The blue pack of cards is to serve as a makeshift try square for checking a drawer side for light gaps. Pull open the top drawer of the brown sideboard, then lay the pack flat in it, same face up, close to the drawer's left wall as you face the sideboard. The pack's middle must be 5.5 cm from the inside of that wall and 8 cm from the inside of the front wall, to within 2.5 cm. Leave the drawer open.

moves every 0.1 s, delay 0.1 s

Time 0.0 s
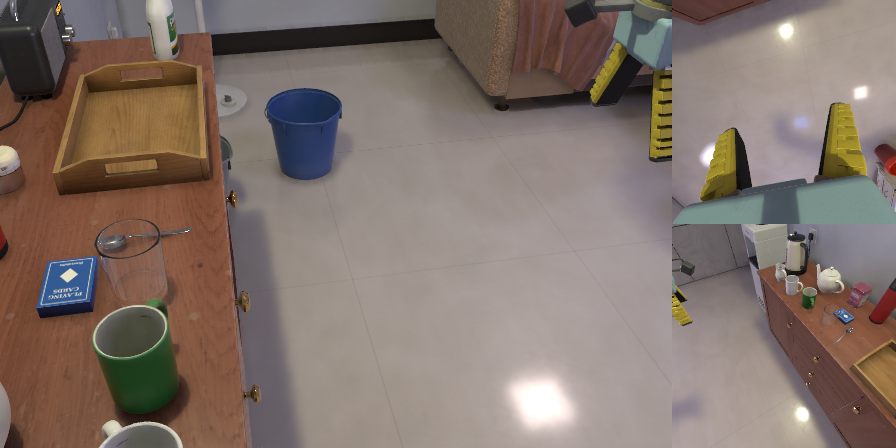C538 R579588406500600500481500598092e580484448

hold
R501501500
R500503500e500503500
R500507500e500507500
R500511500e500511500
R500515500e500514500
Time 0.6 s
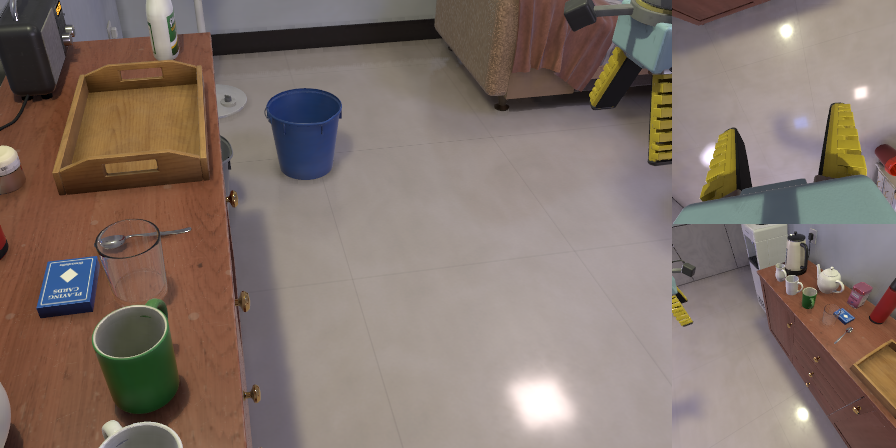C538 R579591406500600500481500598092e580487448

R500517500e500517500
R500520501e500520501
R500523500e501523500
R500526500e500526500
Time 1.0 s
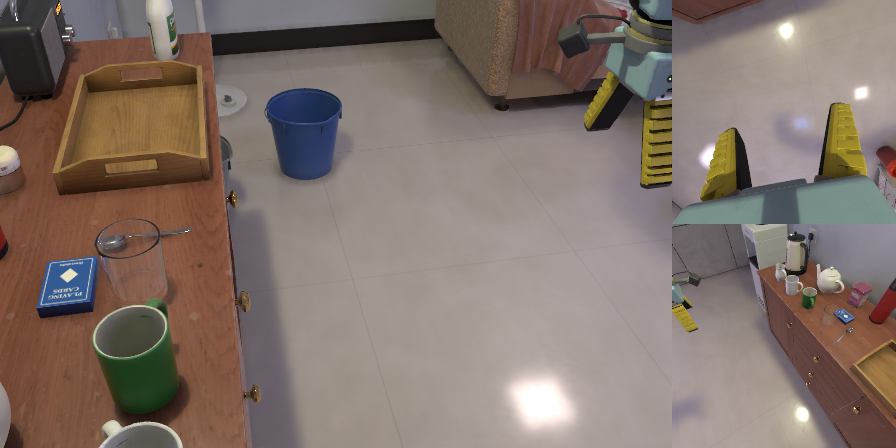C538 R579599406500600500481500598092e580496448

R500524500e500523499
R500522500e500522500
R500519500e500519500
R500517500e500517501
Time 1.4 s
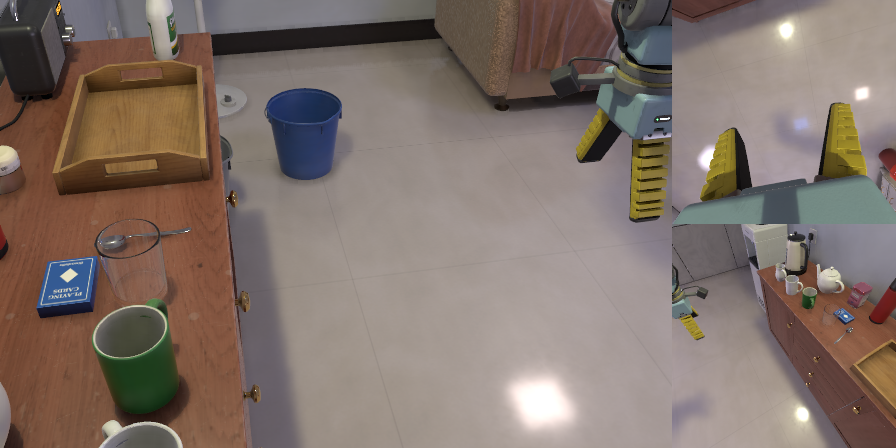C538 R579609406500600500481500598092e581506448

R499519500e500518500
R500523500e500522500
R500523500e500523500
R500522500e500522500
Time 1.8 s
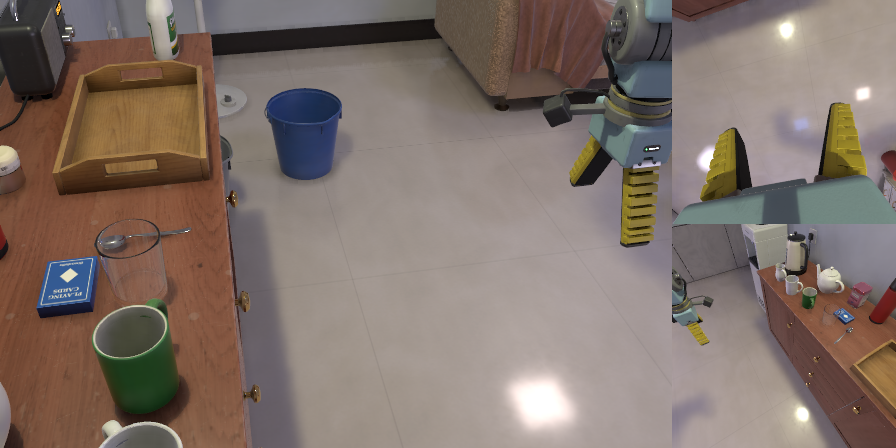C538 R579619406500600500481500598092e580516448

R500522500e500522500
R500521500e500521500
R500521500e500521500
R500520500e500520500
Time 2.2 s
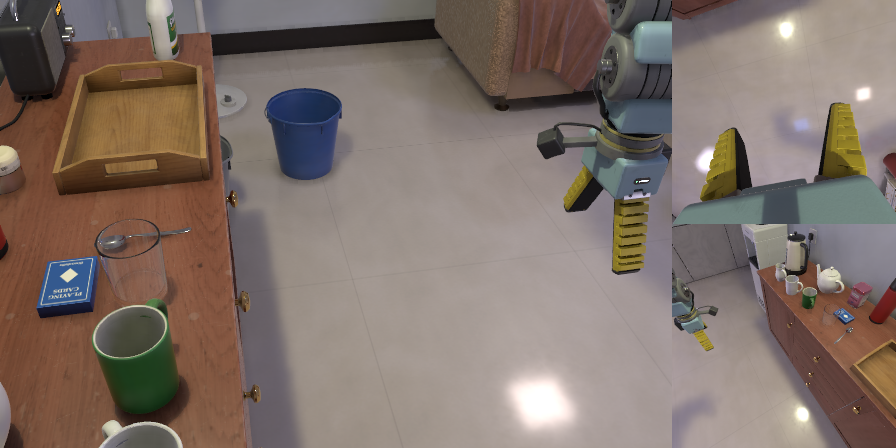C538 R579628406500600500481500598092e580525448

R500518500e500518500
R500518500e500517500
R500521500e500520500
R500522500e500522500
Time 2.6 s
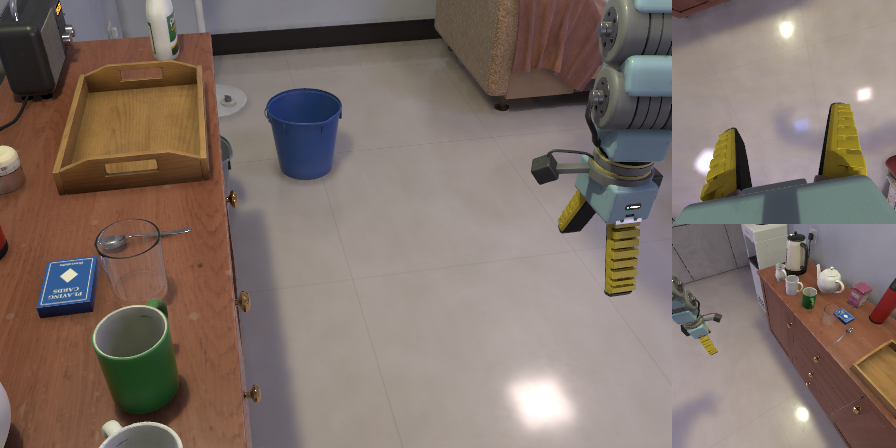C538 R579637406500600500481500598092e581534448

R500522500e500522500
R500522500e500522500
R500522500e500522500
R500523500e500523500
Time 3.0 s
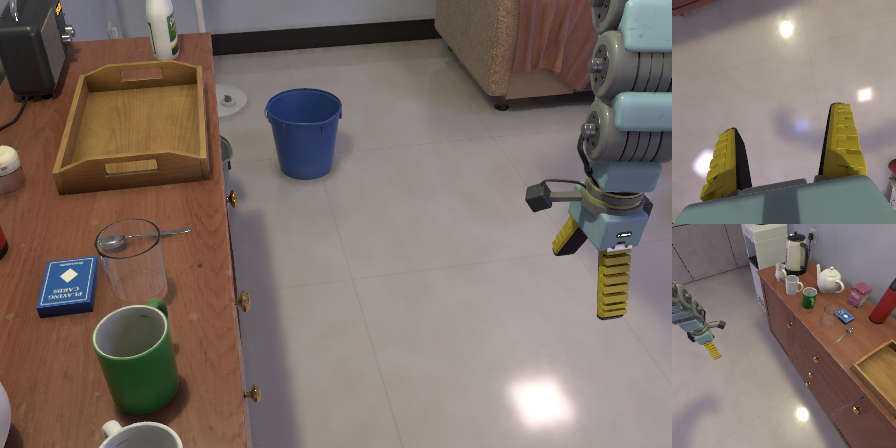C538 R579647406500600500481500598092e580544448

R500522500e500522500
R500520500e500520500
R500519500e500519501
R500522500e500522500
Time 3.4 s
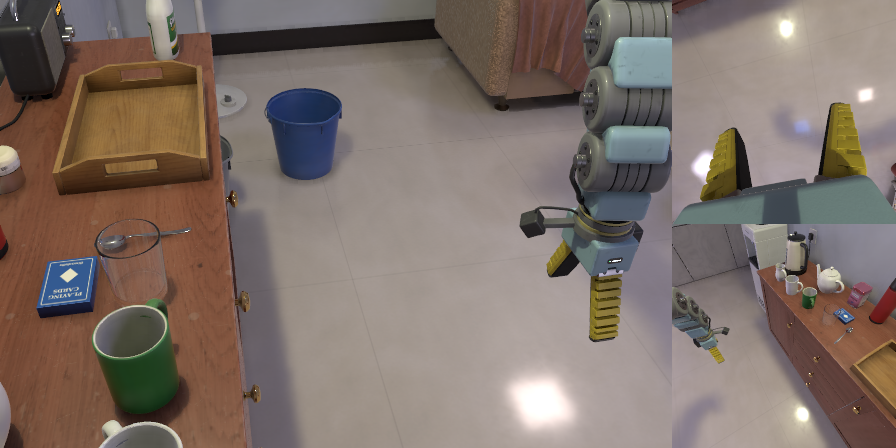C538 R579656406500600500481500598092e581553448

R500522500e500522500
R500522500e500522500
R501520500e500519499
R500518500e500518500
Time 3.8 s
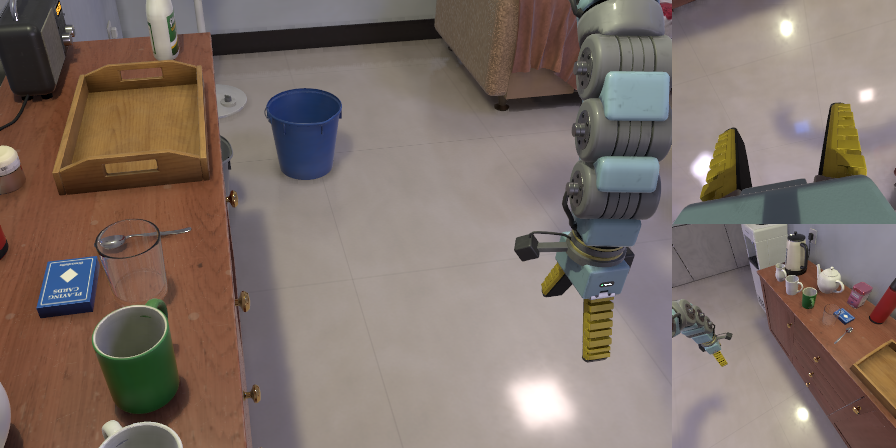C538 R579666406500600500481500598092e581562448

R499518500e500518500
R500518500e500517500
R500515500e500514500
R500510500
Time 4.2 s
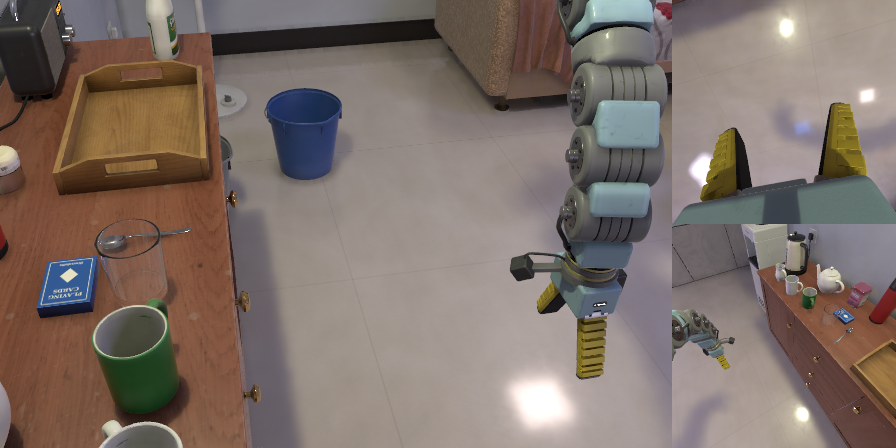C538 R579674406500600500481500598092e580570448

R500506500e501506499
R500503499
hold
hold
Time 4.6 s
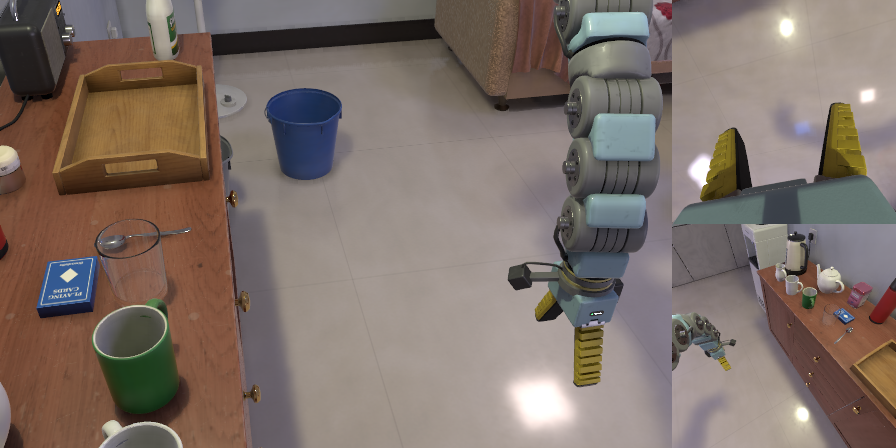C538 R579676406500600500481500598092e580571448

hold
R489503497502500505465
R476505496505501510500
R466507499505501513500
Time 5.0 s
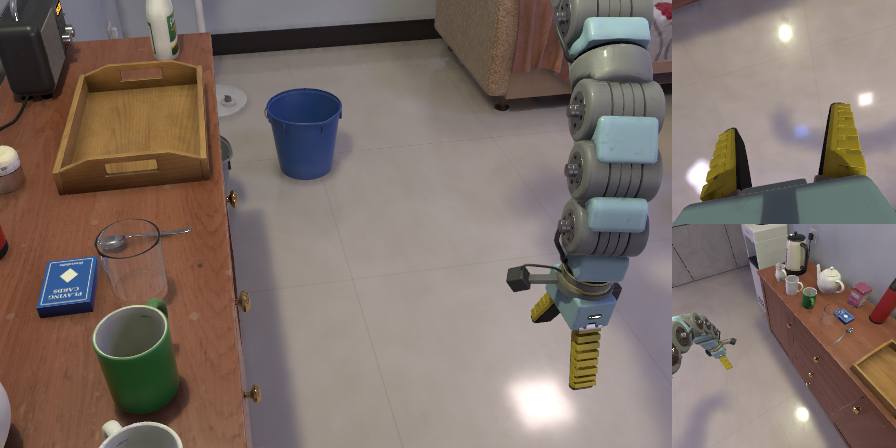C538 R574677405493600504482495598083e581577448

R459507504503501516500
R455506509501501518500e506526512
R454504512500500519500e507521515
R452505515499500520500e507522517
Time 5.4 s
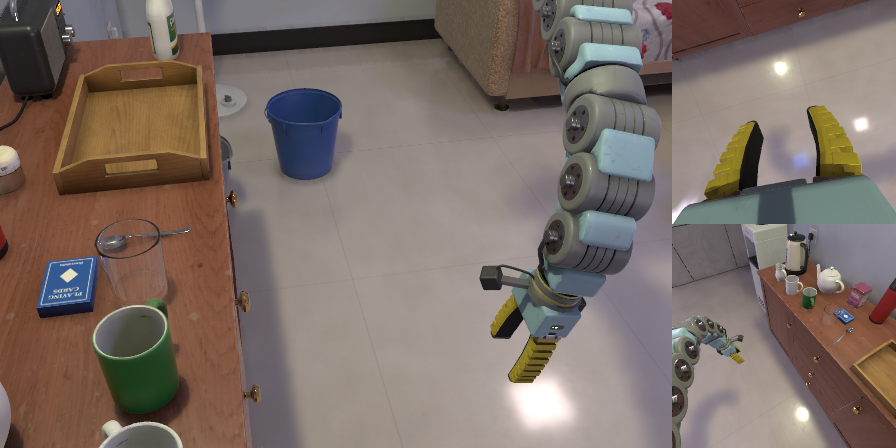C538 R555679408469595507485488598058e582587452

R451505516498500519500e505525521
R451506519498500519500e503528522
R448506522497500519500e500530525
R448505522496499519500e498531527
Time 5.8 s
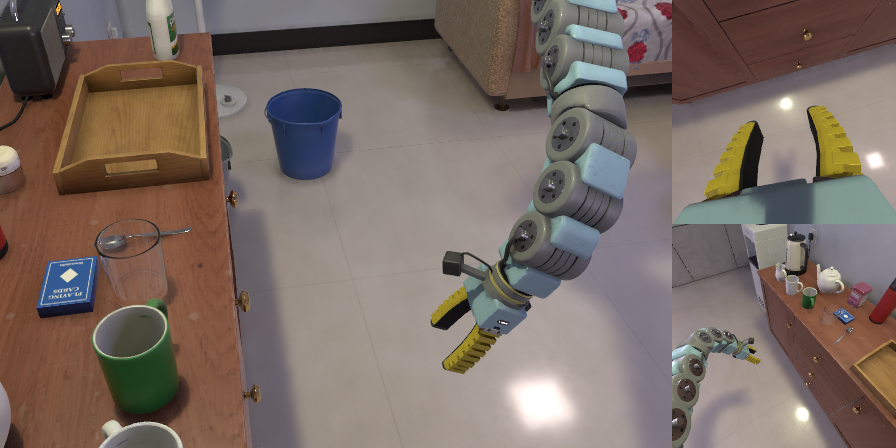C538 R534681415445584503488488599058e582598461

R449506523497499519500
R450504520496499518500
R451503519495498518500
R453503521495497518500
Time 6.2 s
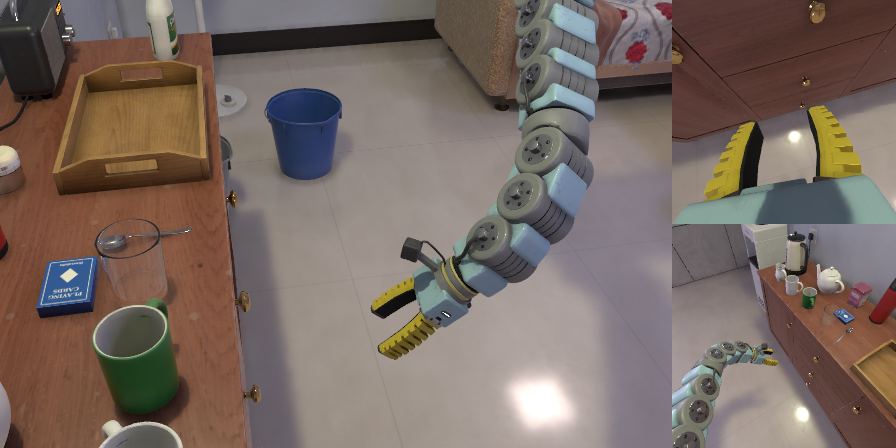C538 R512683424425567498490491599058e578612472

R453501525495497517500e491523523
R452500527495497516500e492516517
R454501527495497515500e490516517
R456500528495496514500e489517519
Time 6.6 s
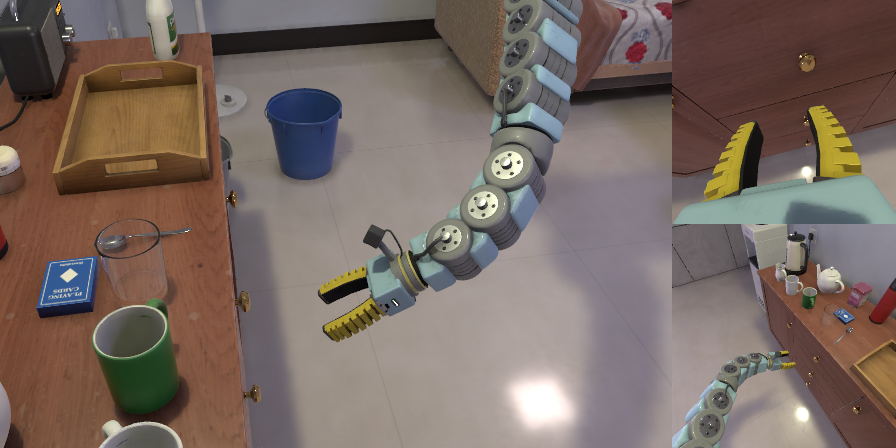C538 R491684434412547491487496599058e573621480

R459499527495496513500e488518519
R468498521496496510500e489515515
R477498517497497507500e492510511
R489499509e496505505
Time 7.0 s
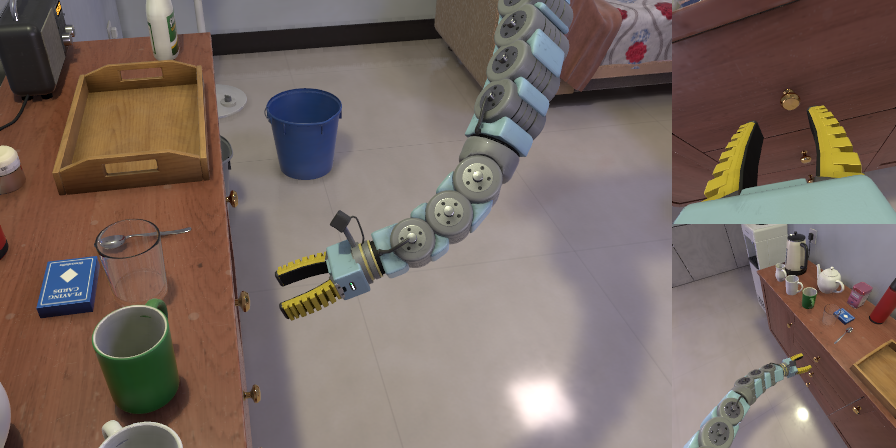C538 R476683444407532483482500598058e568627487

R497500504500500501500e499501501
hold
hold
R489505499500500500503
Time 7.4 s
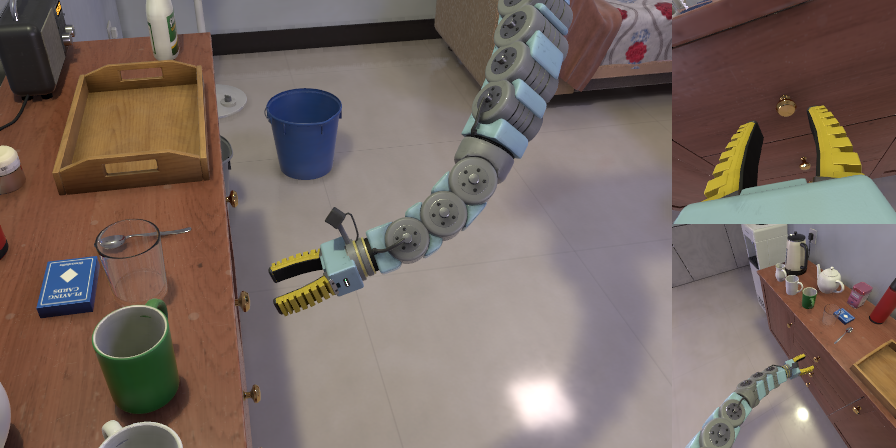C538 R476683444407531483482500598058e568627487

R478509498e477509497
R472510497e472510498
R474510495500499500494e472512502
R478510497500499500500e475512505
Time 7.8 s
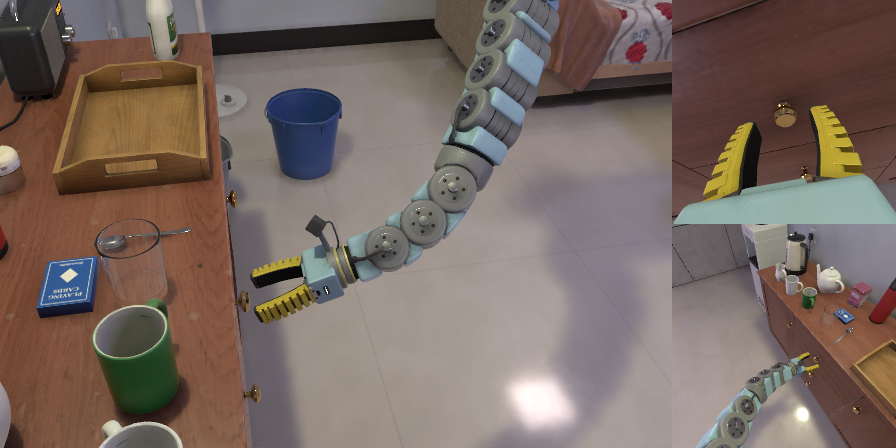C538 R465687443406531484483499598061e557632486

R482508498e479511505
R490504498e488506505
hold
hold
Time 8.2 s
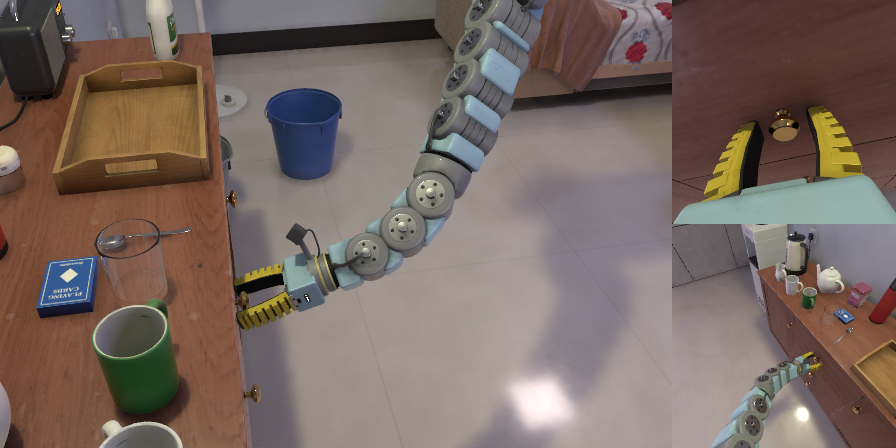C538 R460689442406531483482500598056e551634487

R500500499500500500460
R500500499500500500460
R500500500500500500460
R501500499500499500470
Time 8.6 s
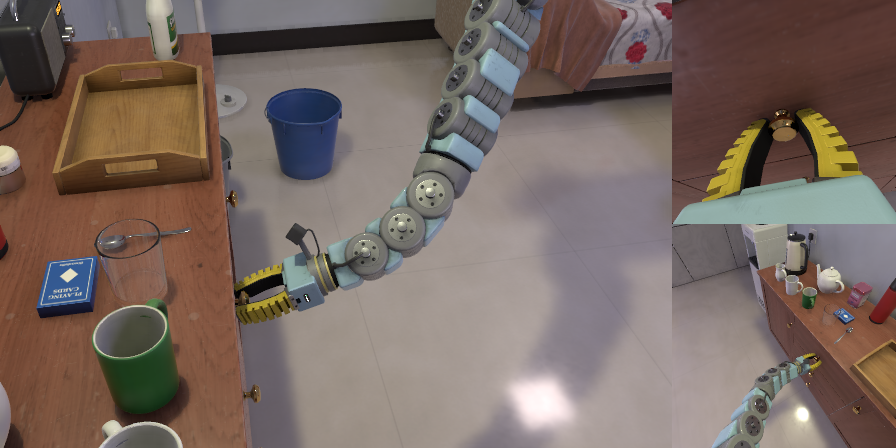C538 R460689442406531483482500598030e551634487

hold
hold
R508500500
R517500502
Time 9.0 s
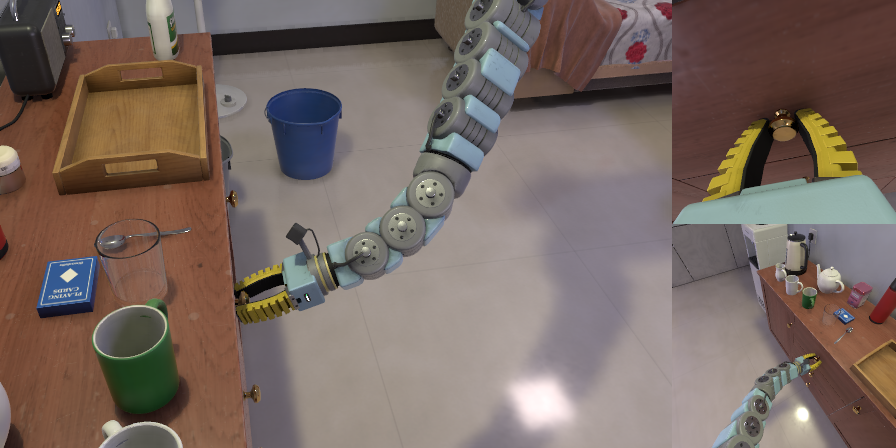C538 R460689442406530483482499598029e552634488

R530500503
R542501505
R551502506500500499500
R554501507e545487493
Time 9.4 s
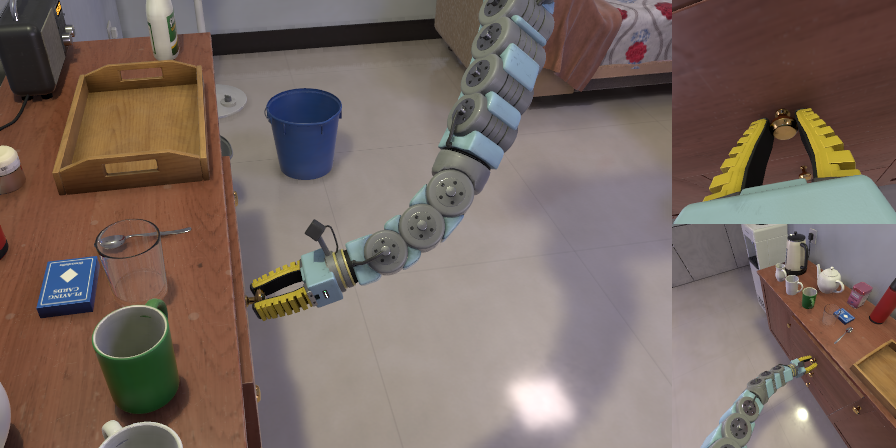C538 R472688445406531483482499598028e564631487

R555502507e545485492
R555502506e542487495
R555502506e541487497
R555502507e539487496
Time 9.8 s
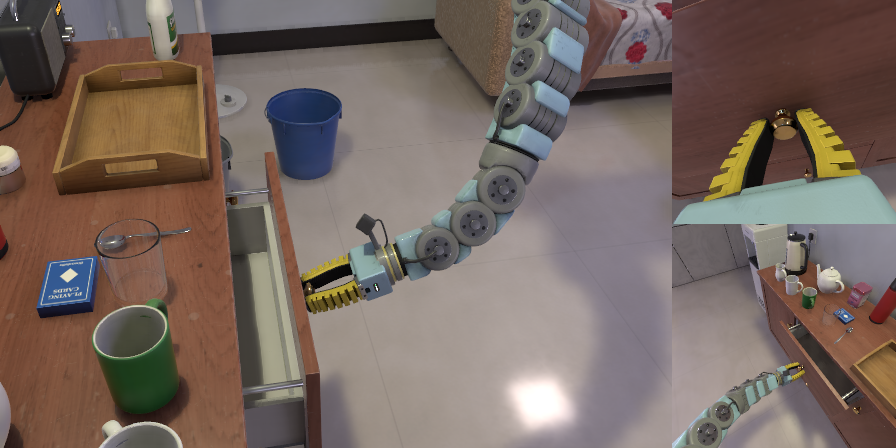C538 R492688448406531483482499598028e582626485

R557502507e539486495
R556502507e536487494
R553501507e534487496
R547499507e530488498
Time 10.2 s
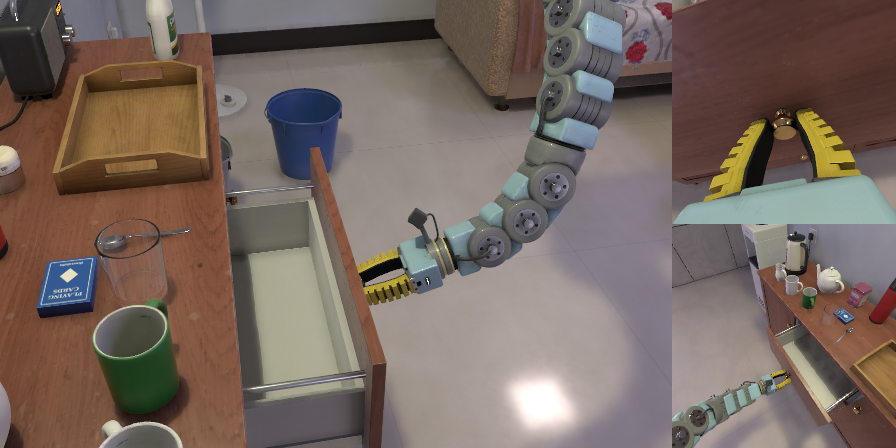C538 R513688452406530483482499598028e597620484

R538500505
R528500504
R517501502
hold
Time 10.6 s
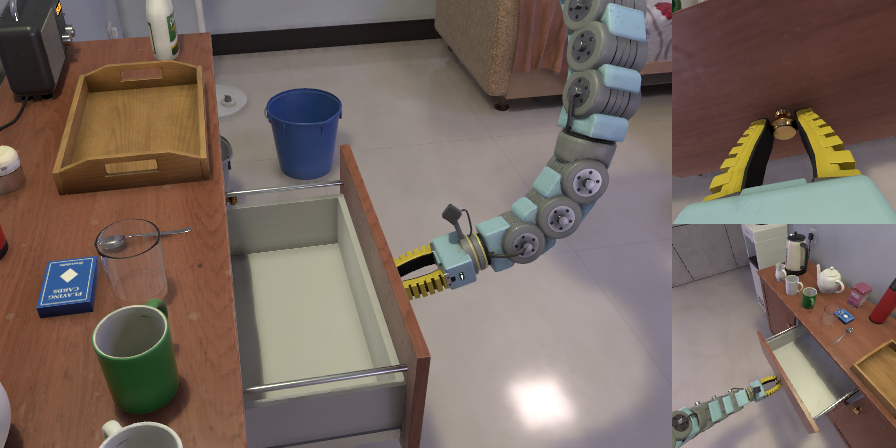C538 R523688454406530483482499598028e604618484

hold
R506501500499500499540
R505501500499500499540
R501501500500501500540
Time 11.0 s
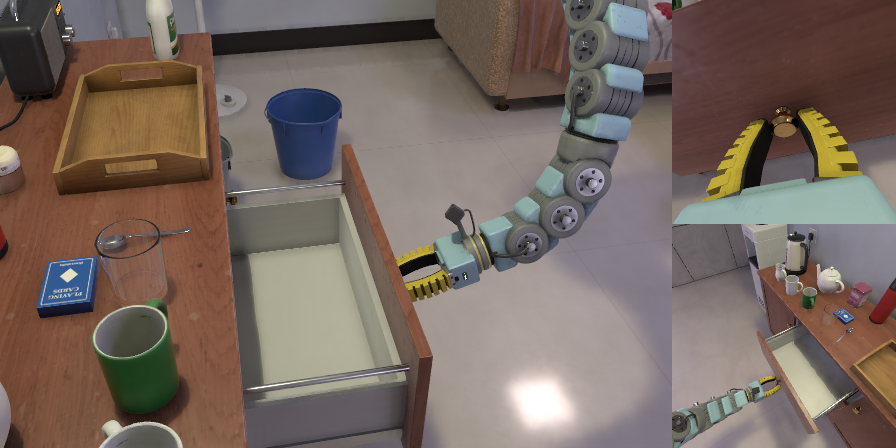C538 R525689454407531482481500598049e604618485

R497499499500501501531
R508492499
R520484498501501501500
R517473489505506504500
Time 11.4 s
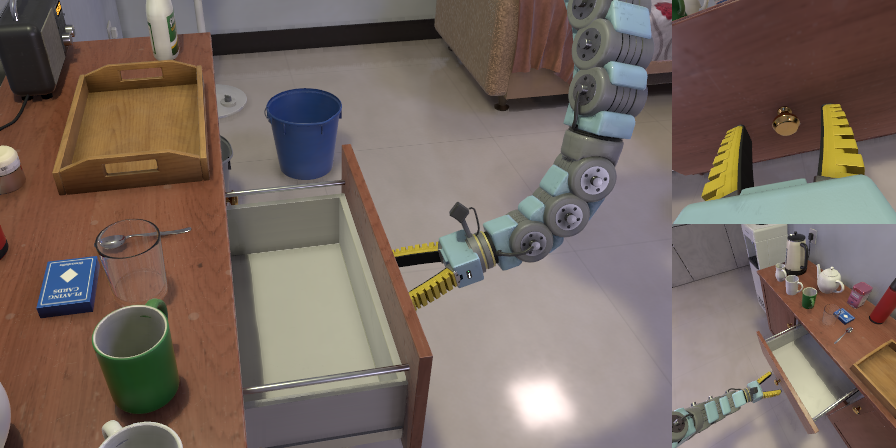C538 R528685454406530484482499598081e607615484

R507465480509510506500
R505465478511512503500
R511470482513512499500
R513473484514511496500
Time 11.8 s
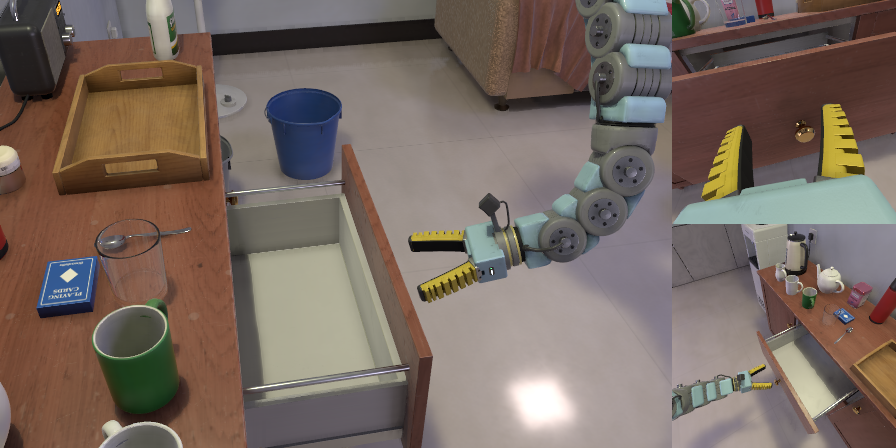C538 R533671446404529503498483599081e606602469

R511472483514510494500
R505467483514508493500
R498462483514507491500
R489458485514506491500
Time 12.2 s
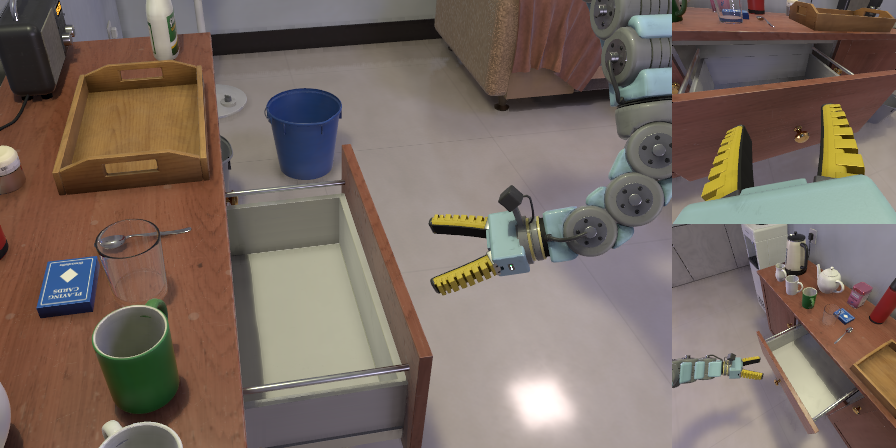C538 R536657438409537521506462592081e601585456

R480457489514505492500
R471459492514503491500
R465463495513502489500e466465493
R459469498513500488500e467475503
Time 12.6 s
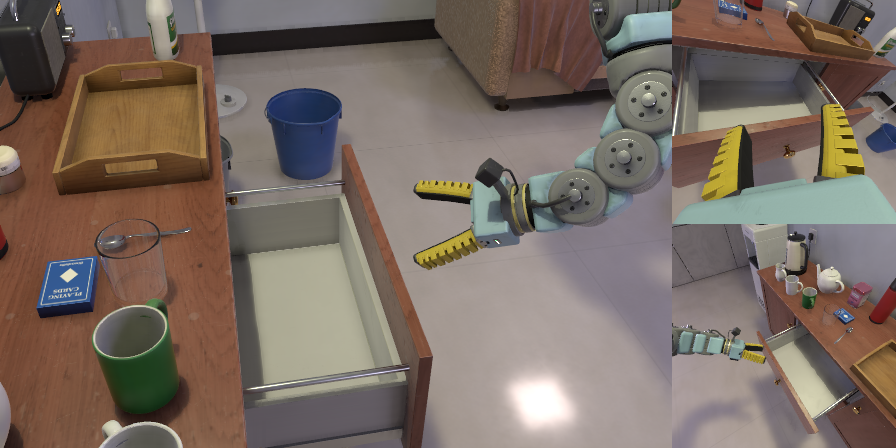C538 R525639433416544532503444583081e587567449

R456473502513499487500e465480506
R451475501511497488500e465486506
R452478502510496489500e467491506
R452480506510496489500e468494507
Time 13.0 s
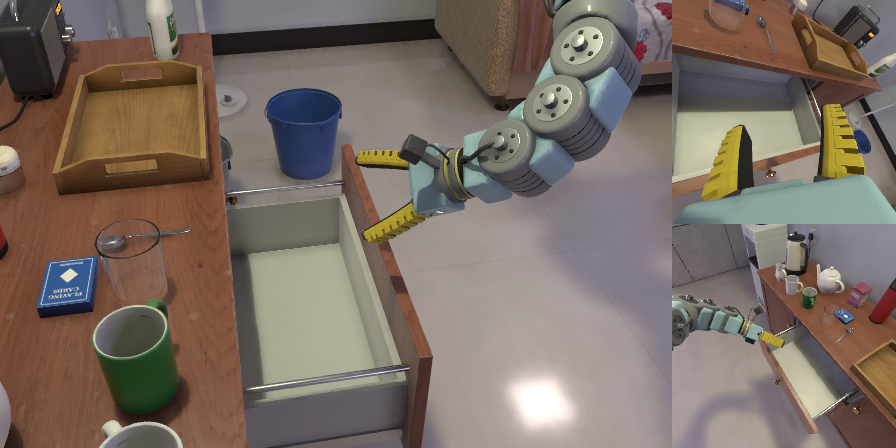C538 R505628434425554539488432572081e572559451

R449480507509495489500e468495509
R451481507507494490500e469497508
R453484508507493490500e471501508
R451485509507492490500e468502507
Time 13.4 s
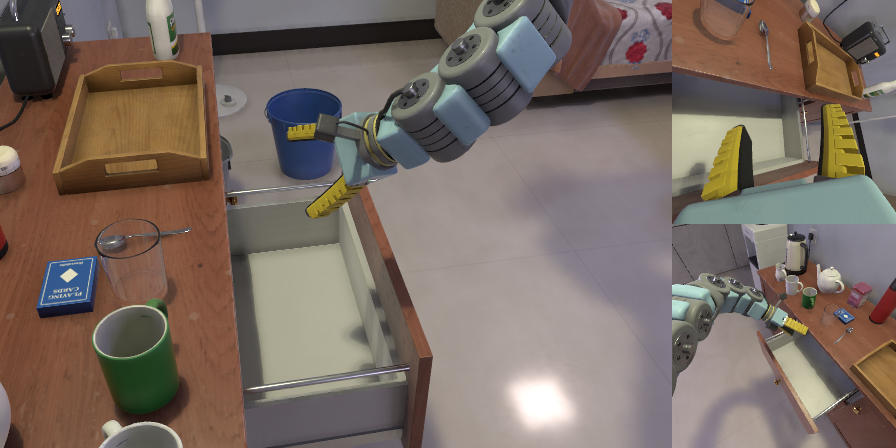C538 R484620437432562540470427562081e557557454

R450486510506492490500e466500508
R449485512505491490500e464501509
R449485513504490490500
R449485511502489490500e461497511
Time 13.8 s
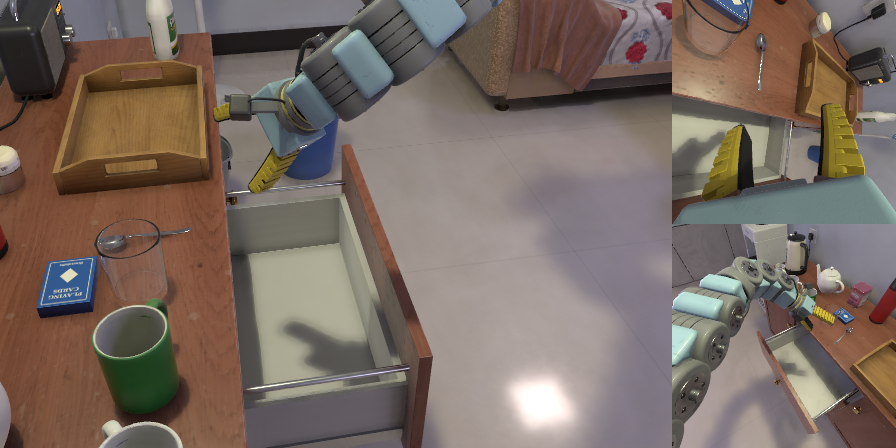C538 R462613441438569537451429551081e540554457

R451486507501488491500e462502511
R456488501500488493500e465499508
R462491496499489494500
R477494497498493497500e482499505
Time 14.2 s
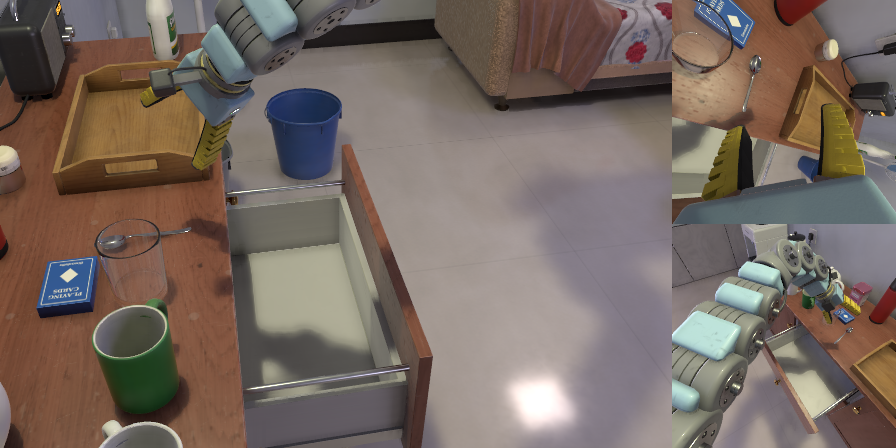C538 R442608442442577528435436540081e524552460

R493498498e496505503
hold
hold
hold
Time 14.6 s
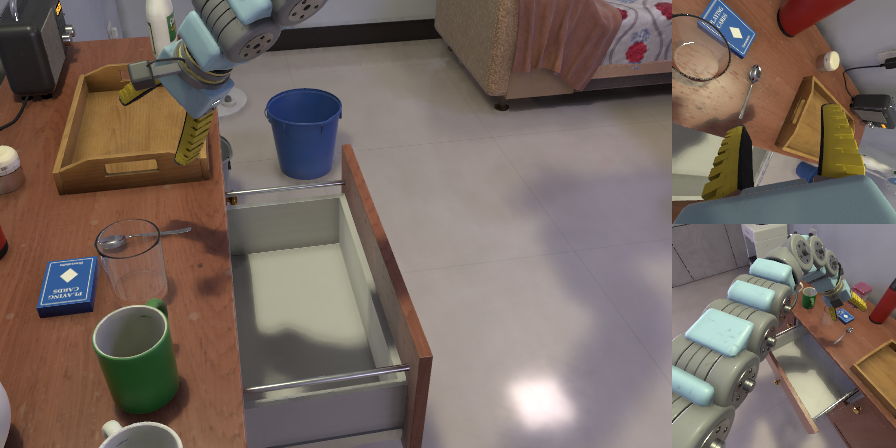C538 R440608441442577526433437540081e522553461

hold
hold
hold
R501500500
hold
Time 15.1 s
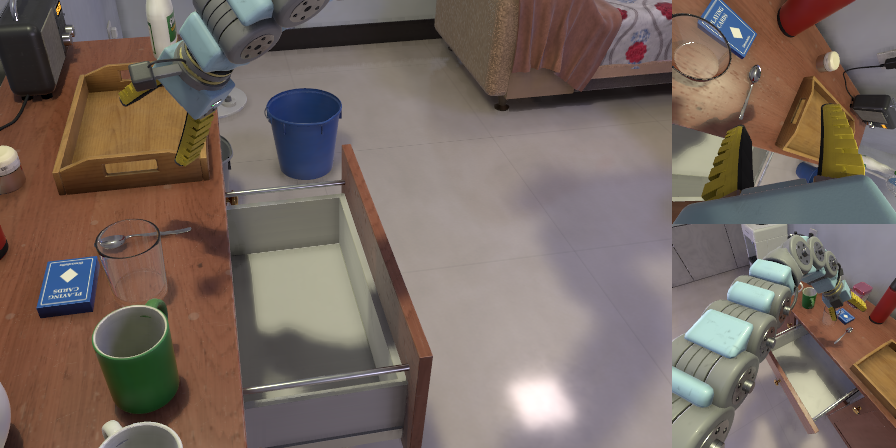C538 R441608441442577526433437540081e523553461

hold
hold
B500502499
B500508497
B500517495
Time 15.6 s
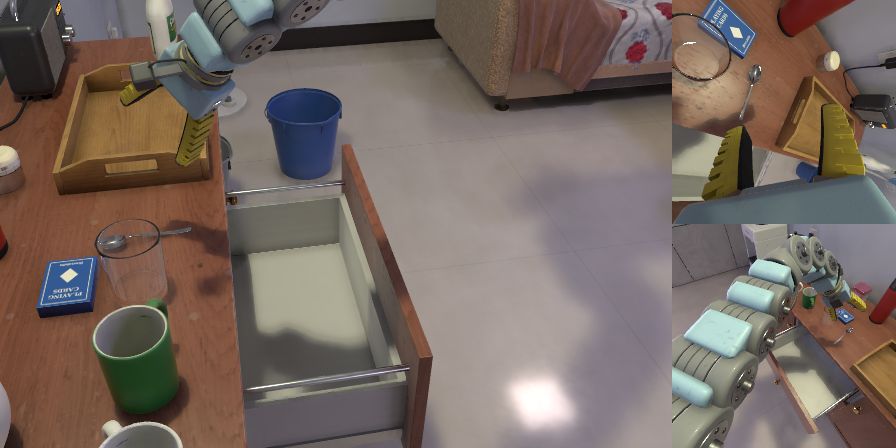C538 R441608441442577526434437540081e523553460

B500526492
B500535489
B500542486
B499549484
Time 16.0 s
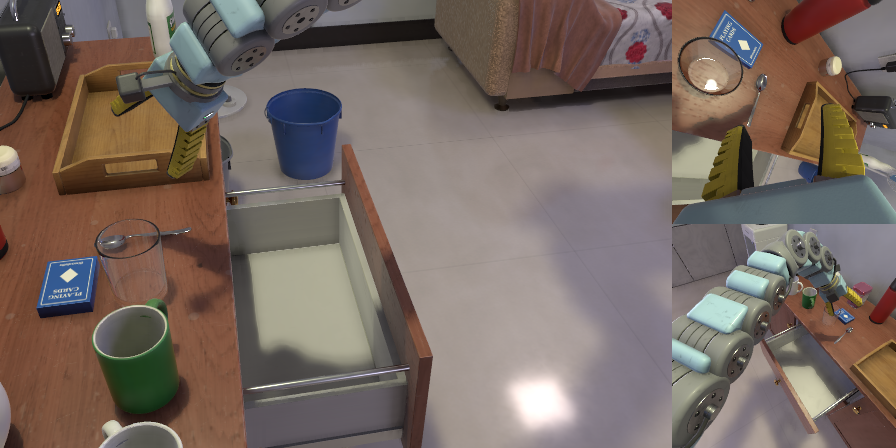C538 R439608431443577528435437542081e522553448

B498555482
B497560480
B496564479
B495567478
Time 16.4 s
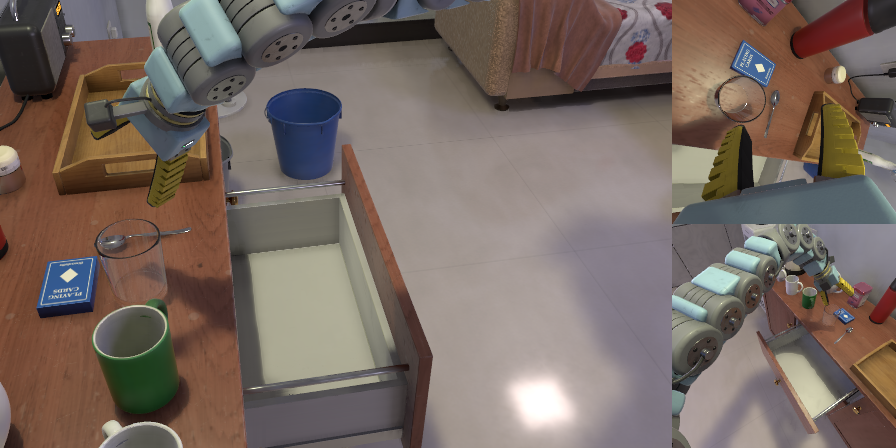C538 R437608415445577531437437546081e520553426

B494568478
B493568478
B491567478
B490565478
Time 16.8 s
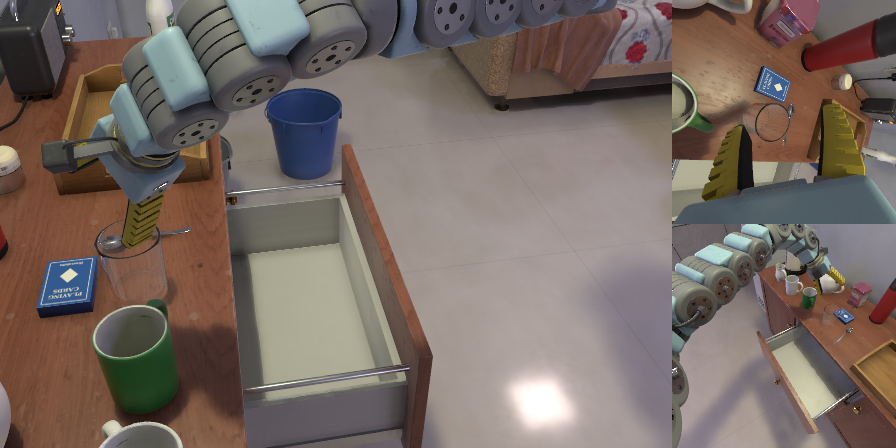C538 R435608396447577535441437550081e519553402

B490562480
B490558481
B490552483
B491545485
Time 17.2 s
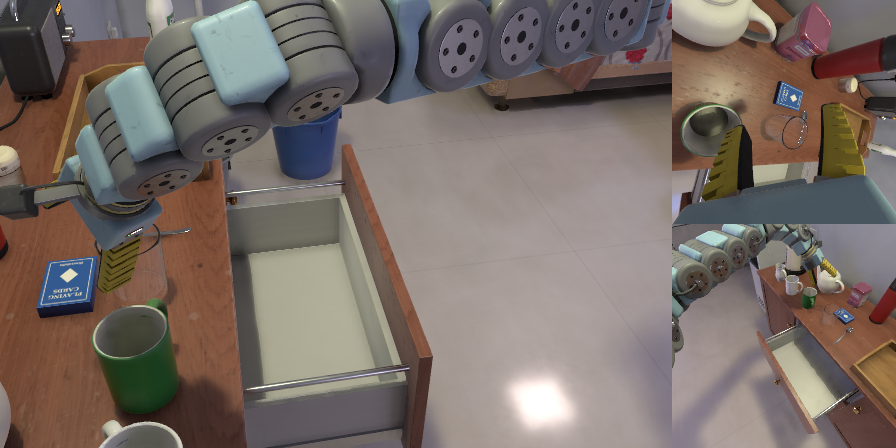C538 R434608380449577538444437554081e518553381

B492538487
B493530489
B494522492
B496514496
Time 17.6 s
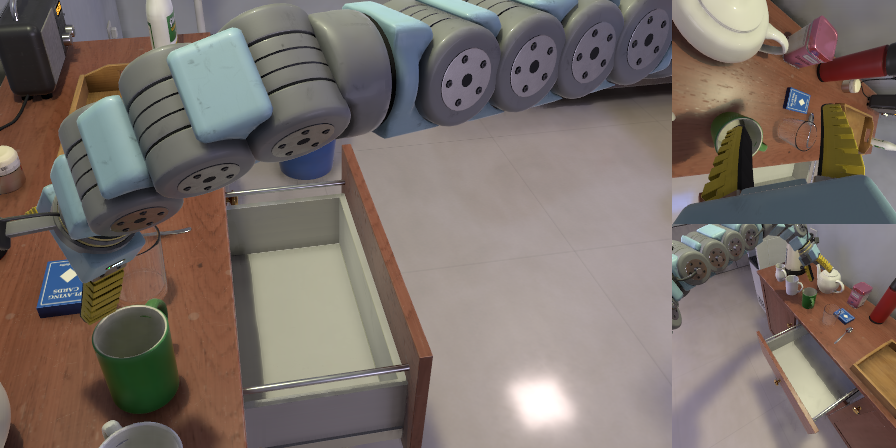C538 R433608372450577539446437555081e518553370

hold
hold
hold
hold
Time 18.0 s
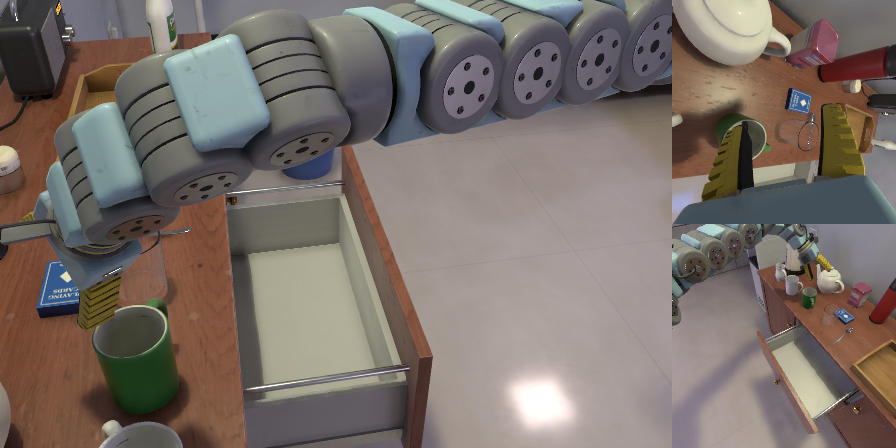C538 R433608371451577540446437556081e518553369

hold
hold
hold
R493503508500497496500e491496507
R485505517500494492500e479493514
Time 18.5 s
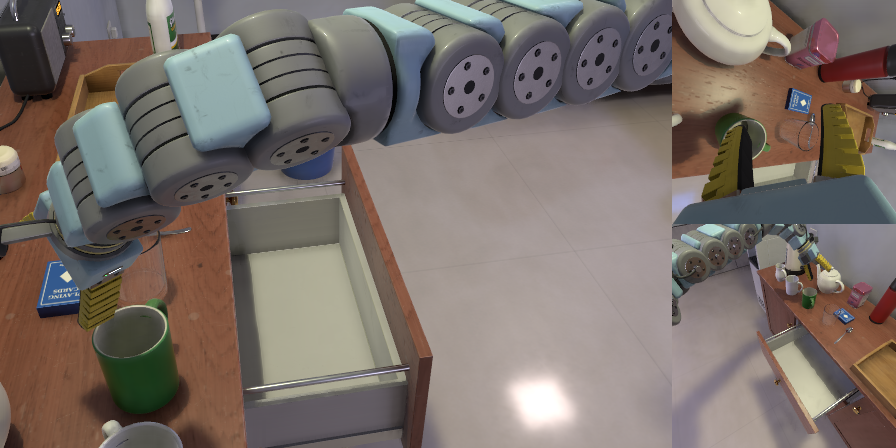C538 R433608371451578539445437555081e516553370

R478504526500492489500
R475505528500490487500
R476505530500489487500
R478504533499488487500
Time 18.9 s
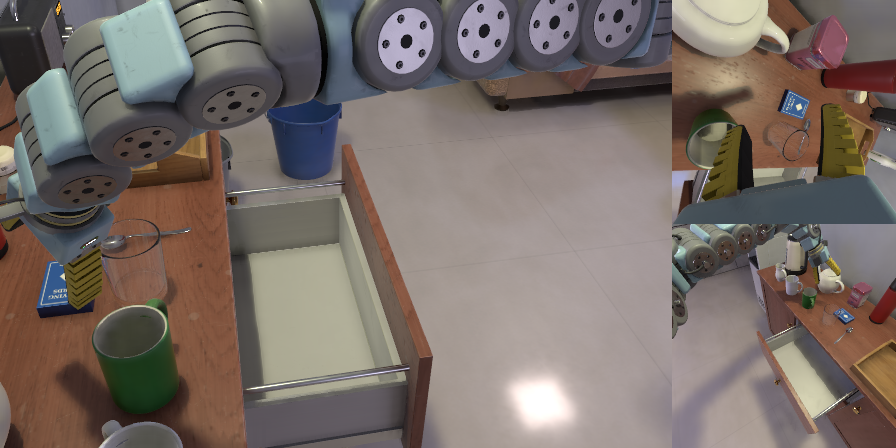C538 R423611382460585535428447546081e501544380

R479505533498487487500
R477506535497487488500e472521529
R479507535496486488500
R479512534496483488500
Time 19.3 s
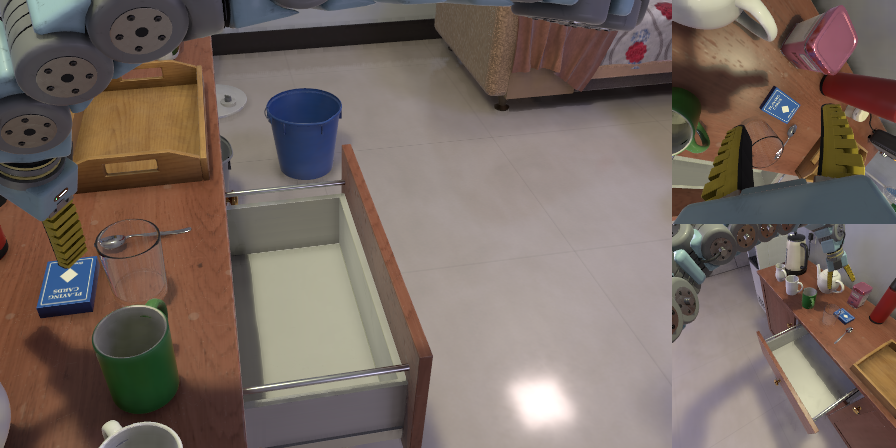C538 R415612395470591527414462533081e486542393

R478512537497485490500
R485512529495485491500
R487512528495485492500
R489513528495485492500
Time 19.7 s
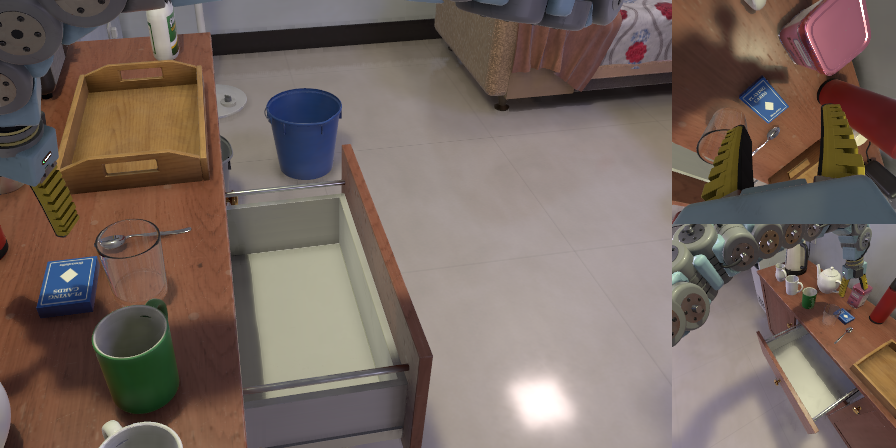C538 R406618409479596517403477512081e472539410

R494517524494485491500
R500522521494486491500
R506526515494487491500
R510525509494488491500
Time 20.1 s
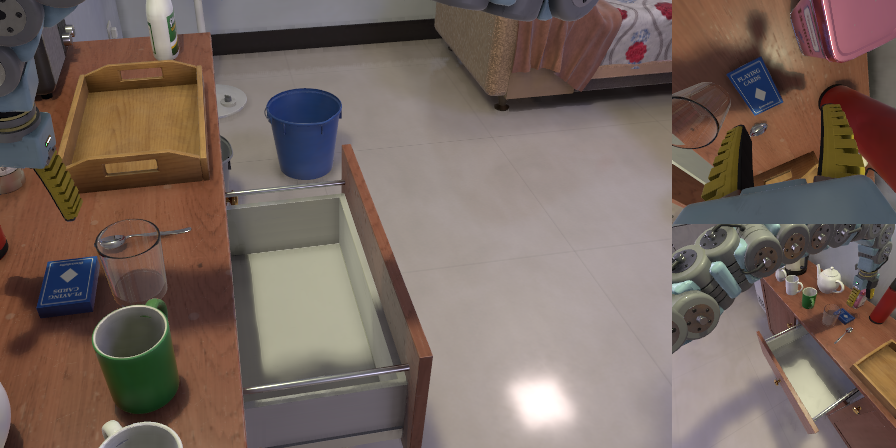C538 R404626419490599507401490492081e463543424

R511521505495490493500
R509516503497493494500
R506509500
Re509530494
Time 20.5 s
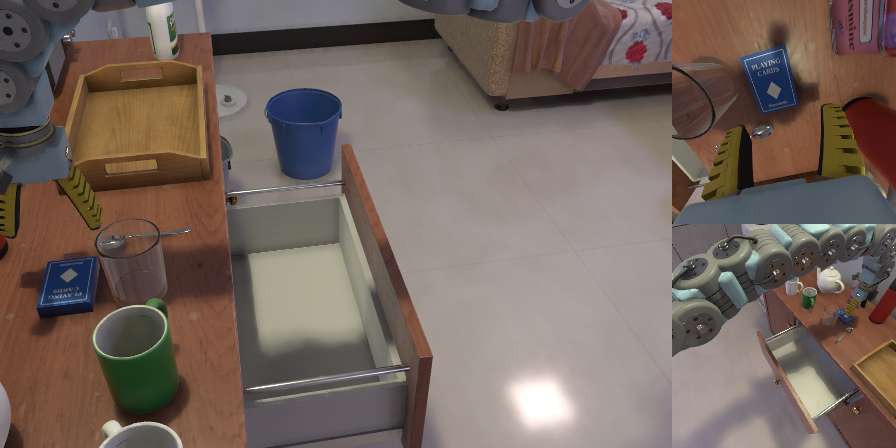C538 R408634421500600501402500479081e461549428

R500499500499500500500
hold
R500501501
hold
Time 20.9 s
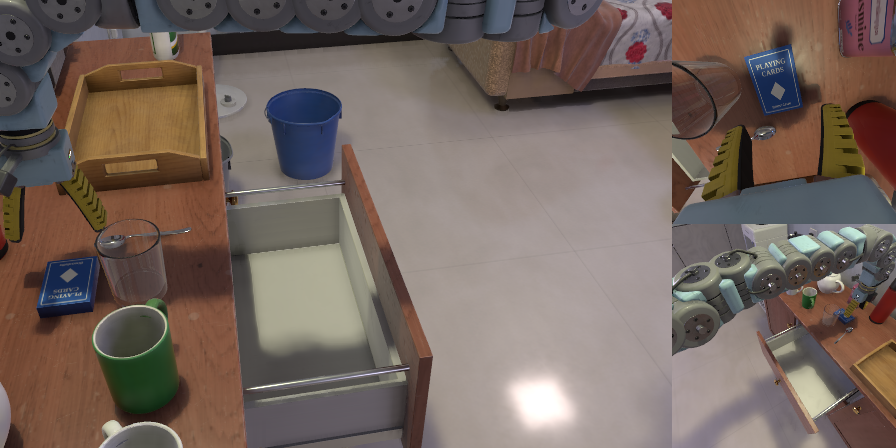C538 R408634422500600500402500479081e463555426

hold
R502515499500501500500
R502529497500502500500
R503533498500502500500
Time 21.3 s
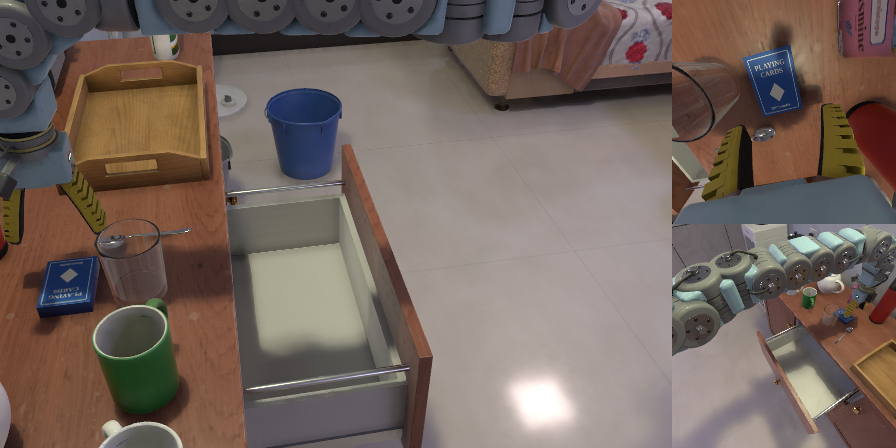C538 R408639421500600500402500480081e463560426

R502528498
R500522499500501501500
R499517499
R499510500
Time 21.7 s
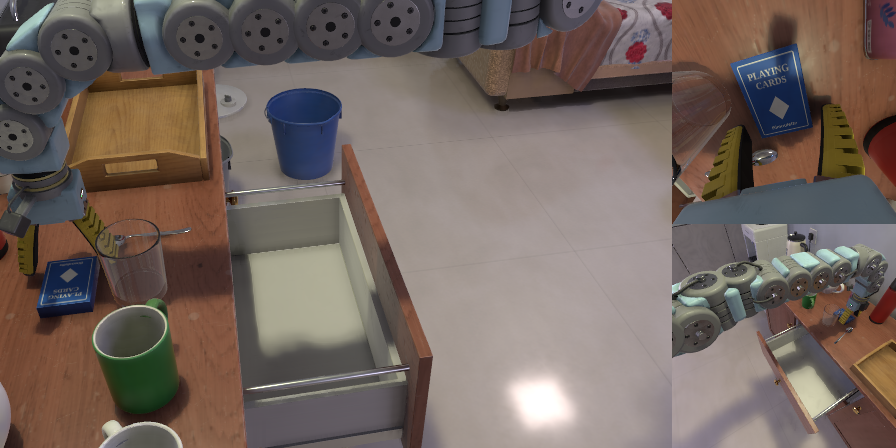C538 R409650420500600500402500482081e463569427

hold
hold
R500500499500500500460
R500501500500500500460
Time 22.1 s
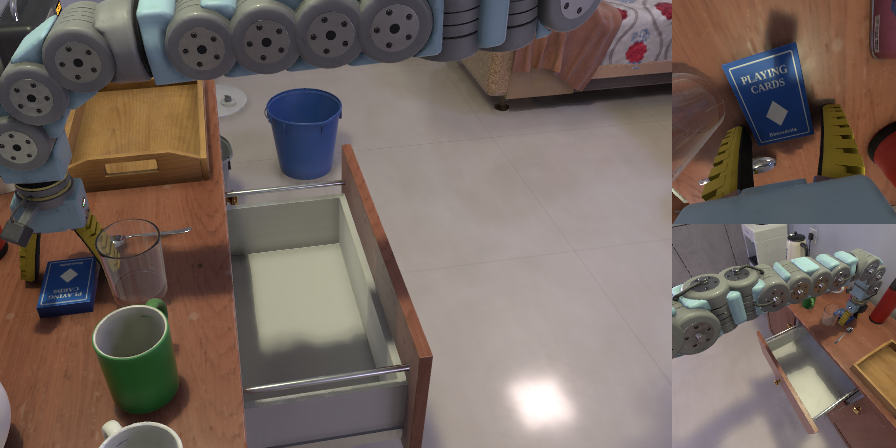C538 R409651420500600500402500482080e463569427

R500501500500500500460
R500500500500500500460
R500500500500500500490
R500500500500500500490
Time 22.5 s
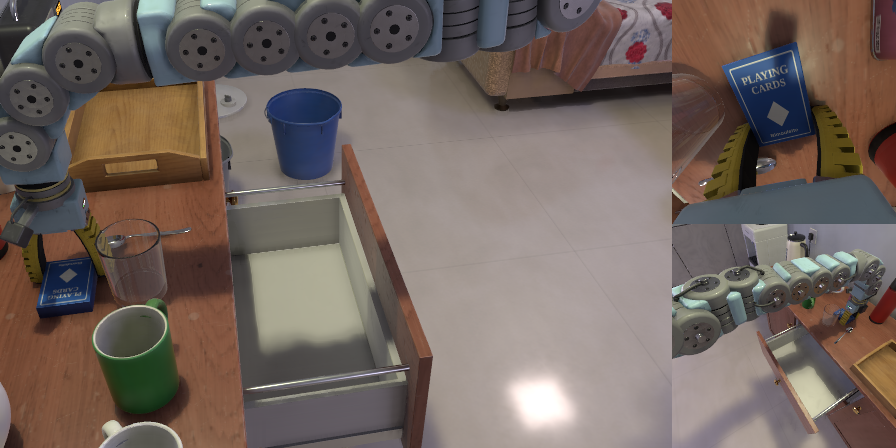C538 R409652420500600500402500482063e463569427

R500500500500500500490
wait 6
R499499501
hold
hold
R499500500
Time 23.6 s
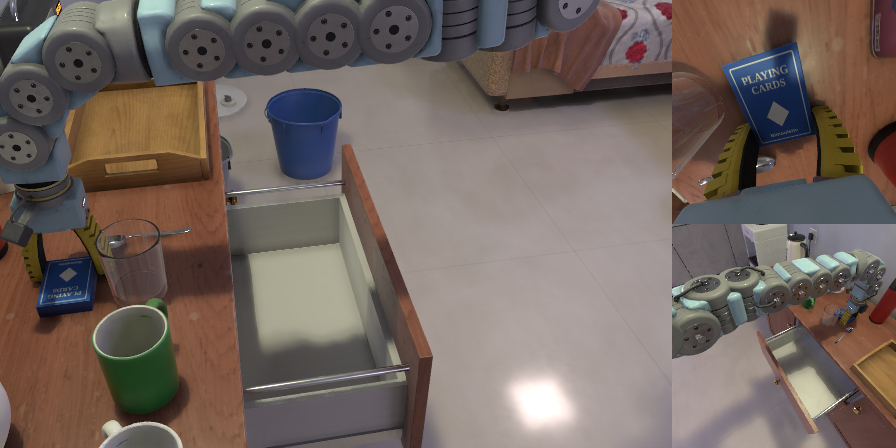C538 R409651420500600500402500482063e463570427

hold
hold
Re501506500
Re502511501
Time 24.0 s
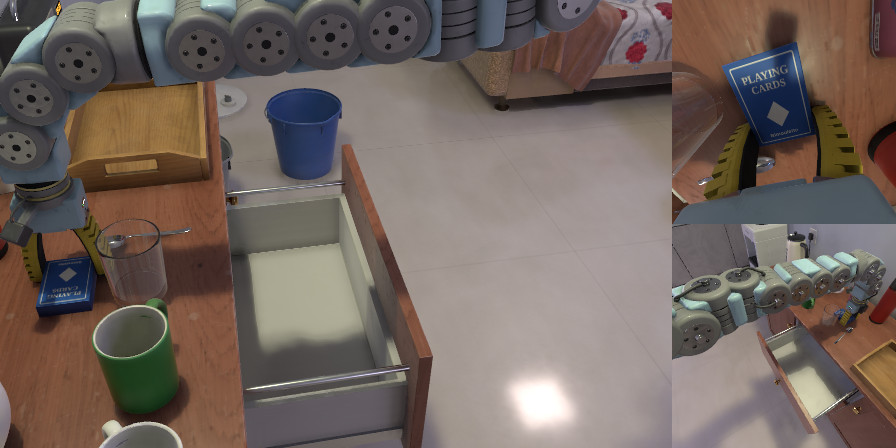C538 R408651420500600500402500482063e463571428

Re503514503
hold
Re502510504
Re501512506
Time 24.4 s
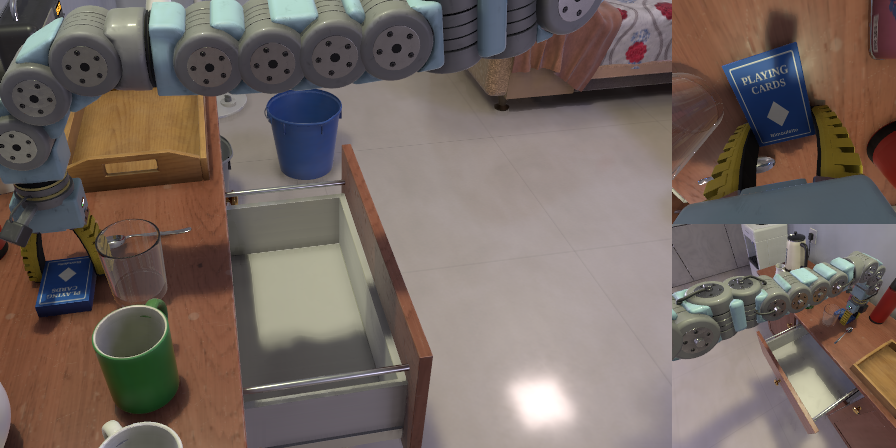C538 R408651420500600500402500482063e464576429

hold
Re500507505
hold
Re500505505
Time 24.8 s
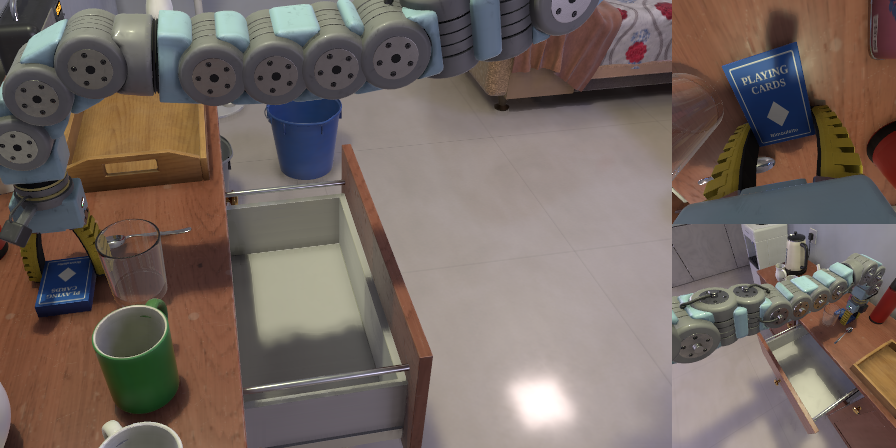C538 R409652420500600500402500482063e464579430

R499495501
R499483505
R499473508499501500500
R496472510496503501500
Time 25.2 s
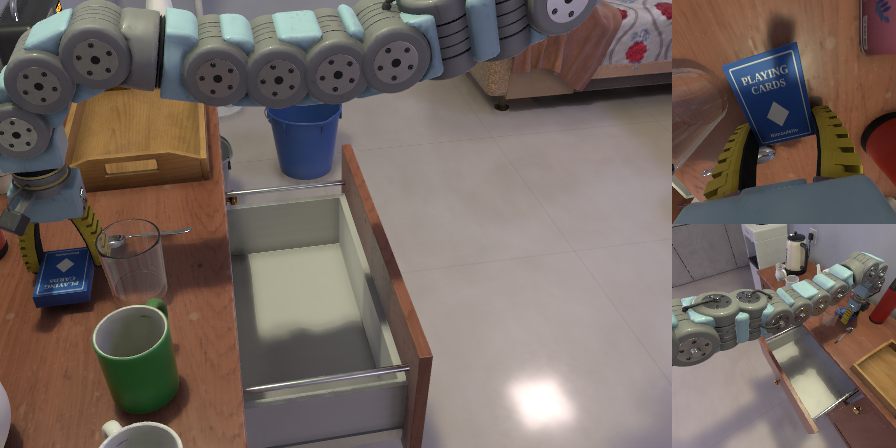C538 R408645422499600500402499482063e465580433

R494473510492505502500
R493472511488507505500
R495475512487507506500
R499484509491504504500
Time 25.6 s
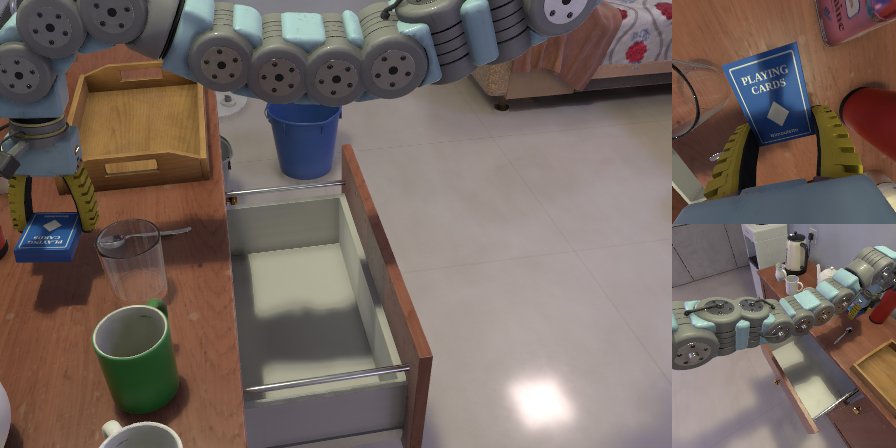C538 R406633427491599485401490492063e466581445

R500490504495502503500
R501494502496502502500
R503497503497502501500
R503496504497501502500e506500508
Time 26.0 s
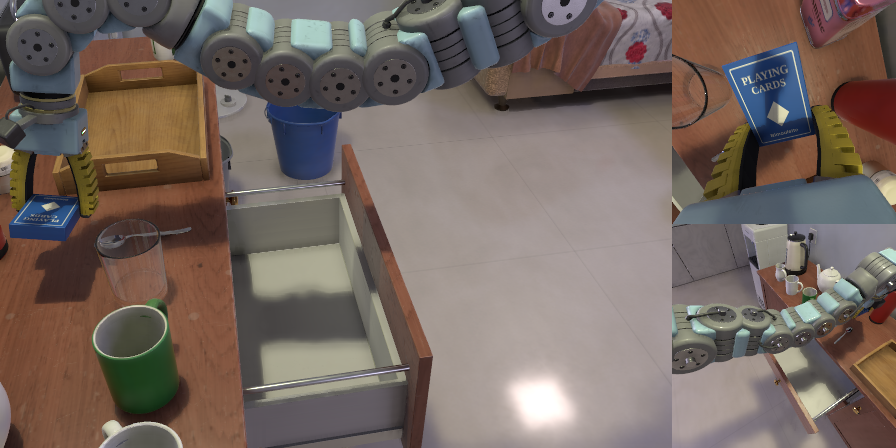C538 R406630428487597480401486496063e468583451

R503492503497501503500e508498509
R503489503497502503500
R502492503497501502500
R507491503496501503500
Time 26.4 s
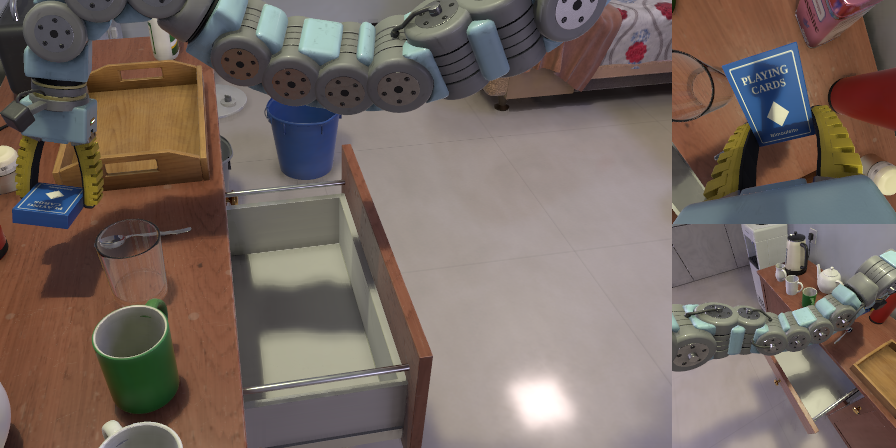C538 R408627430483595475402482499063e471584455

R521486506494501506500
R535487509493500506500e531513547
R544493508495499504500
R549498503498498501500
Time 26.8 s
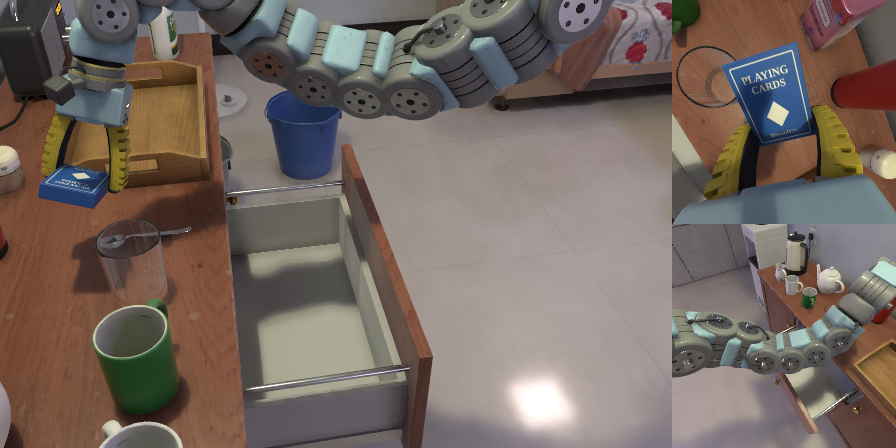C538 R421621433474591469404473502063e483590473

R552505501499496498500
R551508498500496497500
R550512497502496496500
R550516496503496495500
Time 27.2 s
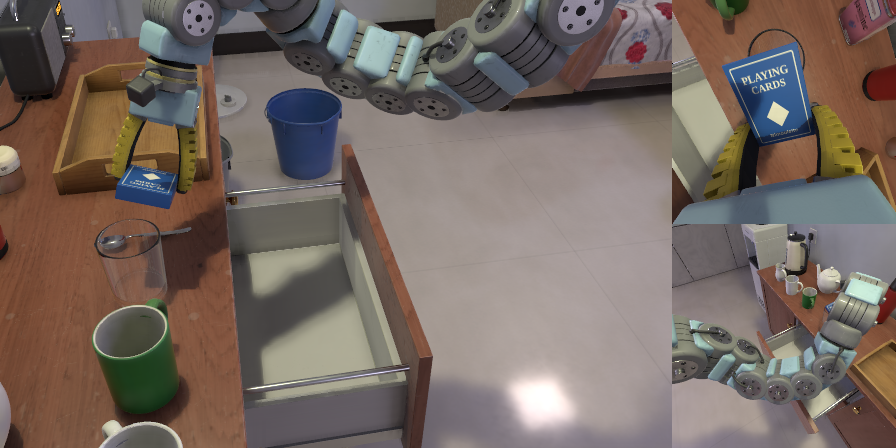C538 R444624433476592470404474496063e496593485

R546520495503496494500e523494515
R544522494504497494500
R543525494504497494500
R544529493504497494500
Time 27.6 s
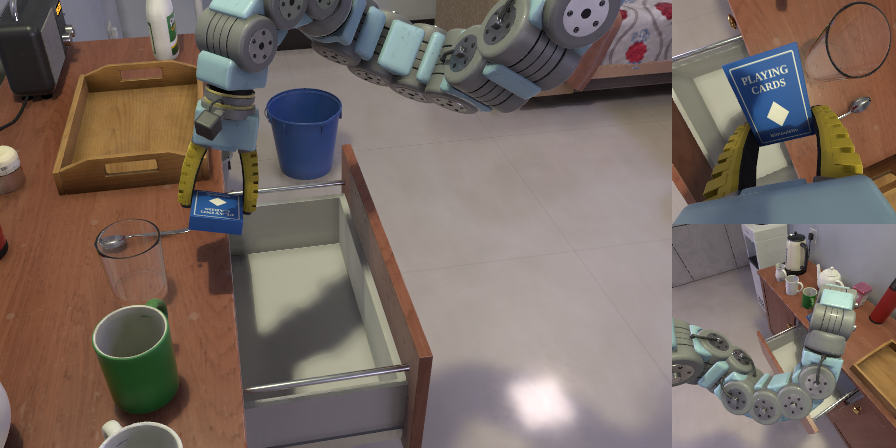C538 R464634431484596476402481490063e505594489

R543531493505497494500e518510499
R540532493505497494500
R534535492505498494500
R528536491505498495500
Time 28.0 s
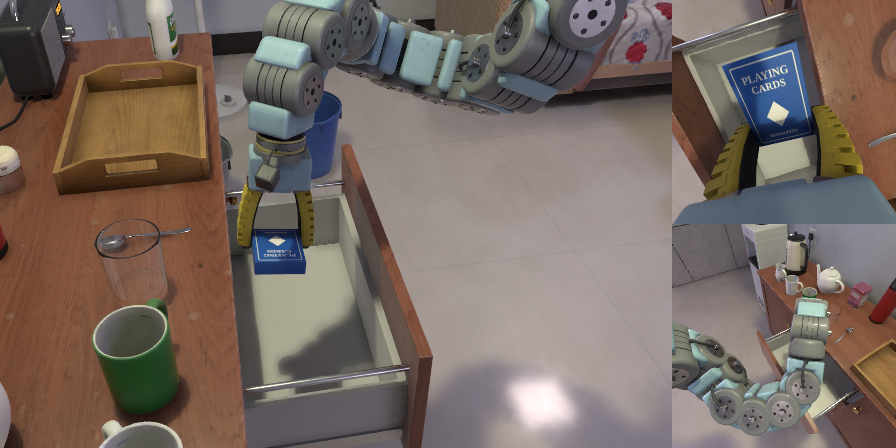C538 R482649428493598484402490485063e512600487

R521535491505499496500
R513531494504500498500
R506518497502500499500
hold
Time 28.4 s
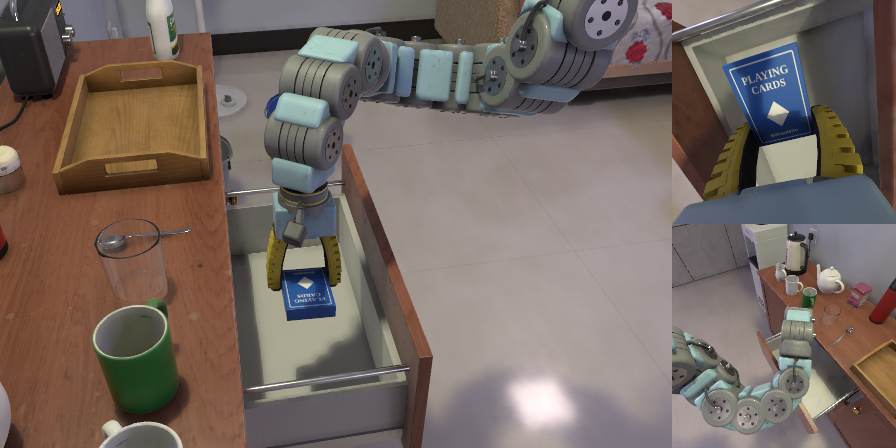C538 R488663425497599490401496484063e515607482

hold
hold
R503515495502499499500
R507531490504499498500e505522482
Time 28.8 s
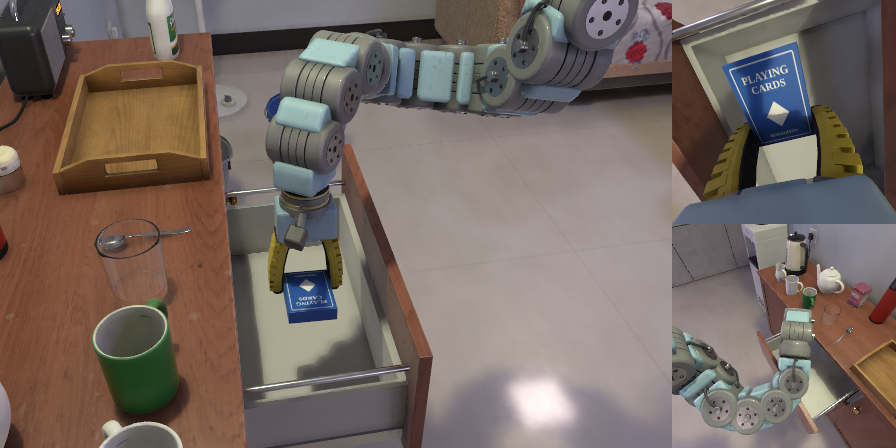C538 R489665425498600491402497483063e516608481

R511542486504500499500
R514548487505500500500
R515549489505499500500
R513545489504499501500
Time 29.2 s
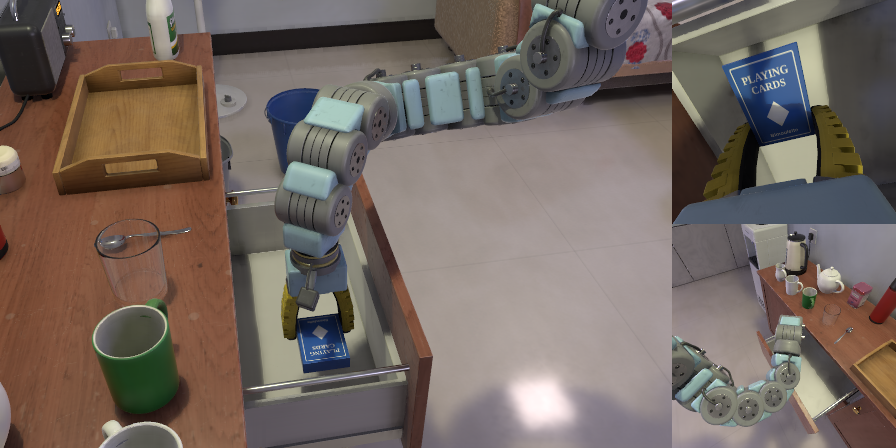C538 R494686419501600498402501482063e519620471

R510540491
R506535492500500501500
R504528496
R502522500
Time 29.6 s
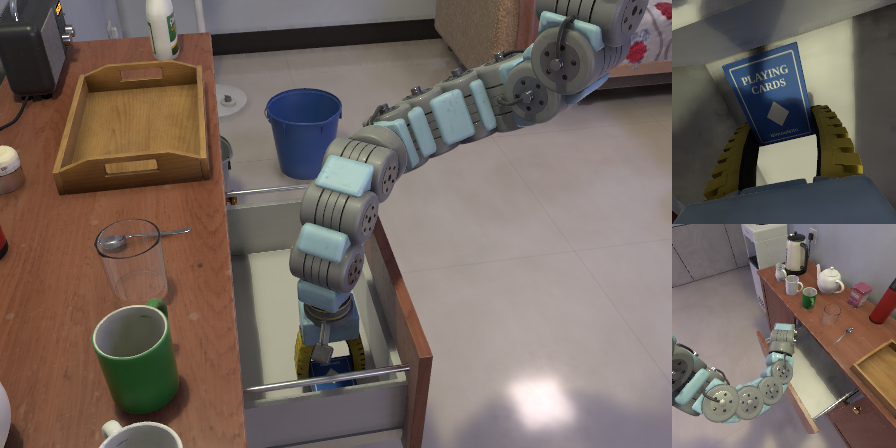C538 R497702416501600501402501482063e523629466

R500515501
R499511500e501502501
R499508500
R499506500
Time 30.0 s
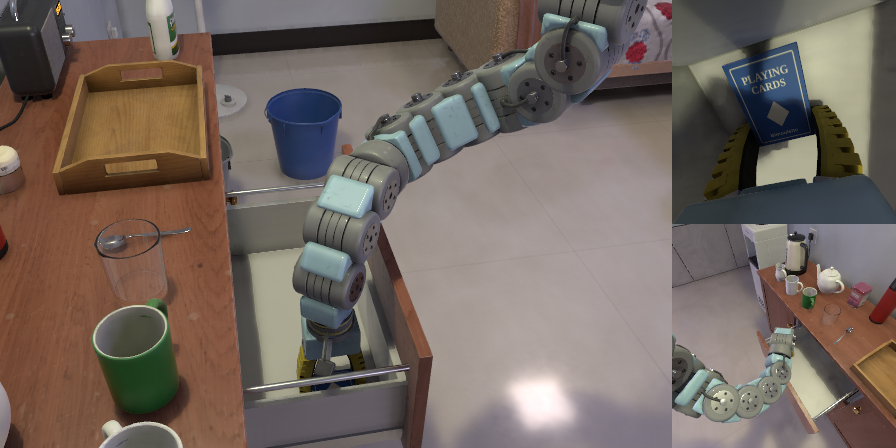C538 R497708417500600500402500482063e523631466

hold
R500503500
hold
hold
R500500500
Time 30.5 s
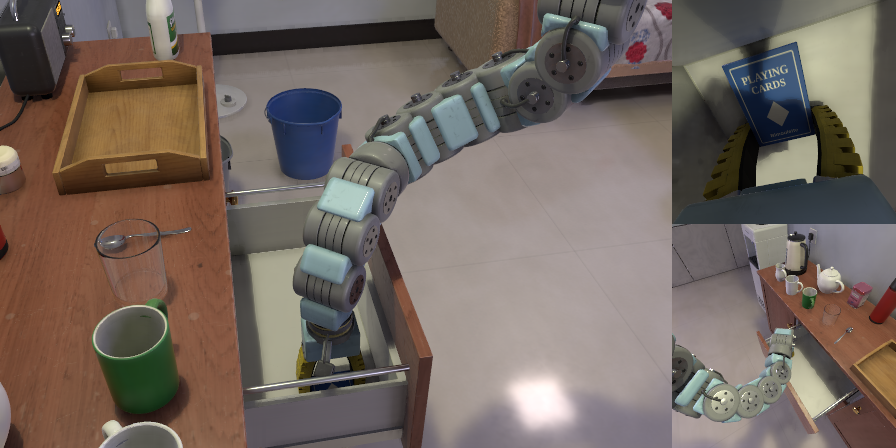C538 R497708416500600500402500482063e523631466

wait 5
R500500500
hold
R500500500500500500514
hold
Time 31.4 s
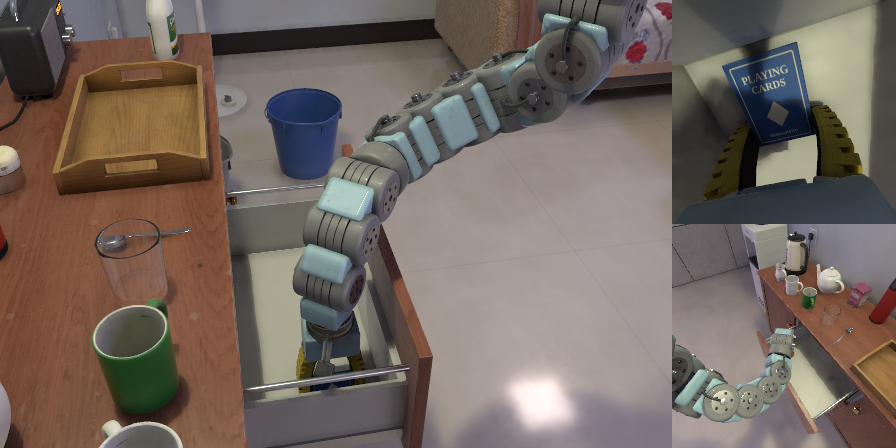C538 R497708416500600500402500482063e523631466

hold
hold
R500496500
R500481500
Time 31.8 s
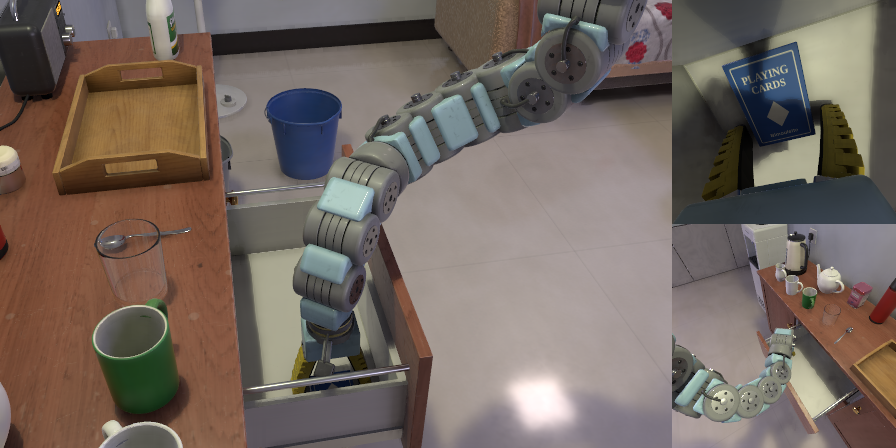C538 R497708416500600500402500482079e523631466

R498465499
R495455500
R493450500
R492449503e485475504
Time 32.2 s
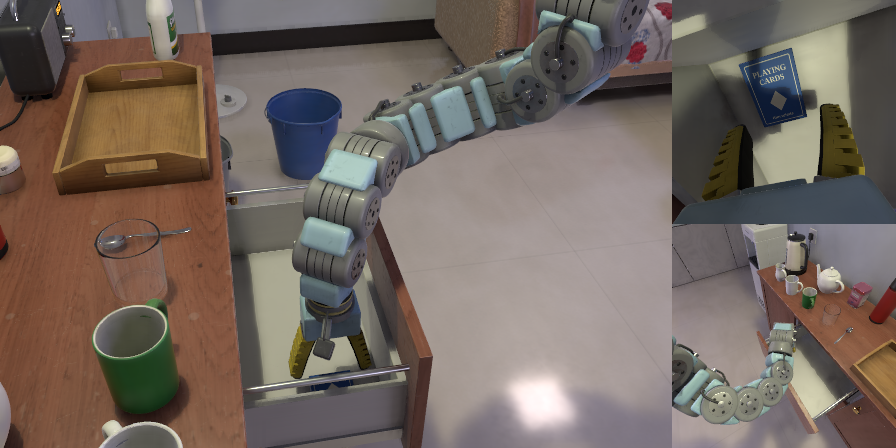C538 R496691416499600500402499482079e520622468

R491448503e481471503
R491446503e479468503
R492447504e477460505
R494452504e478456505
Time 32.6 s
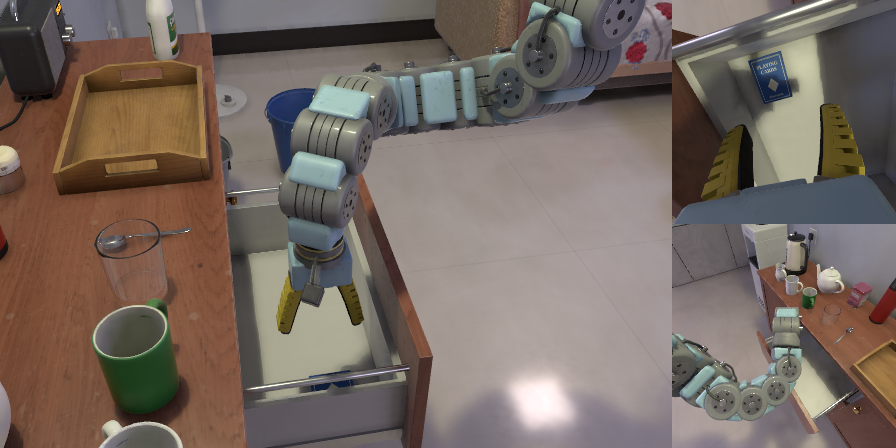C538 R493667417499600499402499482079e512607471

R495460502e483461504
R498478502e491478502
Re496493499
hold
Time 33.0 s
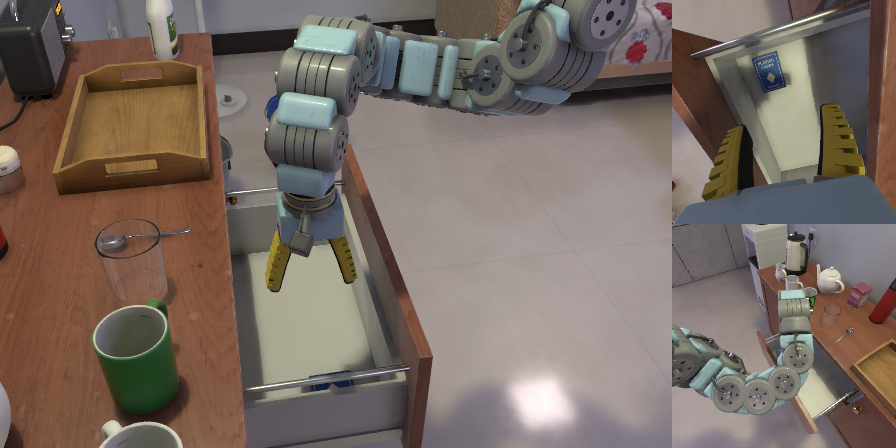C538 R491653418499600500402499482079e508597472

hold
hold
hold
hold
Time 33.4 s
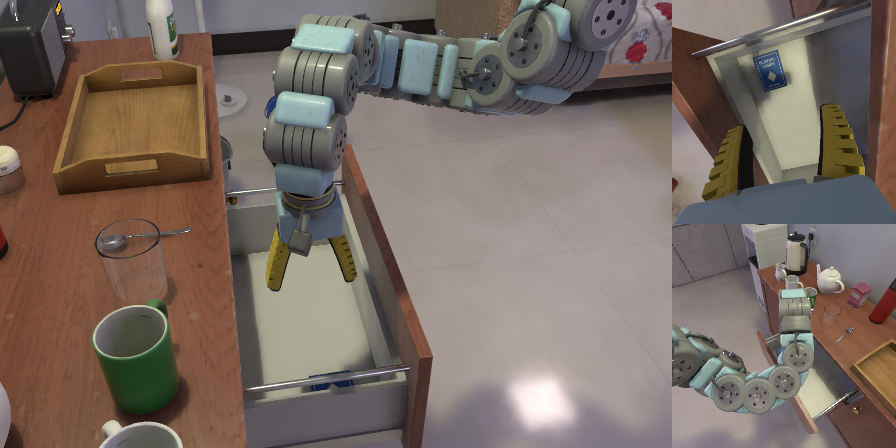C538 R491654418500600500402500482079e508597472

hold
hold
hold
hold
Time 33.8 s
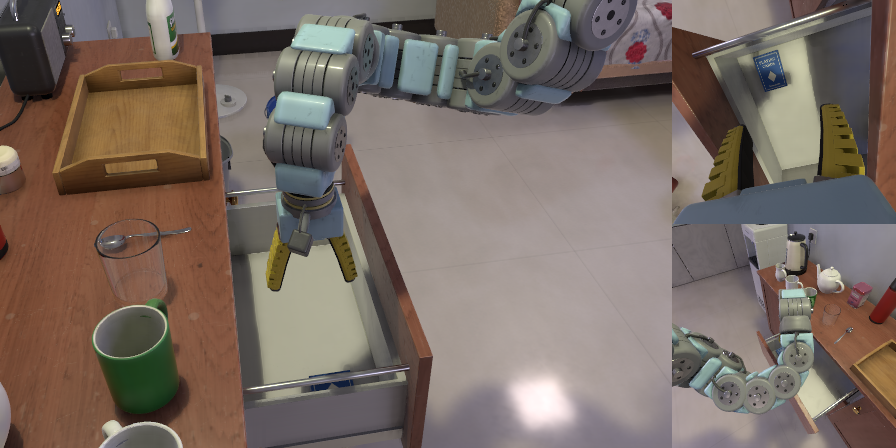C538 R491654418500600500402500482079e508597472

hold
hold
hold
hold
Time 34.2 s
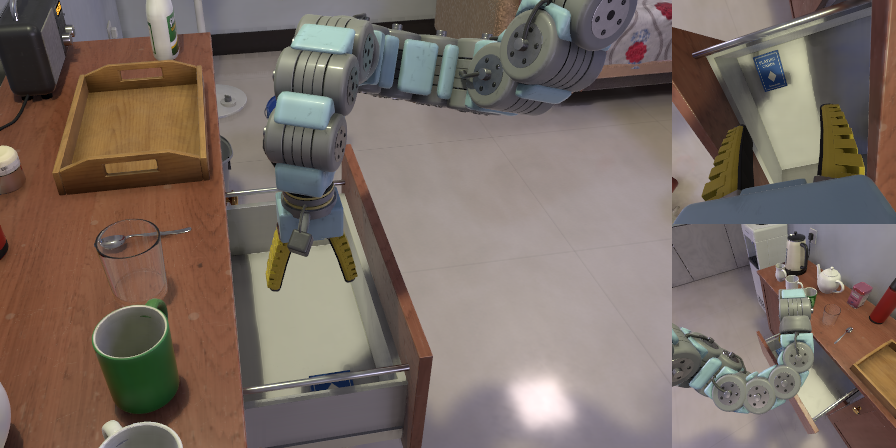C538 R491654418500600500402500482079e508597472

done
